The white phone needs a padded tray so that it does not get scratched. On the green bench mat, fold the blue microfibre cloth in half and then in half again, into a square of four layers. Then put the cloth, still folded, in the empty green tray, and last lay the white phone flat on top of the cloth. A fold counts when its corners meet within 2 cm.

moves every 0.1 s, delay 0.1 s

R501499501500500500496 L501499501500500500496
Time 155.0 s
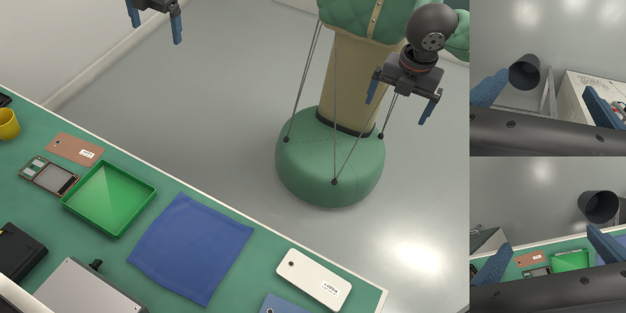C552 R458650457500600500585500448110e430613579 L593671414500600500585500448110e717632400

R500501495499499500500 L495500496499501501500
R499506485498497500490 L485502487499503502490
R498511474497494501500 L474505478498506503500
R497515465496492501494 L465508471497508503493
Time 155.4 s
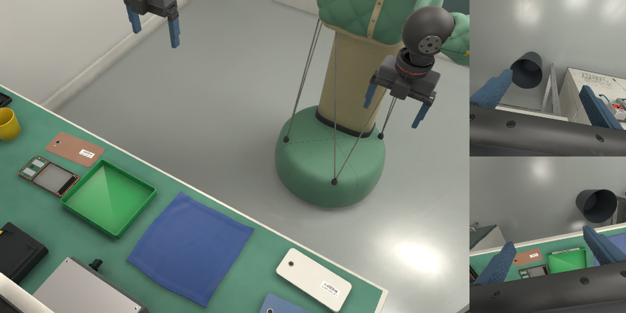C552 R457652453500600498587499450100e430613577 L589671410498600499583501445100e715632399

R497516461495491501500e503506468 L461509468497509504500e467506489
R496518459494490501493e504507467 L459508466497509505494e467505489
R497517458493490501500e505508464 L460507466496509505500
R497518458494490501494 L460507466496509505494
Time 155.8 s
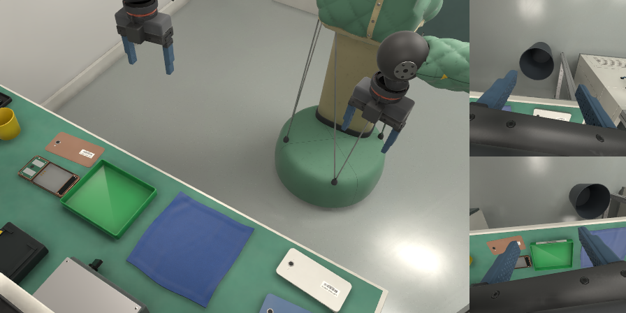C552 R455659438500600493592497461087e431615566 L574675398494600497577503436087e703634394

R496517458494491501500 L459507466496509505500
R496518458494491501493 L459508466496509505493
R497518457493490501500e508513463 L458508465496509505500e463509493
R497518458493490501494e509513464 L460507466496509505494e464507494
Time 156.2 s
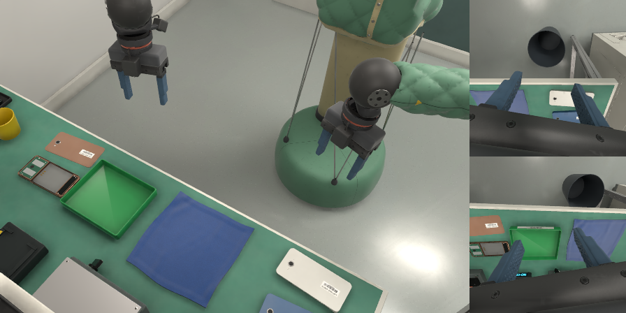C552 R453669417501599484597495476074e433620554 L554680381486599493566504425074e690637391

R497516459494490501500e510515464 L460507467496509505500e463509494
R497517459494491501493e512516460 L460508467496509505493e462511496
R496516457494491502500 L459508466496509506500e459510497
R496518457494491502494 L459508465496509505494
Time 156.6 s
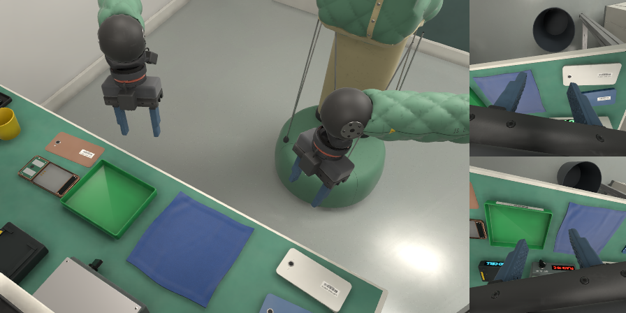C552 R451677399503597476599495490061e436624541 L537684366478597491555505417061e676639389

R497517458494491501500 L460509466496508505500
R497518458494491501497 L460509467496508505497
R496517458494491501500 L460510467496508505500e454514503
R496517457494491501497 L460510466496508505500e450510504
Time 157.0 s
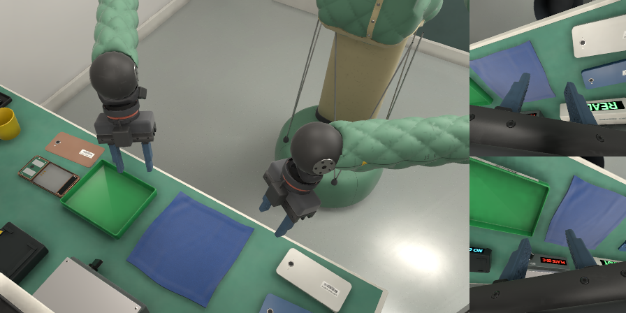C552 R449685381505595470600496504052e441631527 L519688352471595490544504410052e661643389

R497517458494492501500 L460512466496508504500
R497518460495493501500e529523455 L461513467496507504495
R496514463495493501500e530517456 L462510469497506504500
R497512466495494501497 L465510471497506504500
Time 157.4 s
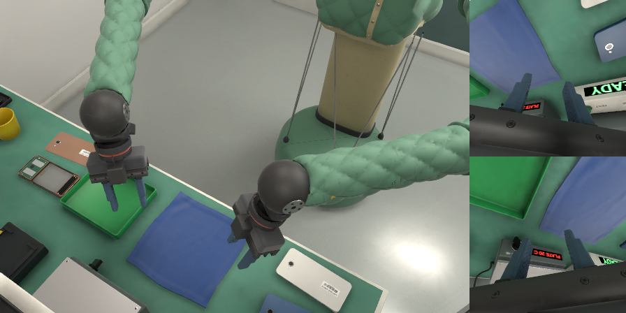C552 R448693365508593465599497515049e449638513 L504694339466593490535503406047e642647391

R498510471496495501500 L470509475497505503500
R499509476497496501500 L475507479497504503500
R500507481498497501500 L480506484498503503500
R500505485498497501500 L485505487498503502497
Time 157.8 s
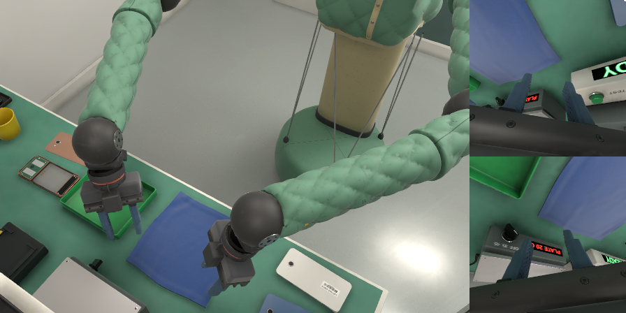C552 R446698352511591461597499523046e458642501 L491698328461592490527501404047e624650396

R500502491 L491502492498502501497
hold
hold
R502497501
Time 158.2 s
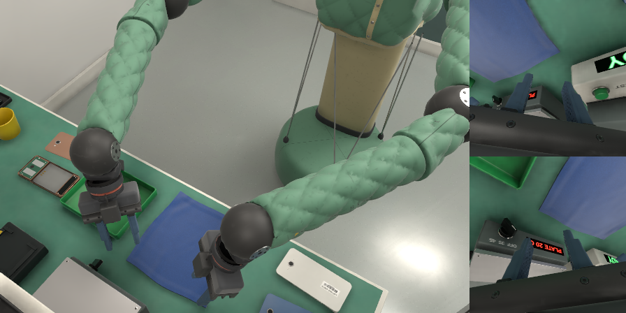C552 R445701347511591460597500526046e463644496 L486701324459591490524500403044e617651398

hold
hold
hold
hold
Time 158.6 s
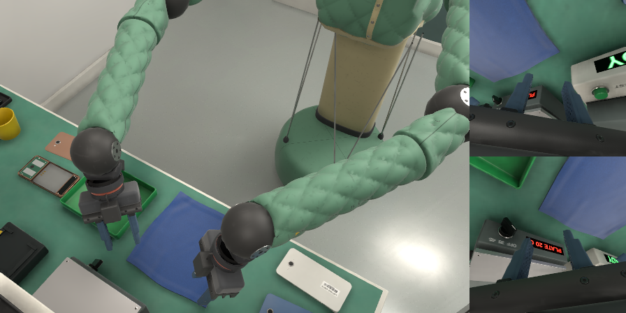C552 R446701347511591460597500526046e463644496 L486701324459591489524500403044e617651398

hold
R501508501 L502508500e479506509
R501519500 L502519499e477511510
R501527499 L502527498
R500528499 L502529498
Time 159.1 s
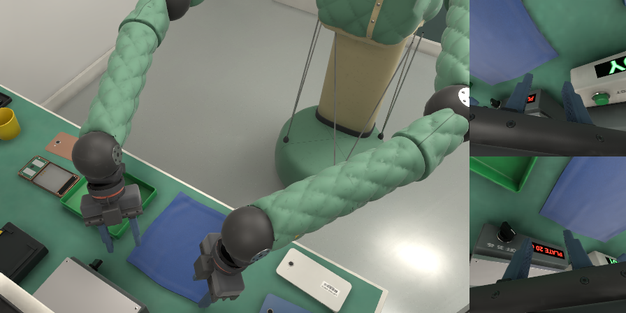C552 R446705347511591459597500526046e463646495 L486704323459591489524500403044e616652399

R500526500 L503526499
R501519501 L503520500
R502514502 L503513500
R502509502499500500496 L503509501500499500497
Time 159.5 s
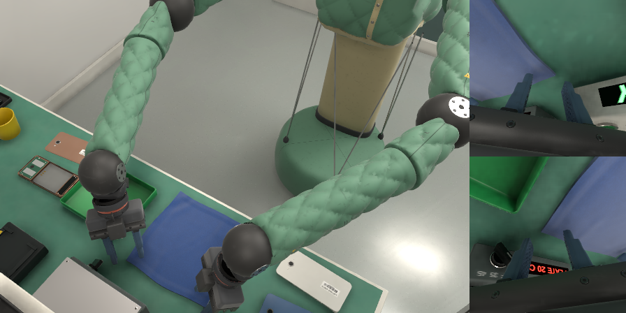C552 R445716346511591460597499526046e465653494 L486716322459591490524500403044e615658400

R504503501 L501504503
R505502502500500500487 L500502505500500500489
R506502502e515504486 L500502506
R506502502500500501490 L500502506500500500490
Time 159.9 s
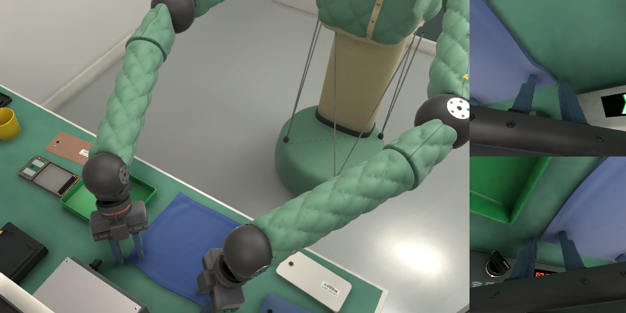C552 R446718346512590459597499526033e465655494 L486718323459591490525500403033e615660400

R508502502 L499502507
R506502502500500500490 L500502506500500500490
R507502502501500500500 L499502508
R506502502501500501494 L500502505500500499494
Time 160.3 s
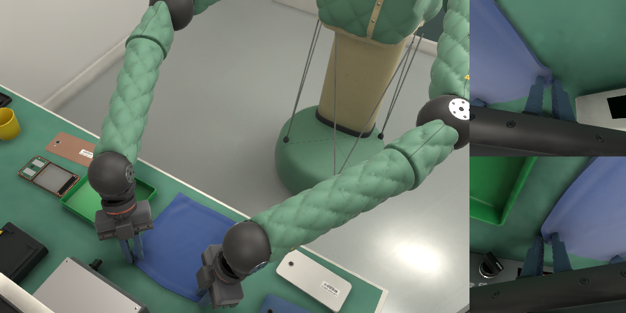C552 R449718347511590458597500526012e464653495 L486718325458590490525501403012e616660400

R506502502500500501494 L500502505500500499494
R502502502500500500500
L501502503
hold
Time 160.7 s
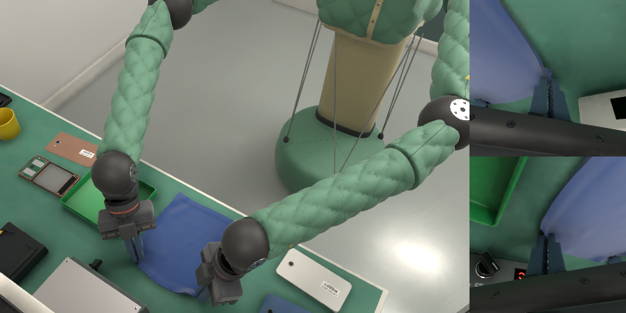C552 R450718347511590458597500526004e464653496 L485718326459590489525500403005e616660400

hold
hold
hold
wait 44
R505493505499497503500 L502493506497503500500e493499503
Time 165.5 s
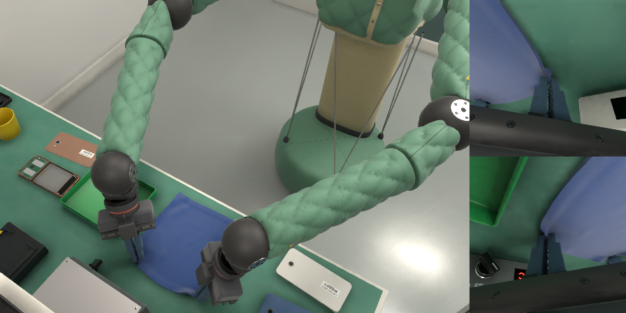C552 R450718347511590458597500526004e464653496 L485718326459590489525500403005e617660399

R508483509497494506500 L504483511494506500500e503495498
R512472514495491508500 L507472515490509501490e515493494
R514466518493489510500 L511467519488511501500e520491492
R516468522492488511500 L514469522487513501500
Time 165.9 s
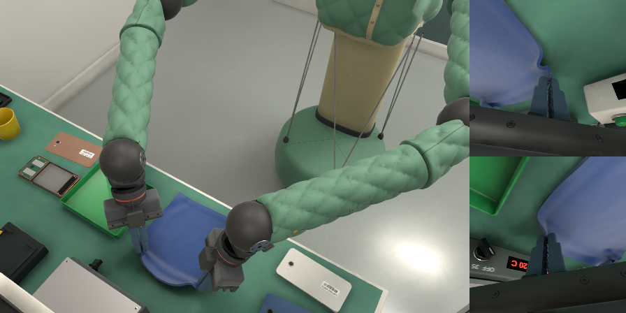C552 R453711351507589455593510535004e458649502 L487711331457589484516490402004e625657396

R517475525492487511500 L515474524487514501500
R517485526493486511500 L516486525487513501500
R518494527493486512500e486500522 L517494526486513501500
R518505528493487511500e487503522 L518504526487513501500
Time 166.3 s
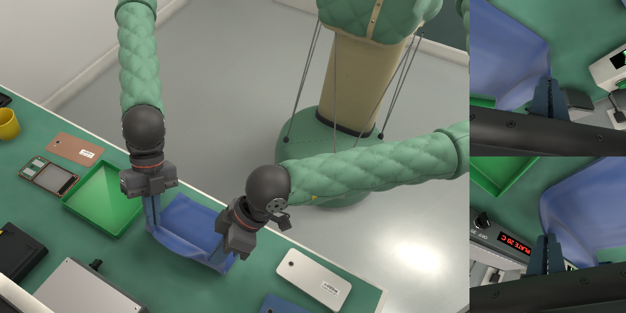C552 R460702361502584446582530549004e447644516 L493703341452584475498470405004e640653392

R518512530492487511500e487507524 L520511527487513501500
R518517530493488510500 L520518528488513501500
R517516528493488510500 L519516526488512501500
R516516526494489509500 L517517524489511501500e518510500
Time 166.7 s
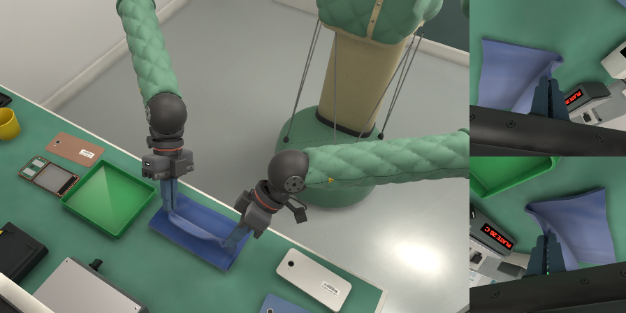C552 R467708373499577437566548558004e440644529 L501708352445578469481453414003e655654390

R514515523495491508500 L515515521490510501500e515508500
R511511518496493506500 L512511517492508501500e511510501
R509508514497494504500 L510508513494505500500
R505503508 L506503507497503500500
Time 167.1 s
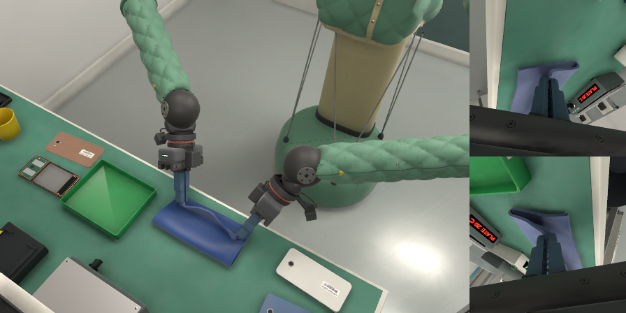C552 R472714382500573431553559562004e436648538 L507714360440573466472441424003e665657390

R503502503499499501500 L503501503
R502499500
hold
hold
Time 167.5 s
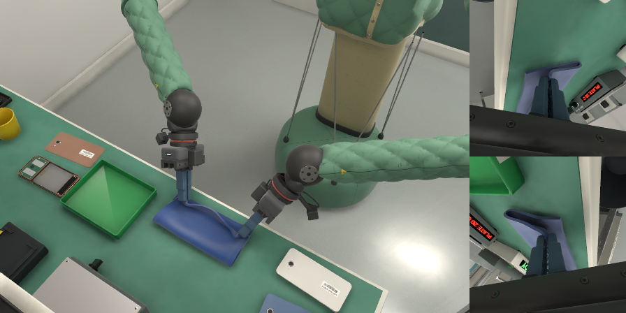C552 R473715383500572430551560562004e436649540 L507715361440572466471440426003e666658390

hold
R501497501
R502496502 L502497501
hold
hold
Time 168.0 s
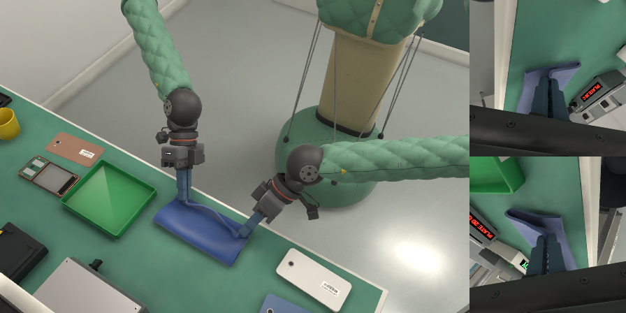C552 R473714383500572430551560562004e436649540 L508714361440572466471440426003e666658390

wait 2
R502499503 L502499504
R504499506 L504498507
R505498507 L505498507
R505498507 L505498506
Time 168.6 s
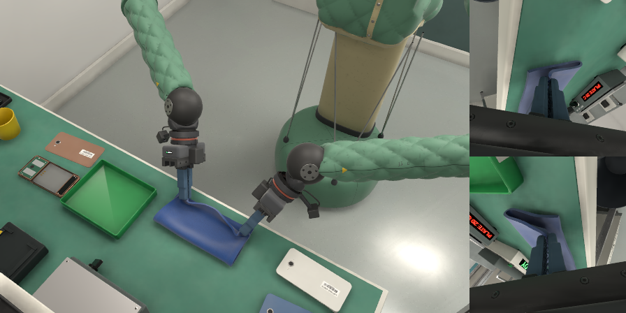C552 R474714384500572430551560562004e435649541 L508714362440572466471440426003e667658390

L503499505
R501499502500500500518 L501499503500500500519
hold
hold
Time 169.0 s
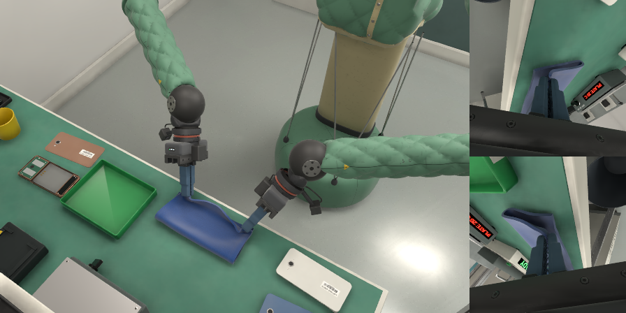C552 R475714386500572430551560562004e435649542 L509714364440572466471440426008e668658390

hold
hold
hold
R501497502 L502497501500499500500
R501490507502503498500 L506490503502496500500
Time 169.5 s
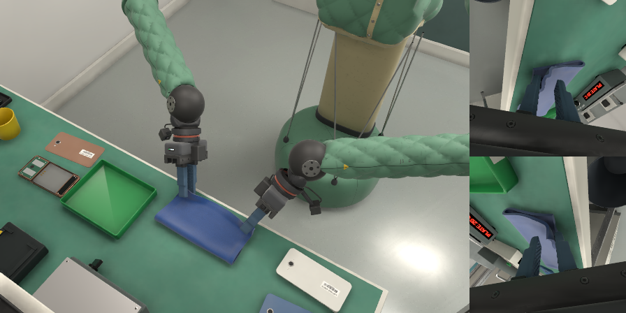C552 R475714386500572430551560562022e435649542 L509714364440572466471440426022e668658390

R500483513504507496500e500490498 L510483507503492499500
R497477518505511494500e499488501 L510478509505488498500
R493476520506514493504 L506477510507485497503
R486479518507516492500 L497480509507483497500
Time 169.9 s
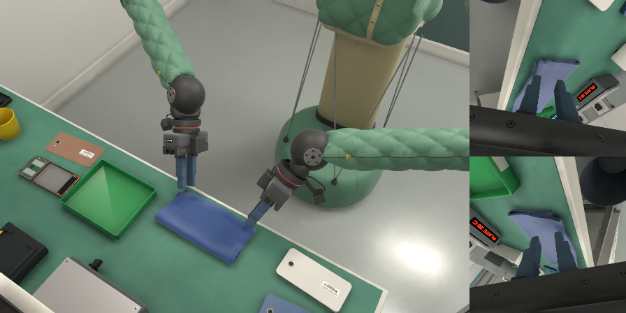C552 R474709390497575434559555559022e434645545 L512709366444574463478444420022e669656390

R480486516508516491500 L488487508507483497505
R476489514508515491500 L481491507508483497500e457496501
R475489513507515492505 L479491506508483497503e456493502
R475489513507516492500 L480491507507483497500e454497504
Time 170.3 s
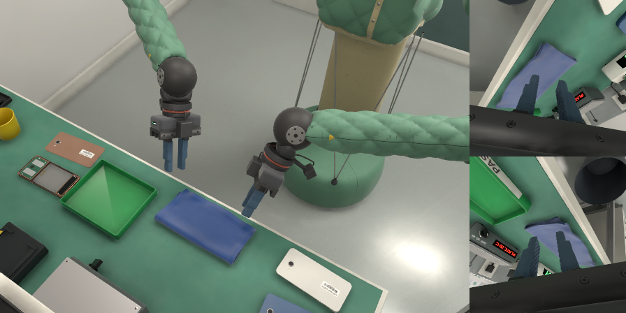C552 R466702397493582443578540549026e432641549 L508703369457581460497454411027e658653390

R476489513507516492500 L481490506507483497500e456498505
R476488513508516491500e501496497 L481491506507483497500e453500507
R478490513508515492505e500495495 L481492505507484497504e455500508
R478489511507515492500 L479492506507483497500
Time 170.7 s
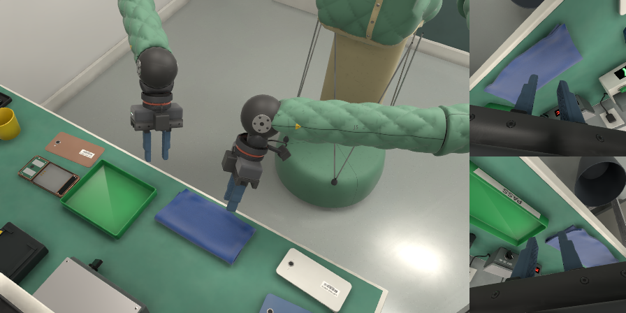C552 R455699402492588454591525533031e432639551 L499700371471587460517463409030e642650391

R481494511507515492504 L480494506507483497503
R483494509507516491500 L480496507507483497500
R486495508507516492503 L481499506507483497503
R487497508508516492500 L480502506508483498500
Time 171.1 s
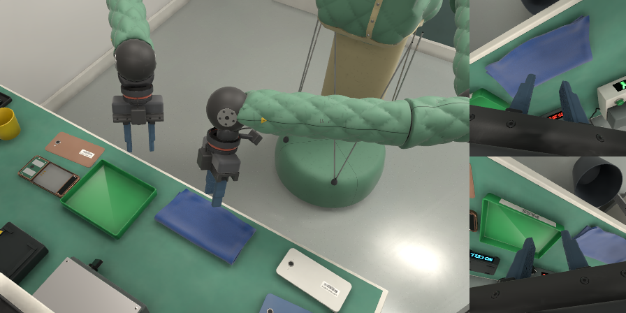C552 R446696407495593464599511513040e431637552 L490698374485592464538472412037e626649395

R488497507508515492503 L480504505507483498500
R489497507507515491500e504501486 L480505505507483497500
R488497507507515492503 L481505506507484497505
R487496508507516492500 L480505507507483498500
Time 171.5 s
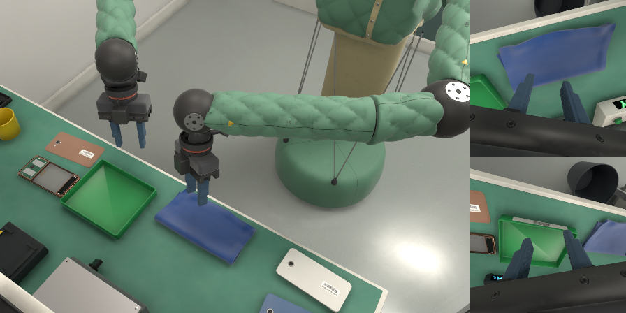C552 R441695409499597474600499494046e432636550 L482700375495596471556478420040e610650401

R488497507507516492503 L481506506507483498500
R489497507507515492500 L482505506507484497500
R490497506506513493500 L484504505506486497504
R491497505505511494500 L485504505505488498500
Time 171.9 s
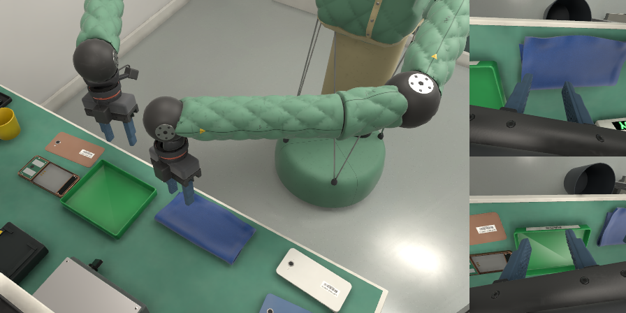C552 R435695412506598484595489470052e432636548 L473703378505598482573484434045e594652410

R493498505505510495503 L488503505504489499500
R495498504504508496500 L491502504503491499500
R497497503503506497500 L494501503502493499500
R499497502502503498500
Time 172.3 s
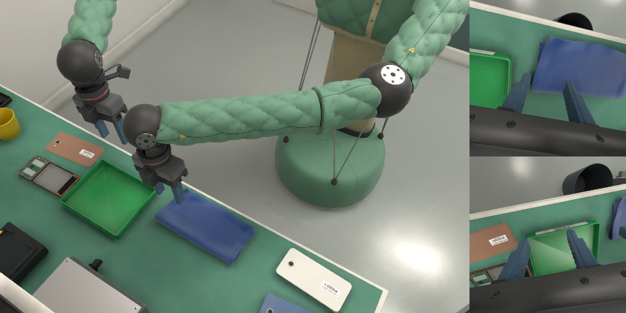C552 R431695414513599490587484454055e433636547 L466705380511599491583486447049e584653417

R501498501e504502489
L502498500
L501498501
L501500502
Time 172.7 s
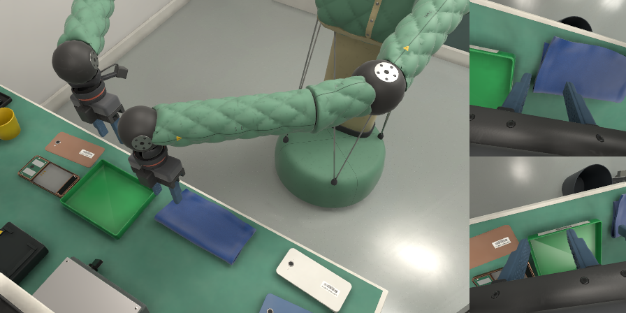C552 R430694415515598491585483451055e433636547 L465706380512599493585486450049e582653419

L503510505501502500500e489505510
L504520507501503500500
L505524505
L503523503500501501500
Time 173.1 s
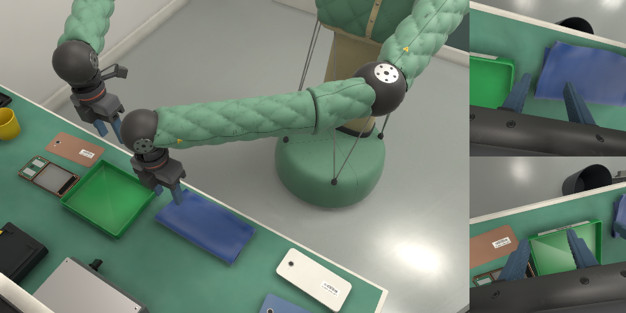C552 R430694415515598491585483451055e433636547 L465709381512599493585486448049e582654418

L503518502
R501498501 L502512502500501500497
L504505500500501500497
L506501499500500500489
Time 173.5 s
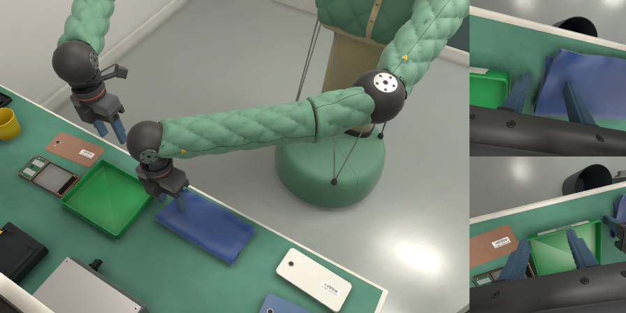C552 R430694415515598492585483451055e433636547 L466718382512599493584486447049e583659418

L508501497
L507500497500500500490
L508500496
L507500497500500500490
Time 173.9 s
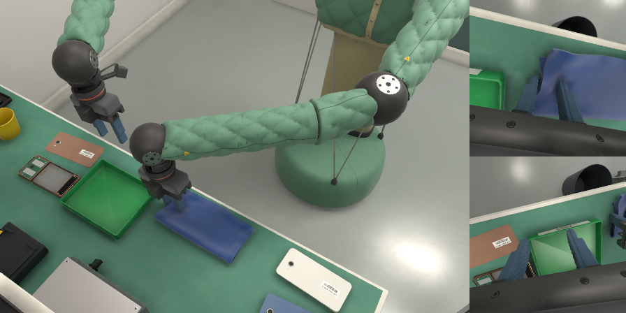C552 R430694415515598491585483451055e433636547 L467719381512599493584486447028e585660417

L507500497
L506500498500500500492
L505500498500500500492
hold
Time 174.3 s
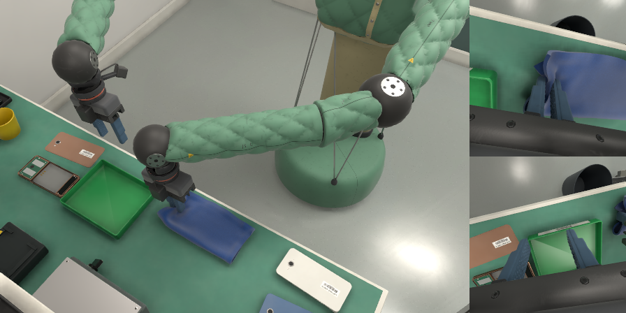C552 R430694415515598491585483451055e433636547 L470719380512599493584486447009e587660416

hold
hold
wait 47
L506492498502500503500
L510483496504500506500
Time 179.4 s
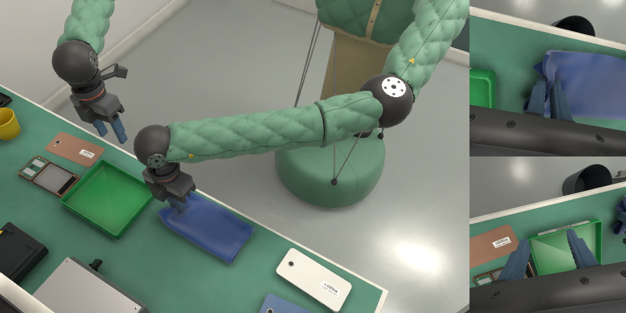C552 R430694415515598491585483451055e433636547 L470719380512599493584486447009e587660415

L514474492505500509500e517496488
R503497501 L516470492507500511500
R502497501 L520470489508500513500
L522476488509500514500
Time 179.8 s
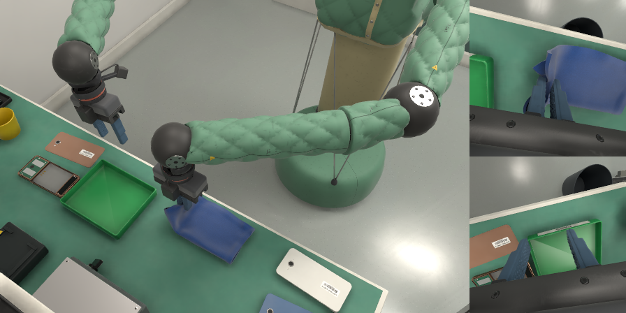C552 R430694415515598492585483451055e433636547 L474710376500600500584500446009e598659408

L525484486509500514500
L526491485509500514500
R501499501 L527501485509500514500
L526507485509500514500e530525495
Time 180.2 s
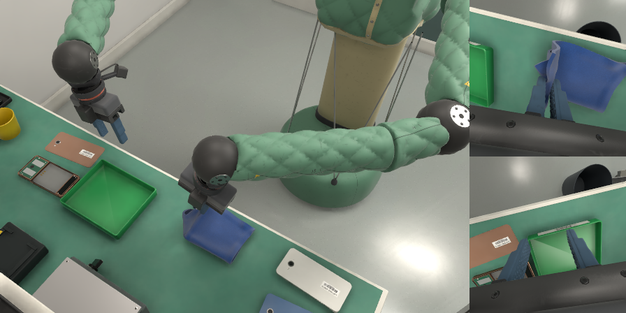C552 R430694415515598491585483451055e433636547 L484703371480597512582523448009e616665400

R501498501 L527512485509500513500e529526497
L525512486508500512500
L523514488507500511500
L520511489506500510500
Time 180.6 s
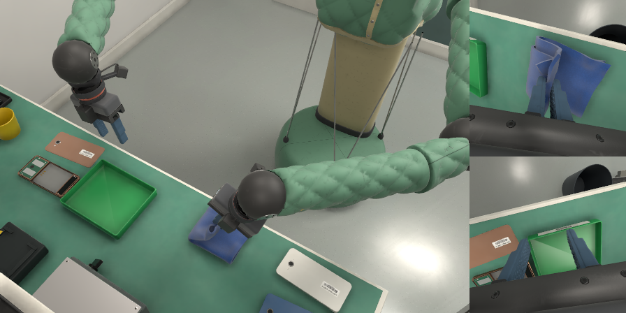C552 R430694415515598492585483451055e433636547 L496709363461589525575546452009e633675397

L517509490505500508500
L513506493504500506500
L508502497502500504500
hold
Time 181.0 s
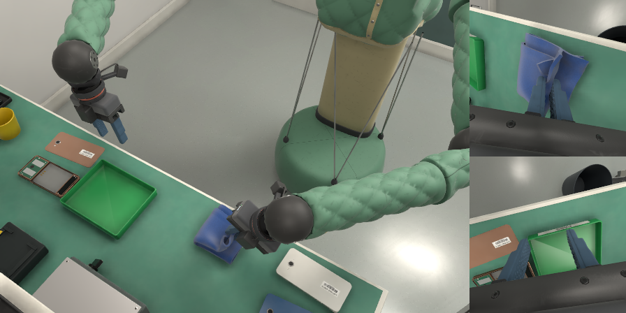C552 R430694415515598491585483451055e433636547 L502713360452582530569557456009e642683398

hold
hold
L506498498
L510498495
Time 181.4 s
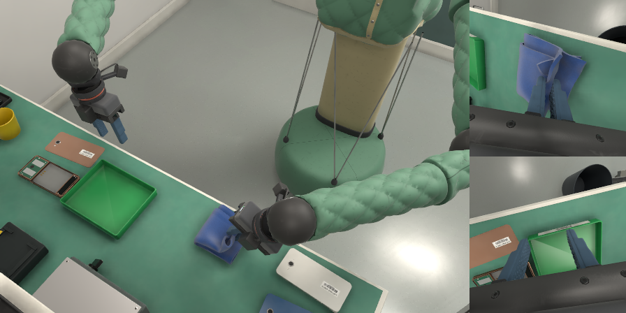C552 R430694415515598491585483451055e433636547 L502713360451582530569557456009e643684398

R502498500
L504499499500500500516
hold
hold
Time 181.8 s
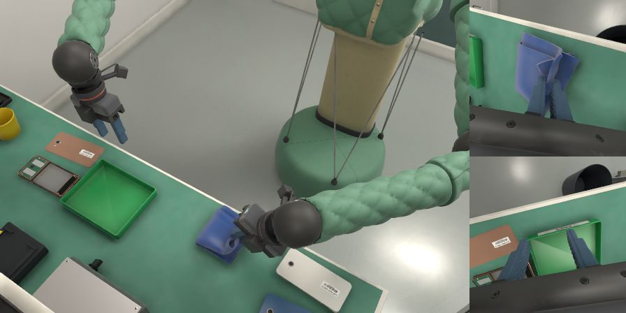C552 R430694415515598492585483451055e433636547 L504713358451582530569557456013e644684398

L501498500
R503498499 L502496500
R511498493500501500500 L508486497
R521498486e508502476 L515476494
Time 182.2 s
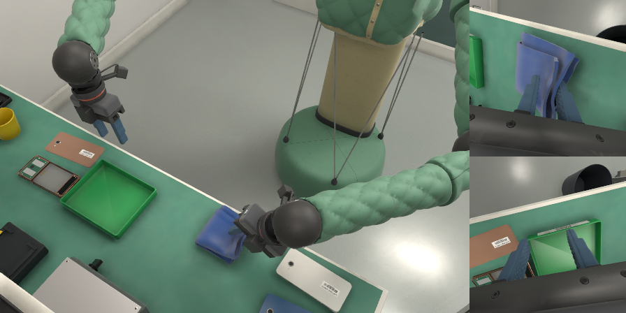C552 R431694414515598491585483451055e433636547 L505712358451582531569557456025e644684398

R531498477e513501468 L527468494
R537498472500501500500e515502462 L538465497e523490493
R542500469e517506459 L549472501e534496493
R542495468499501500500e518503459 L551475505
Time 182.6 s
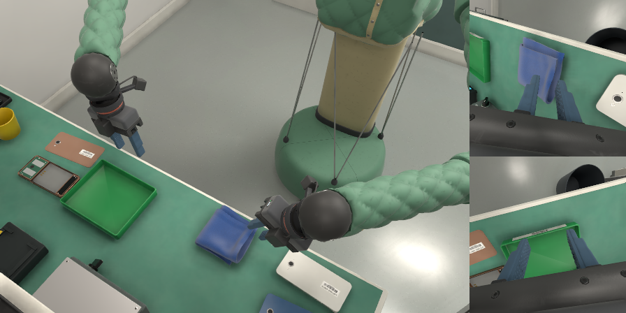C552 R443695404515598492584483449055e436636538 L517700356451582530569557456025e654680395

R543500468499501501500e520506458 L554482510501500500500
R542502468500501501500e523506455 L555482511
R541504468500501500500e524508457 L555483510
R541504469e525508458 L554483510
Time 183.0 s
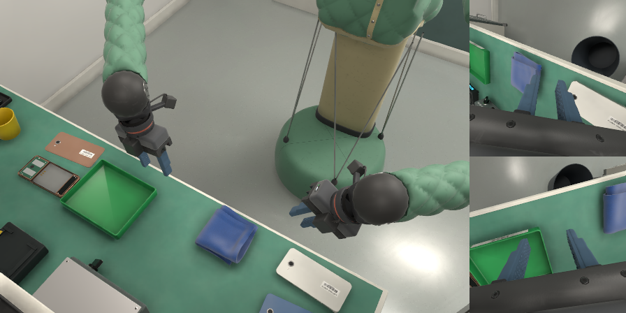C552 R461695390514599491584483448055e442635524 L539692359451582530569557456025e675678395

R540506470e526509459 L553484511
R538509471500501500500 L554485511
R535507473 L553481510
R530508478e525510467 L550486511
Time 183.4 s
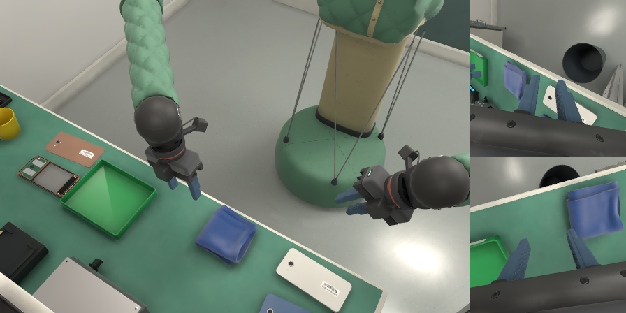C552 R478698377515599491583483447055e451637510 L562686363451582530569558456025e697675398

R524507482e523508471 L544485509
R520506485e522508473 L539487508
R516504488 L532489507
R511503492 L525491507
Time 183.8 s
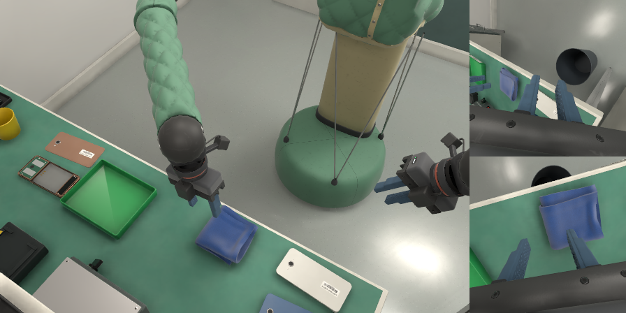C552 R487702369515599491583483447055e459639500 L579681366451582530569558456025e715673402

R506501496 L515494505
hold
hold
hold
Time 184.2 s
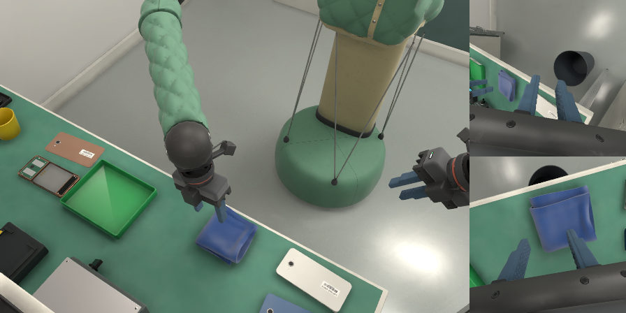C552 R490703367515599491583483447055e461639498 L586679367451582531569558456025e721671405

hold
hold
R499498503
L498498502
hold
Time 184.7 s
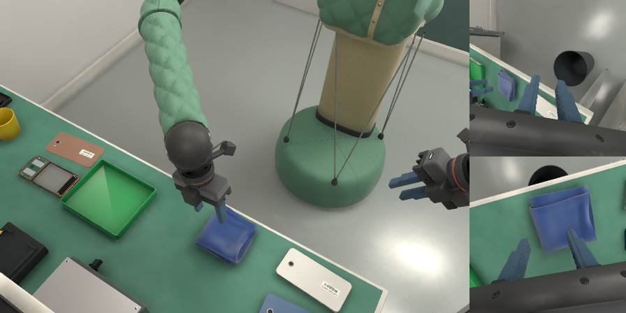C552 R490703367515599491583483447055e461639498 L586679367451582531569558456025e721671405

L499498501
R500499502
R500500502
R500507502
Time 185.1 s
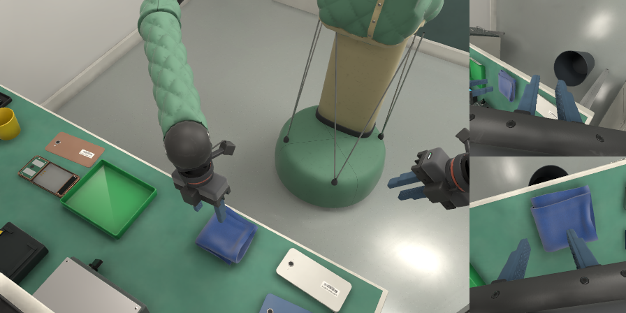C552 R490703367515599491583483447055e461639498 L585679367451582531569558456025e720671405

R500515501500499500500
R500522501500498500500
R499523500
R499520501e509514492
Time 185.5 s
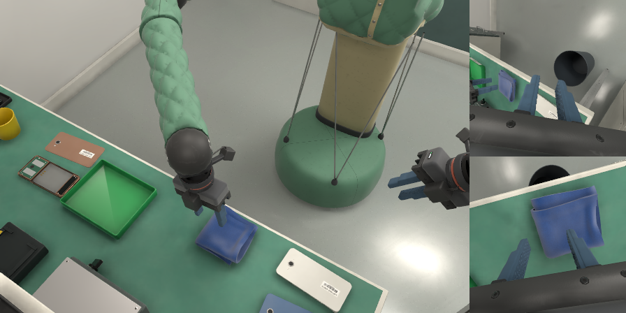C552 R490709367515599491584483448055e461643497 L585679367451582531569558456025e720671405

R500517501499499500500e509511491
R500512501
R501508501500499500497
R502503500500500500500
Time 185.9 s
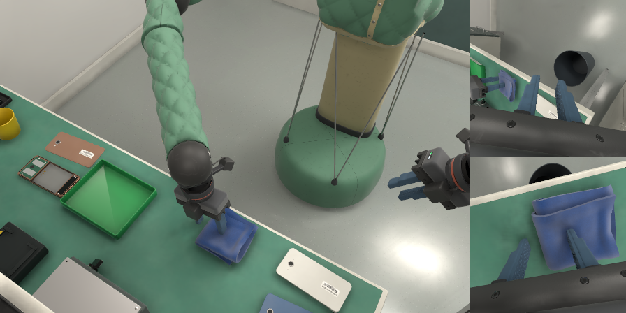C552 R490717367515598491584483449055e462646497 L585679367451582531569558456025e720671405

R504501499500500500487
R506500498
R505500499500500500490
R506500498
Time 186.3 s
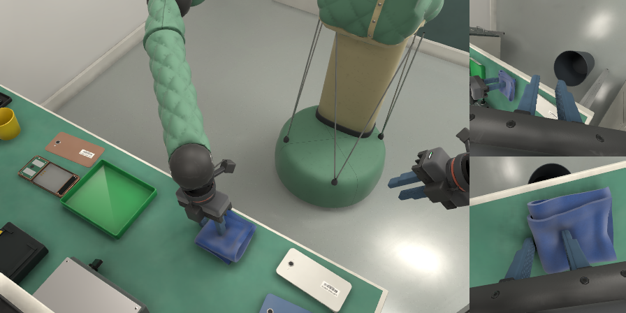C552 R491718366515598491584483449042e463647496 L585679367451582531569558456025e720671405

R505500499500500500490
R507500498
R505500499
hold
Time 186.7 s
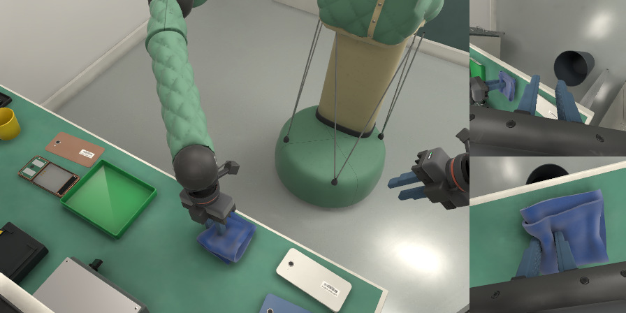C552 R493718365515598491584482449022e464647495 L585679367451582531569558456025e720671405

hold
R501501501500500500490
R502501501500500500490
R500501502500500500493
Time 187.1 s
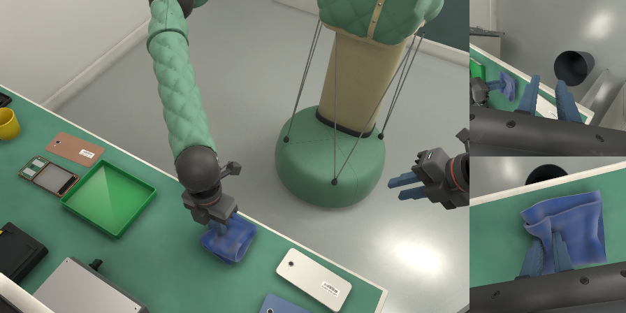C552 R494717364515598491584482450015e464647494 L585679367451582531569558456025e720671405

R500501502500500500493
R500502502500500500494
R500501502500500500494
R500501502501500500494
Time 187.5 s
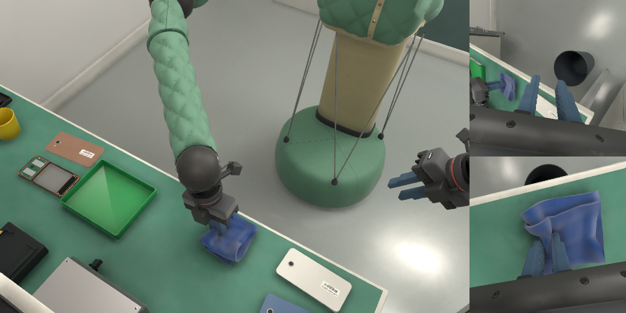C552 R494717364515598490584482450012e464647494 L585679367451582531569558456025e720671405

hold
hold
R496493503498500498500
R492483504497500495500
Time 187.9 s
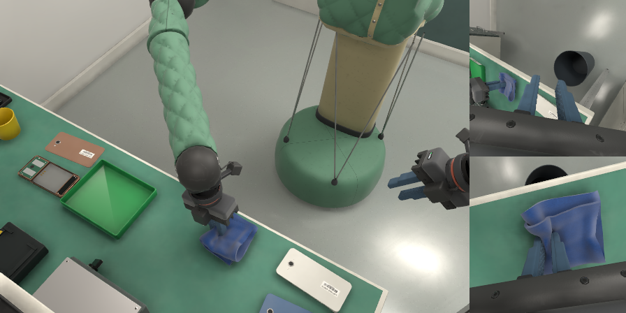C552 R494717364516598491584482450011e465647494 L585679367451582531569558456025e720671404

R486471506495501492500e492500508
R484464506494500490500e491500510
R477462508492500488500e487504515
R473469510492500487500e487510517 L500498502
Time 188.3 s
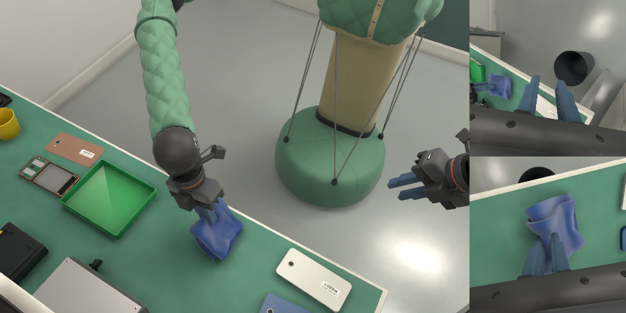C552 R488705366527595484581469451011e459646500 L585679367451582531569558456025e720671405

R466477511492501487500e488514515
R463482511493500488500e491515513
R462486511493500488500e493516512
R462487512493500489500e494515510
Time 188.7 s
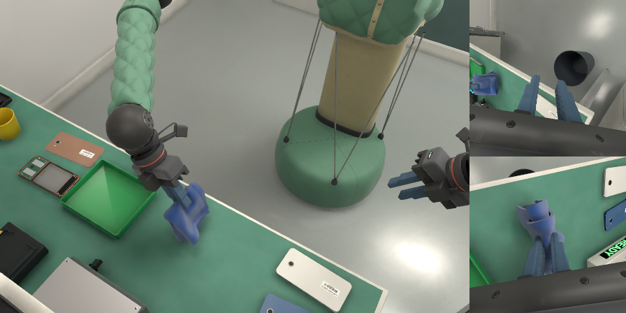C552 R474697370542587474574450455011e451648511 L585679367451582531569558456025e721671405

R460490513494501490500
R461495513495500492500
R460500512496500494500
R460504513497500495500
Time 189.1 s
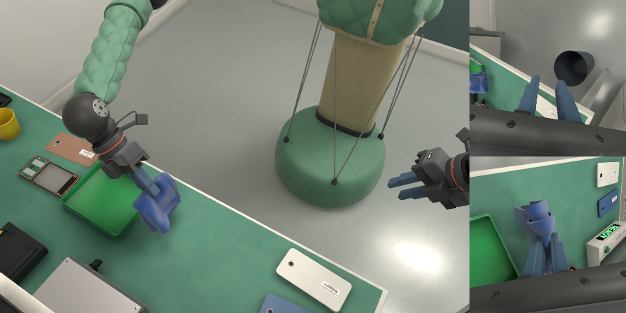C552 R457694374553578467567438460011e446653518 L585679367451582531569558456025e721671405

R461508513e505508494
R460512515e505505493
R463515516501500502500
R465520518503500504500
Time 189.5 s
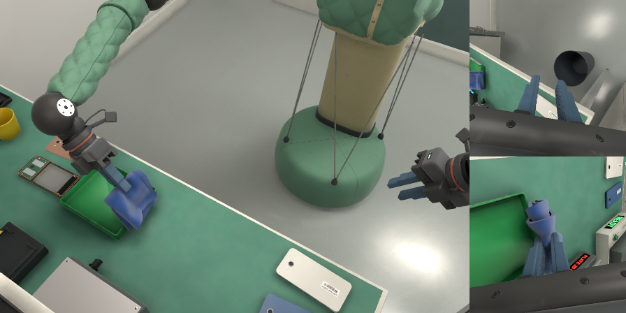C552 R442697379556576466565435460011e445656521 L585679367451582531569558456025e721671405

R469523518504500507500
R473525518506500510500
R478522515508501513500
R484516512509500515500e508490484
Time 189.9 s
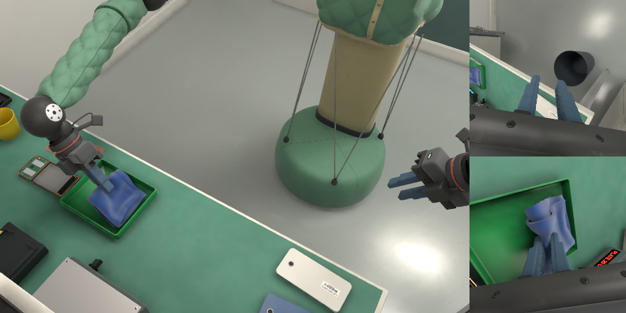C552 R428709386546584472572446456011e444657523 L585679367451582531569558456025e721671405

R489511509509500515500
R491507506508500515500
R494506505507500512500
R495504504506500510500
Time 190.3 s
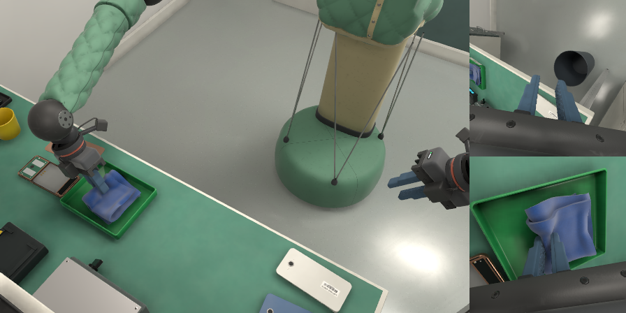C552 R423714389528594483581467451010e444652522 L585679367451582531569558456025e721671405

R496504504505500508500
R498503504504500506500
R499501503502500504500
R499500502
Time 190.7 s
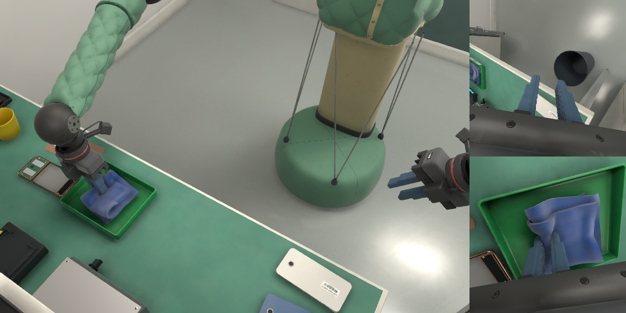C552 R422715390518598489583478449010e445650520 L585679367451582531569558456025e721671405

hold
hold
R500500502500500500522
hold
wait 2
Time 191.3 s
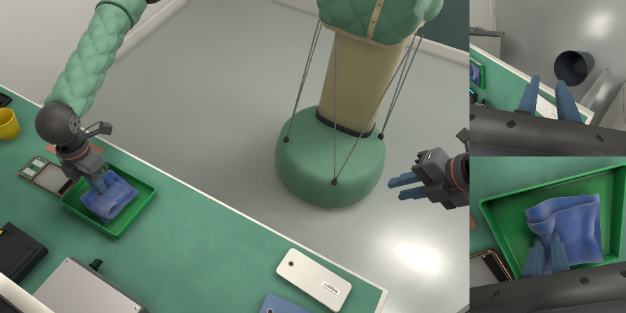C552 R421716390518598489583479449010e445649520 L585679367451582531569558456025e721671405

hold
hold
R500497501
R498487502
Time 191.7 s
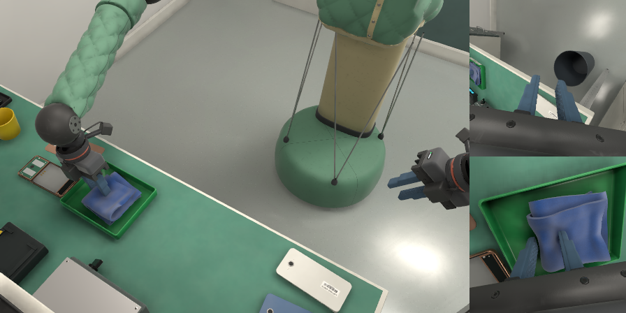C552 R421716390518598489583479449032e445649520 L585679367451582531569558456025e721671405

R498474503
R505461501499497500500e505486490
R516457497497493500507e505484488
R530466489496489501500e509490485
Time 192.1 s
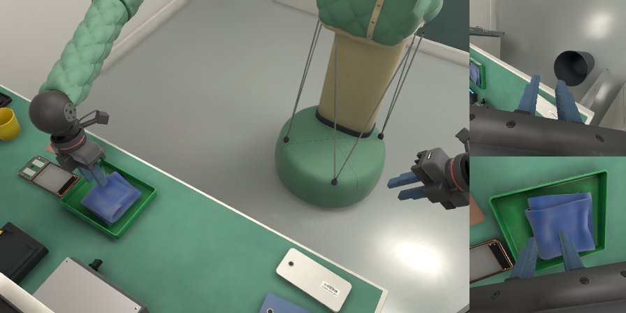C552 R422707390518598489584479450032e445645521 L585679367451582531569558456025e721671405

R542479483494486501511e510497483
R548491480494485501500
R547494480494485501516
R550491479493484501500
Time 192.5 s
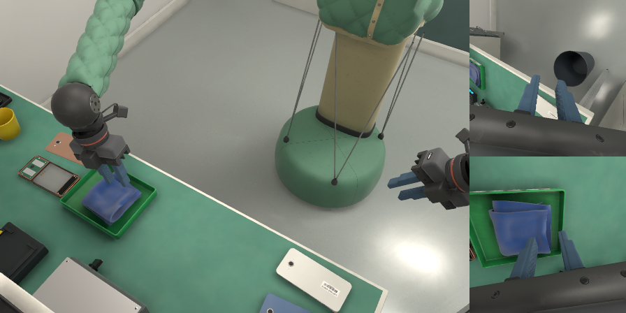C552 R440697382519597485593477472032e445641519 L585680367451582531569558456025e721672405

R548493482493484501520e514505477
R550492481494484501500e517503475
R550492480494484501505e519504472
R548494480494485501500e519506474
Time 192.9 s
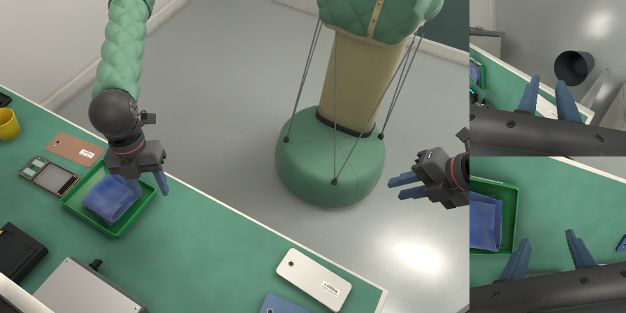C552 R461694373521596480597478496057e449641513 L585679367451582531569558456025e721671405

R548494479493485501505e520506473 Le493501497
R548496480493485501500e521508472
R549498481493484501505e522509473
R549504481494484501500e525513472
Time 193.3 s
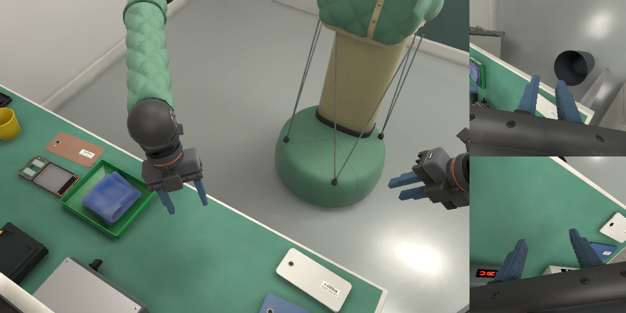C552 R479692365524594477596480517062e455642505 L585679367451582531569558456025e721670405

R548507480494485501505e527513469
R549508480494485501500
R548510481493484501505
R548508481493484501500
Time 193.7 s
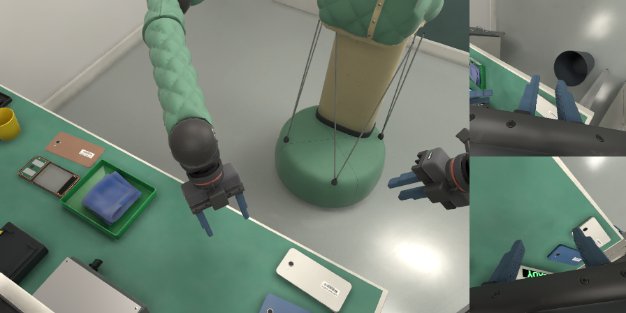C552 R502697355528593475589485543077e463646496 L585680367451582531569558456025e721671404

R548509481493485501505e533515469
R548509481494485501500e535512471
R546508481494485501505e537511470
R544509482494486501500e537515473
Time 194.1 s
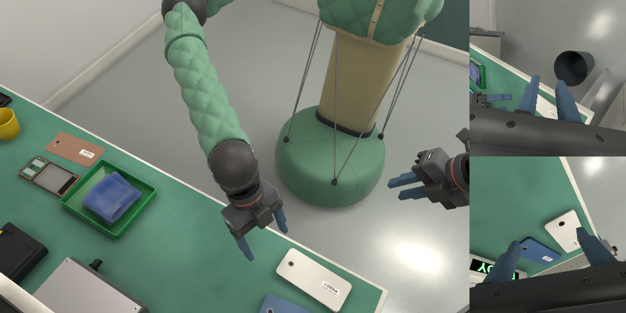C552 R520700347532591473578490561082e473650486 L585679367451582531569558456025e721670404

R541508484494487501503e537515473
R536507486495489500500e535513477
R530504488495491500500e532508478
R524503491496493501500e529507481
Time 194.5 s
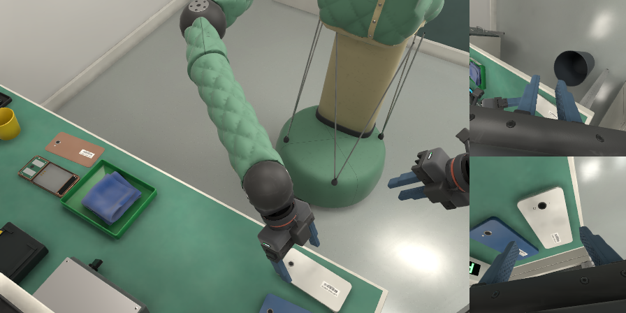C552 R538705339536589473565496576090e484654478 L585679367451582531569558456025e720671404

R519502494497494501500
R510501498
R504499500
hold
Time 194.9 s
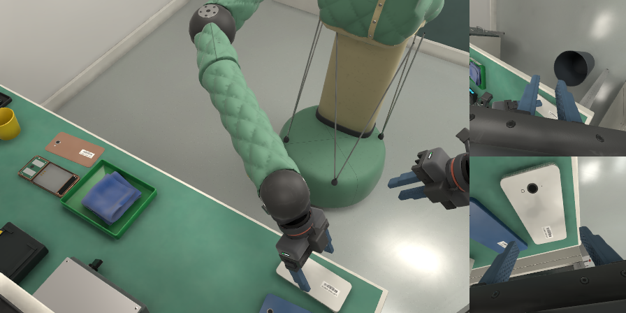C552 R546707336538588473558500581090e490655474 L585679367451582531569558456025e720671404

hold
R499509502
R500519501
R500523501
R500519501
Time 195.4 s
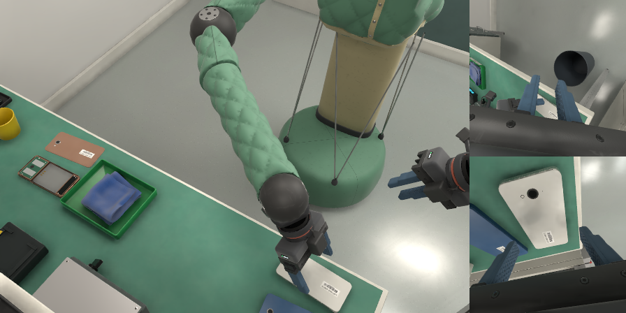C552 R546711336538588473559500581090e491658474 L585679367451582531569558456025e720671404

R500515502
R501511502500500500460
R500504502500500500460
R500499502499500500460
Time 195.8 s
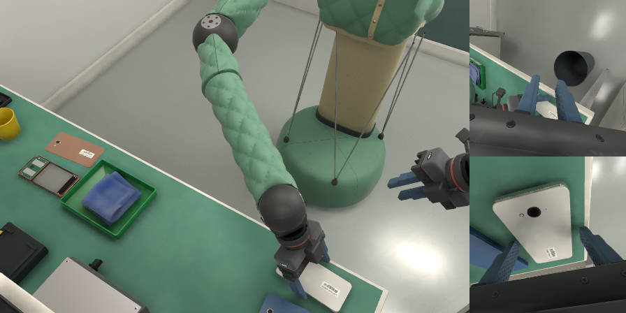C552 R546718336538588473559500581090e492662474 L585680367451582531569558456025e720671404

R500498502500500500460
R500498502500500500460
R500498501500500500490
R500498502500500500490
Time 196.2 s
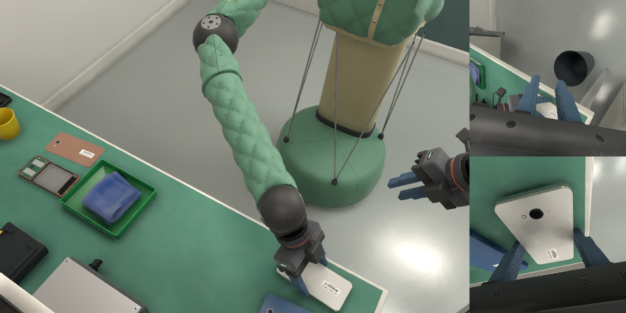C552 R546719336538588473559500581072e492662474 L585679367451582531569558456025e720671404

R500498502500500500490
hold
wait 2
R499489502e510497494
R497477503e507490494
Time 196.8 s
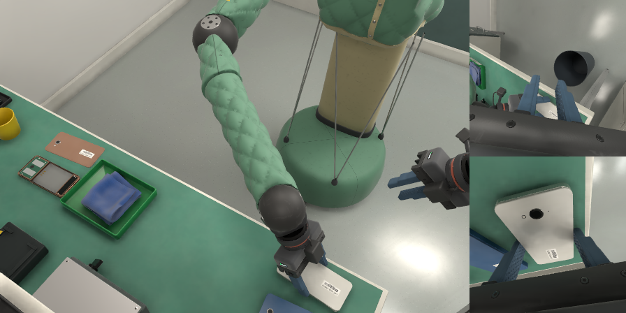C552 R546719336538588472559500581072e492662474 L585679367451582531569558456025e720671404

R491463505e501484497
R483458509500499500500e496485501
R469462514e488488506
R459473519500499499500e482494511
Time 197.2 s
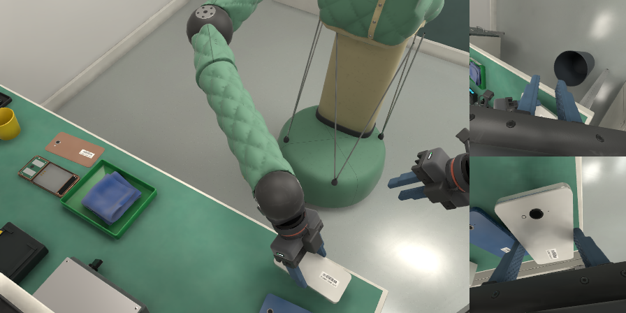C552 R542707337538589473558500581072e487655476 L585679367451582531569558456025e720671404

R451486522500499499500e479501515
R449493523500499500500e479504517
R449496523500499500500e480505518
R450496523500499500500e482504516
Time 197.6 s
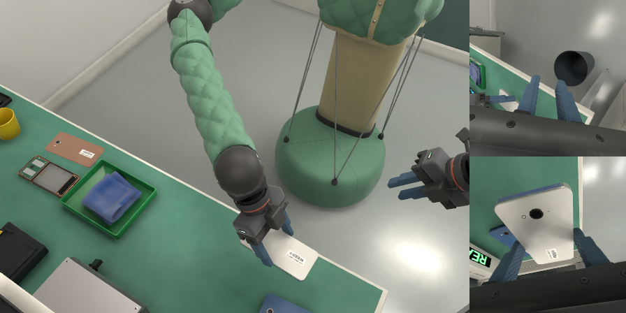C552 R524700345539588473557500582072e475653485 L585679367451582531569558456025e721670404

R449495523500499500500e483504517
R450496523500498500500e486505514
R449497523e487504513
R449497522e488504514
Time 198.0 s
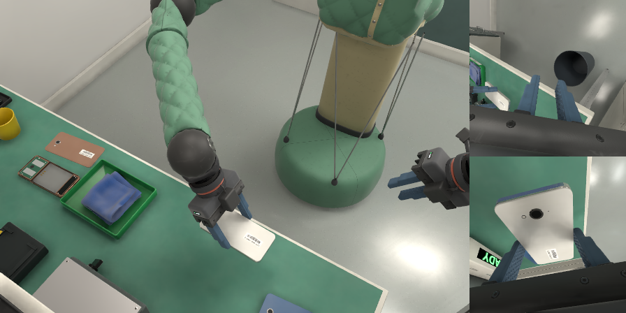C552 R502699355539588474555500583072e463653496 L585679367451582531569558456025e721671405

R449496523500499500500e489504513
R450496523e490502513
R449495523500499500500e491501513
R448496524e492502510
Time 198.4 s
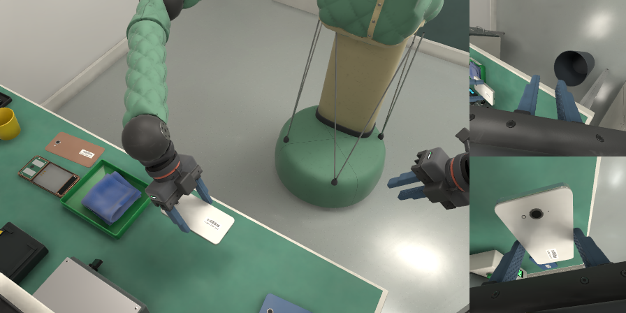C552 R483698363540588474554500584072e455653506 L585679367451582531569558456025e721671405

R449496523500499500500e494502509
R448497524e495503506
R449499523500499500500e497503505
R449502523e498503504
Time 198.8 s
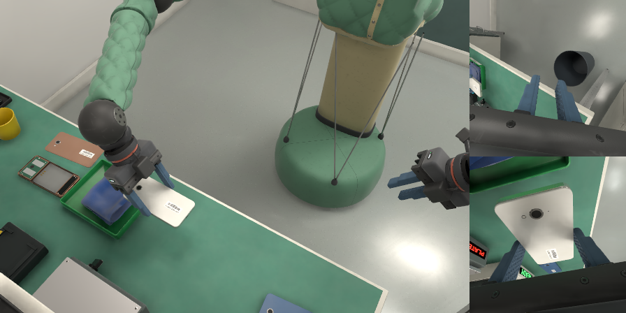C552 R459697373540588475553500585072e449653514 L585680367451582531569558456025e721671405

R451507522e500506501
R453510522e501508499
R460513519e503508496
R468516516e505510494
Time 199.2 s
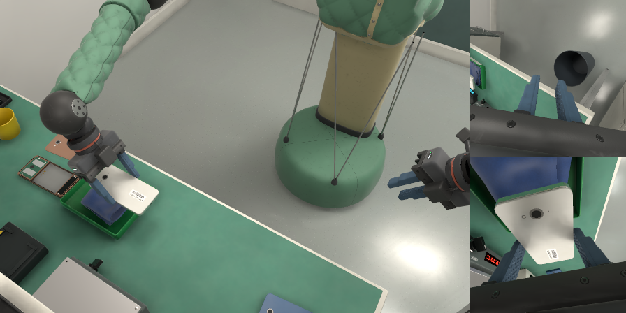C552 R438700382540588475553500585072e446654520 L585679367451582531569558456025e721670405

R479519510e508511490
R489521506e509511487
R496519503500499500500
R499512502
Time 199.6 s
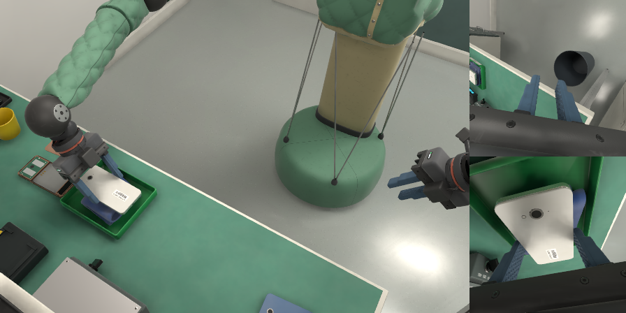C552 R428709386540588475553500585072e445657522 L585679367451582531569558456025e721671405

R500505502
hold
hold
hold
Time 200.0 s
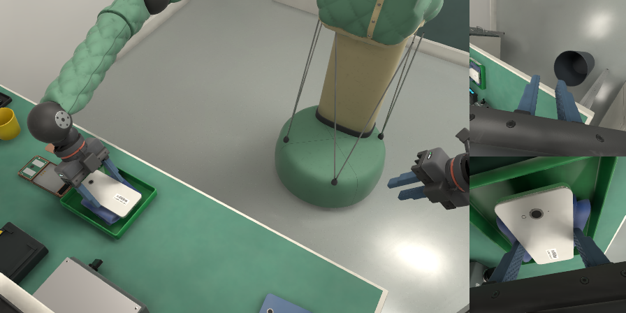C552 R428713386540588476552500585072e445659522 L585679367451582531569558456025e721671405

R500500501500500500513
hold
hold
hold
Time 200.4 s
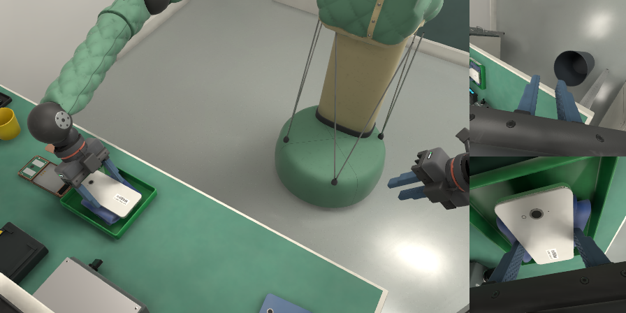C552 R428713386540588476552500585082e446659521 L585679367451582531569558456025e721671405

R500495502
R499487503
R497477505
R496468510
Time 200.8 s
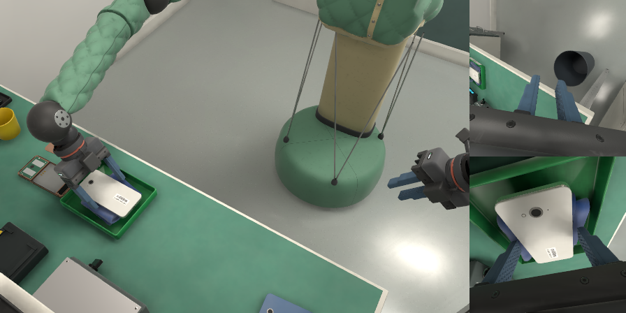C552 R428711386540588476552500585085e445658522 L585680367451582531569558456025e721671405

R496463518e495485505
R496463528
R497466536
R498473542
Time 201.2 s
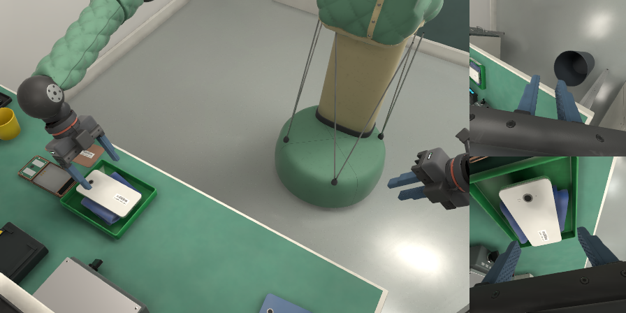C552 R426697393540588476552500585085e440652530 L585680367451582531569558456025e721671405

R499477545
R499480543e488495532
R500481540
R500483535
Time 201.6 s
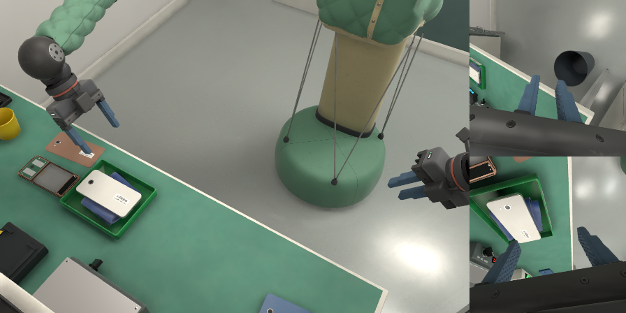C552 R426688408540588475552500585085e433649548 L585679367451582531569558456025e721671405

R500485530
R500487526
R501490519
R501495510
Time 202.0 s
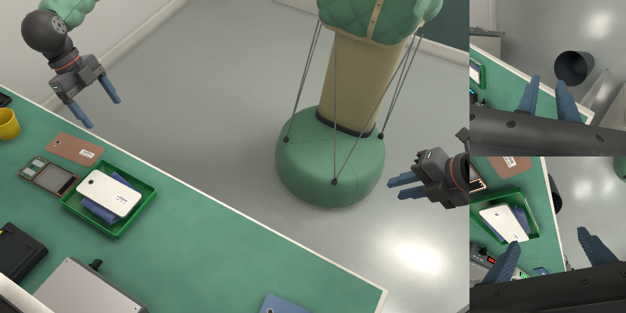C552 R426681423540588475552500585085e429648561 L585679367451582531569558456025e721671404

hold
hold
hold
hold
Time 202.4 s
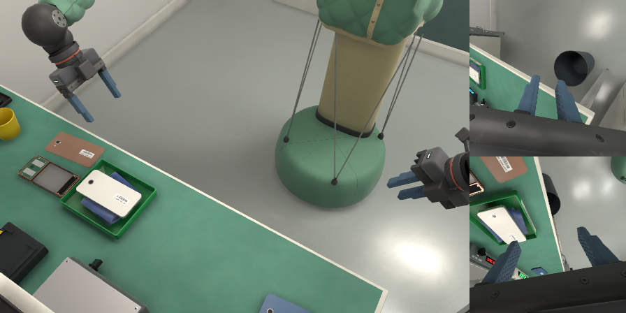C552 R426681426540588476552500585085e429648563 L585679367451582531569558456025e720671404

hold
R502498501
R502498500
hold
hold
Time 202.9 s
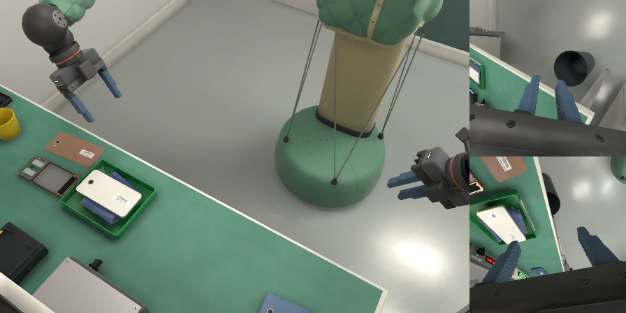C552 R426680426540588476552500585085e429648563 L585679367451582531569558456025e721671404

hold
hold
hold
hold
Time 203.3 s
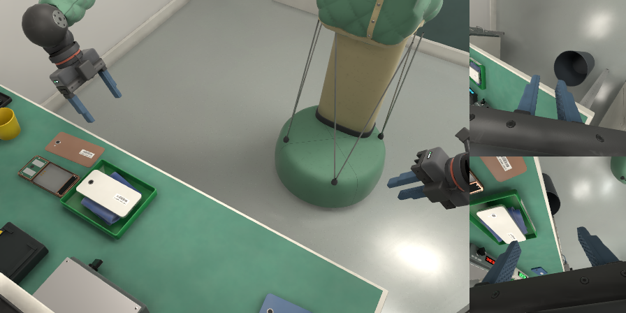C552 R426680425540588476552500585085e429648563 L585679367451582531569558456025e721671405

hold
hold
hold
hold
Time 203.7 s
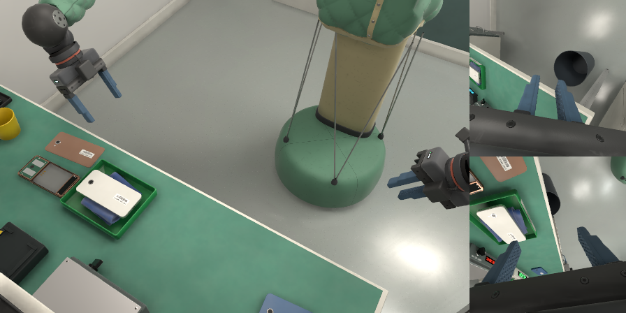C552 R426680425540588476552500585085e429648563 L585679367451582531569558456025e721671405

done
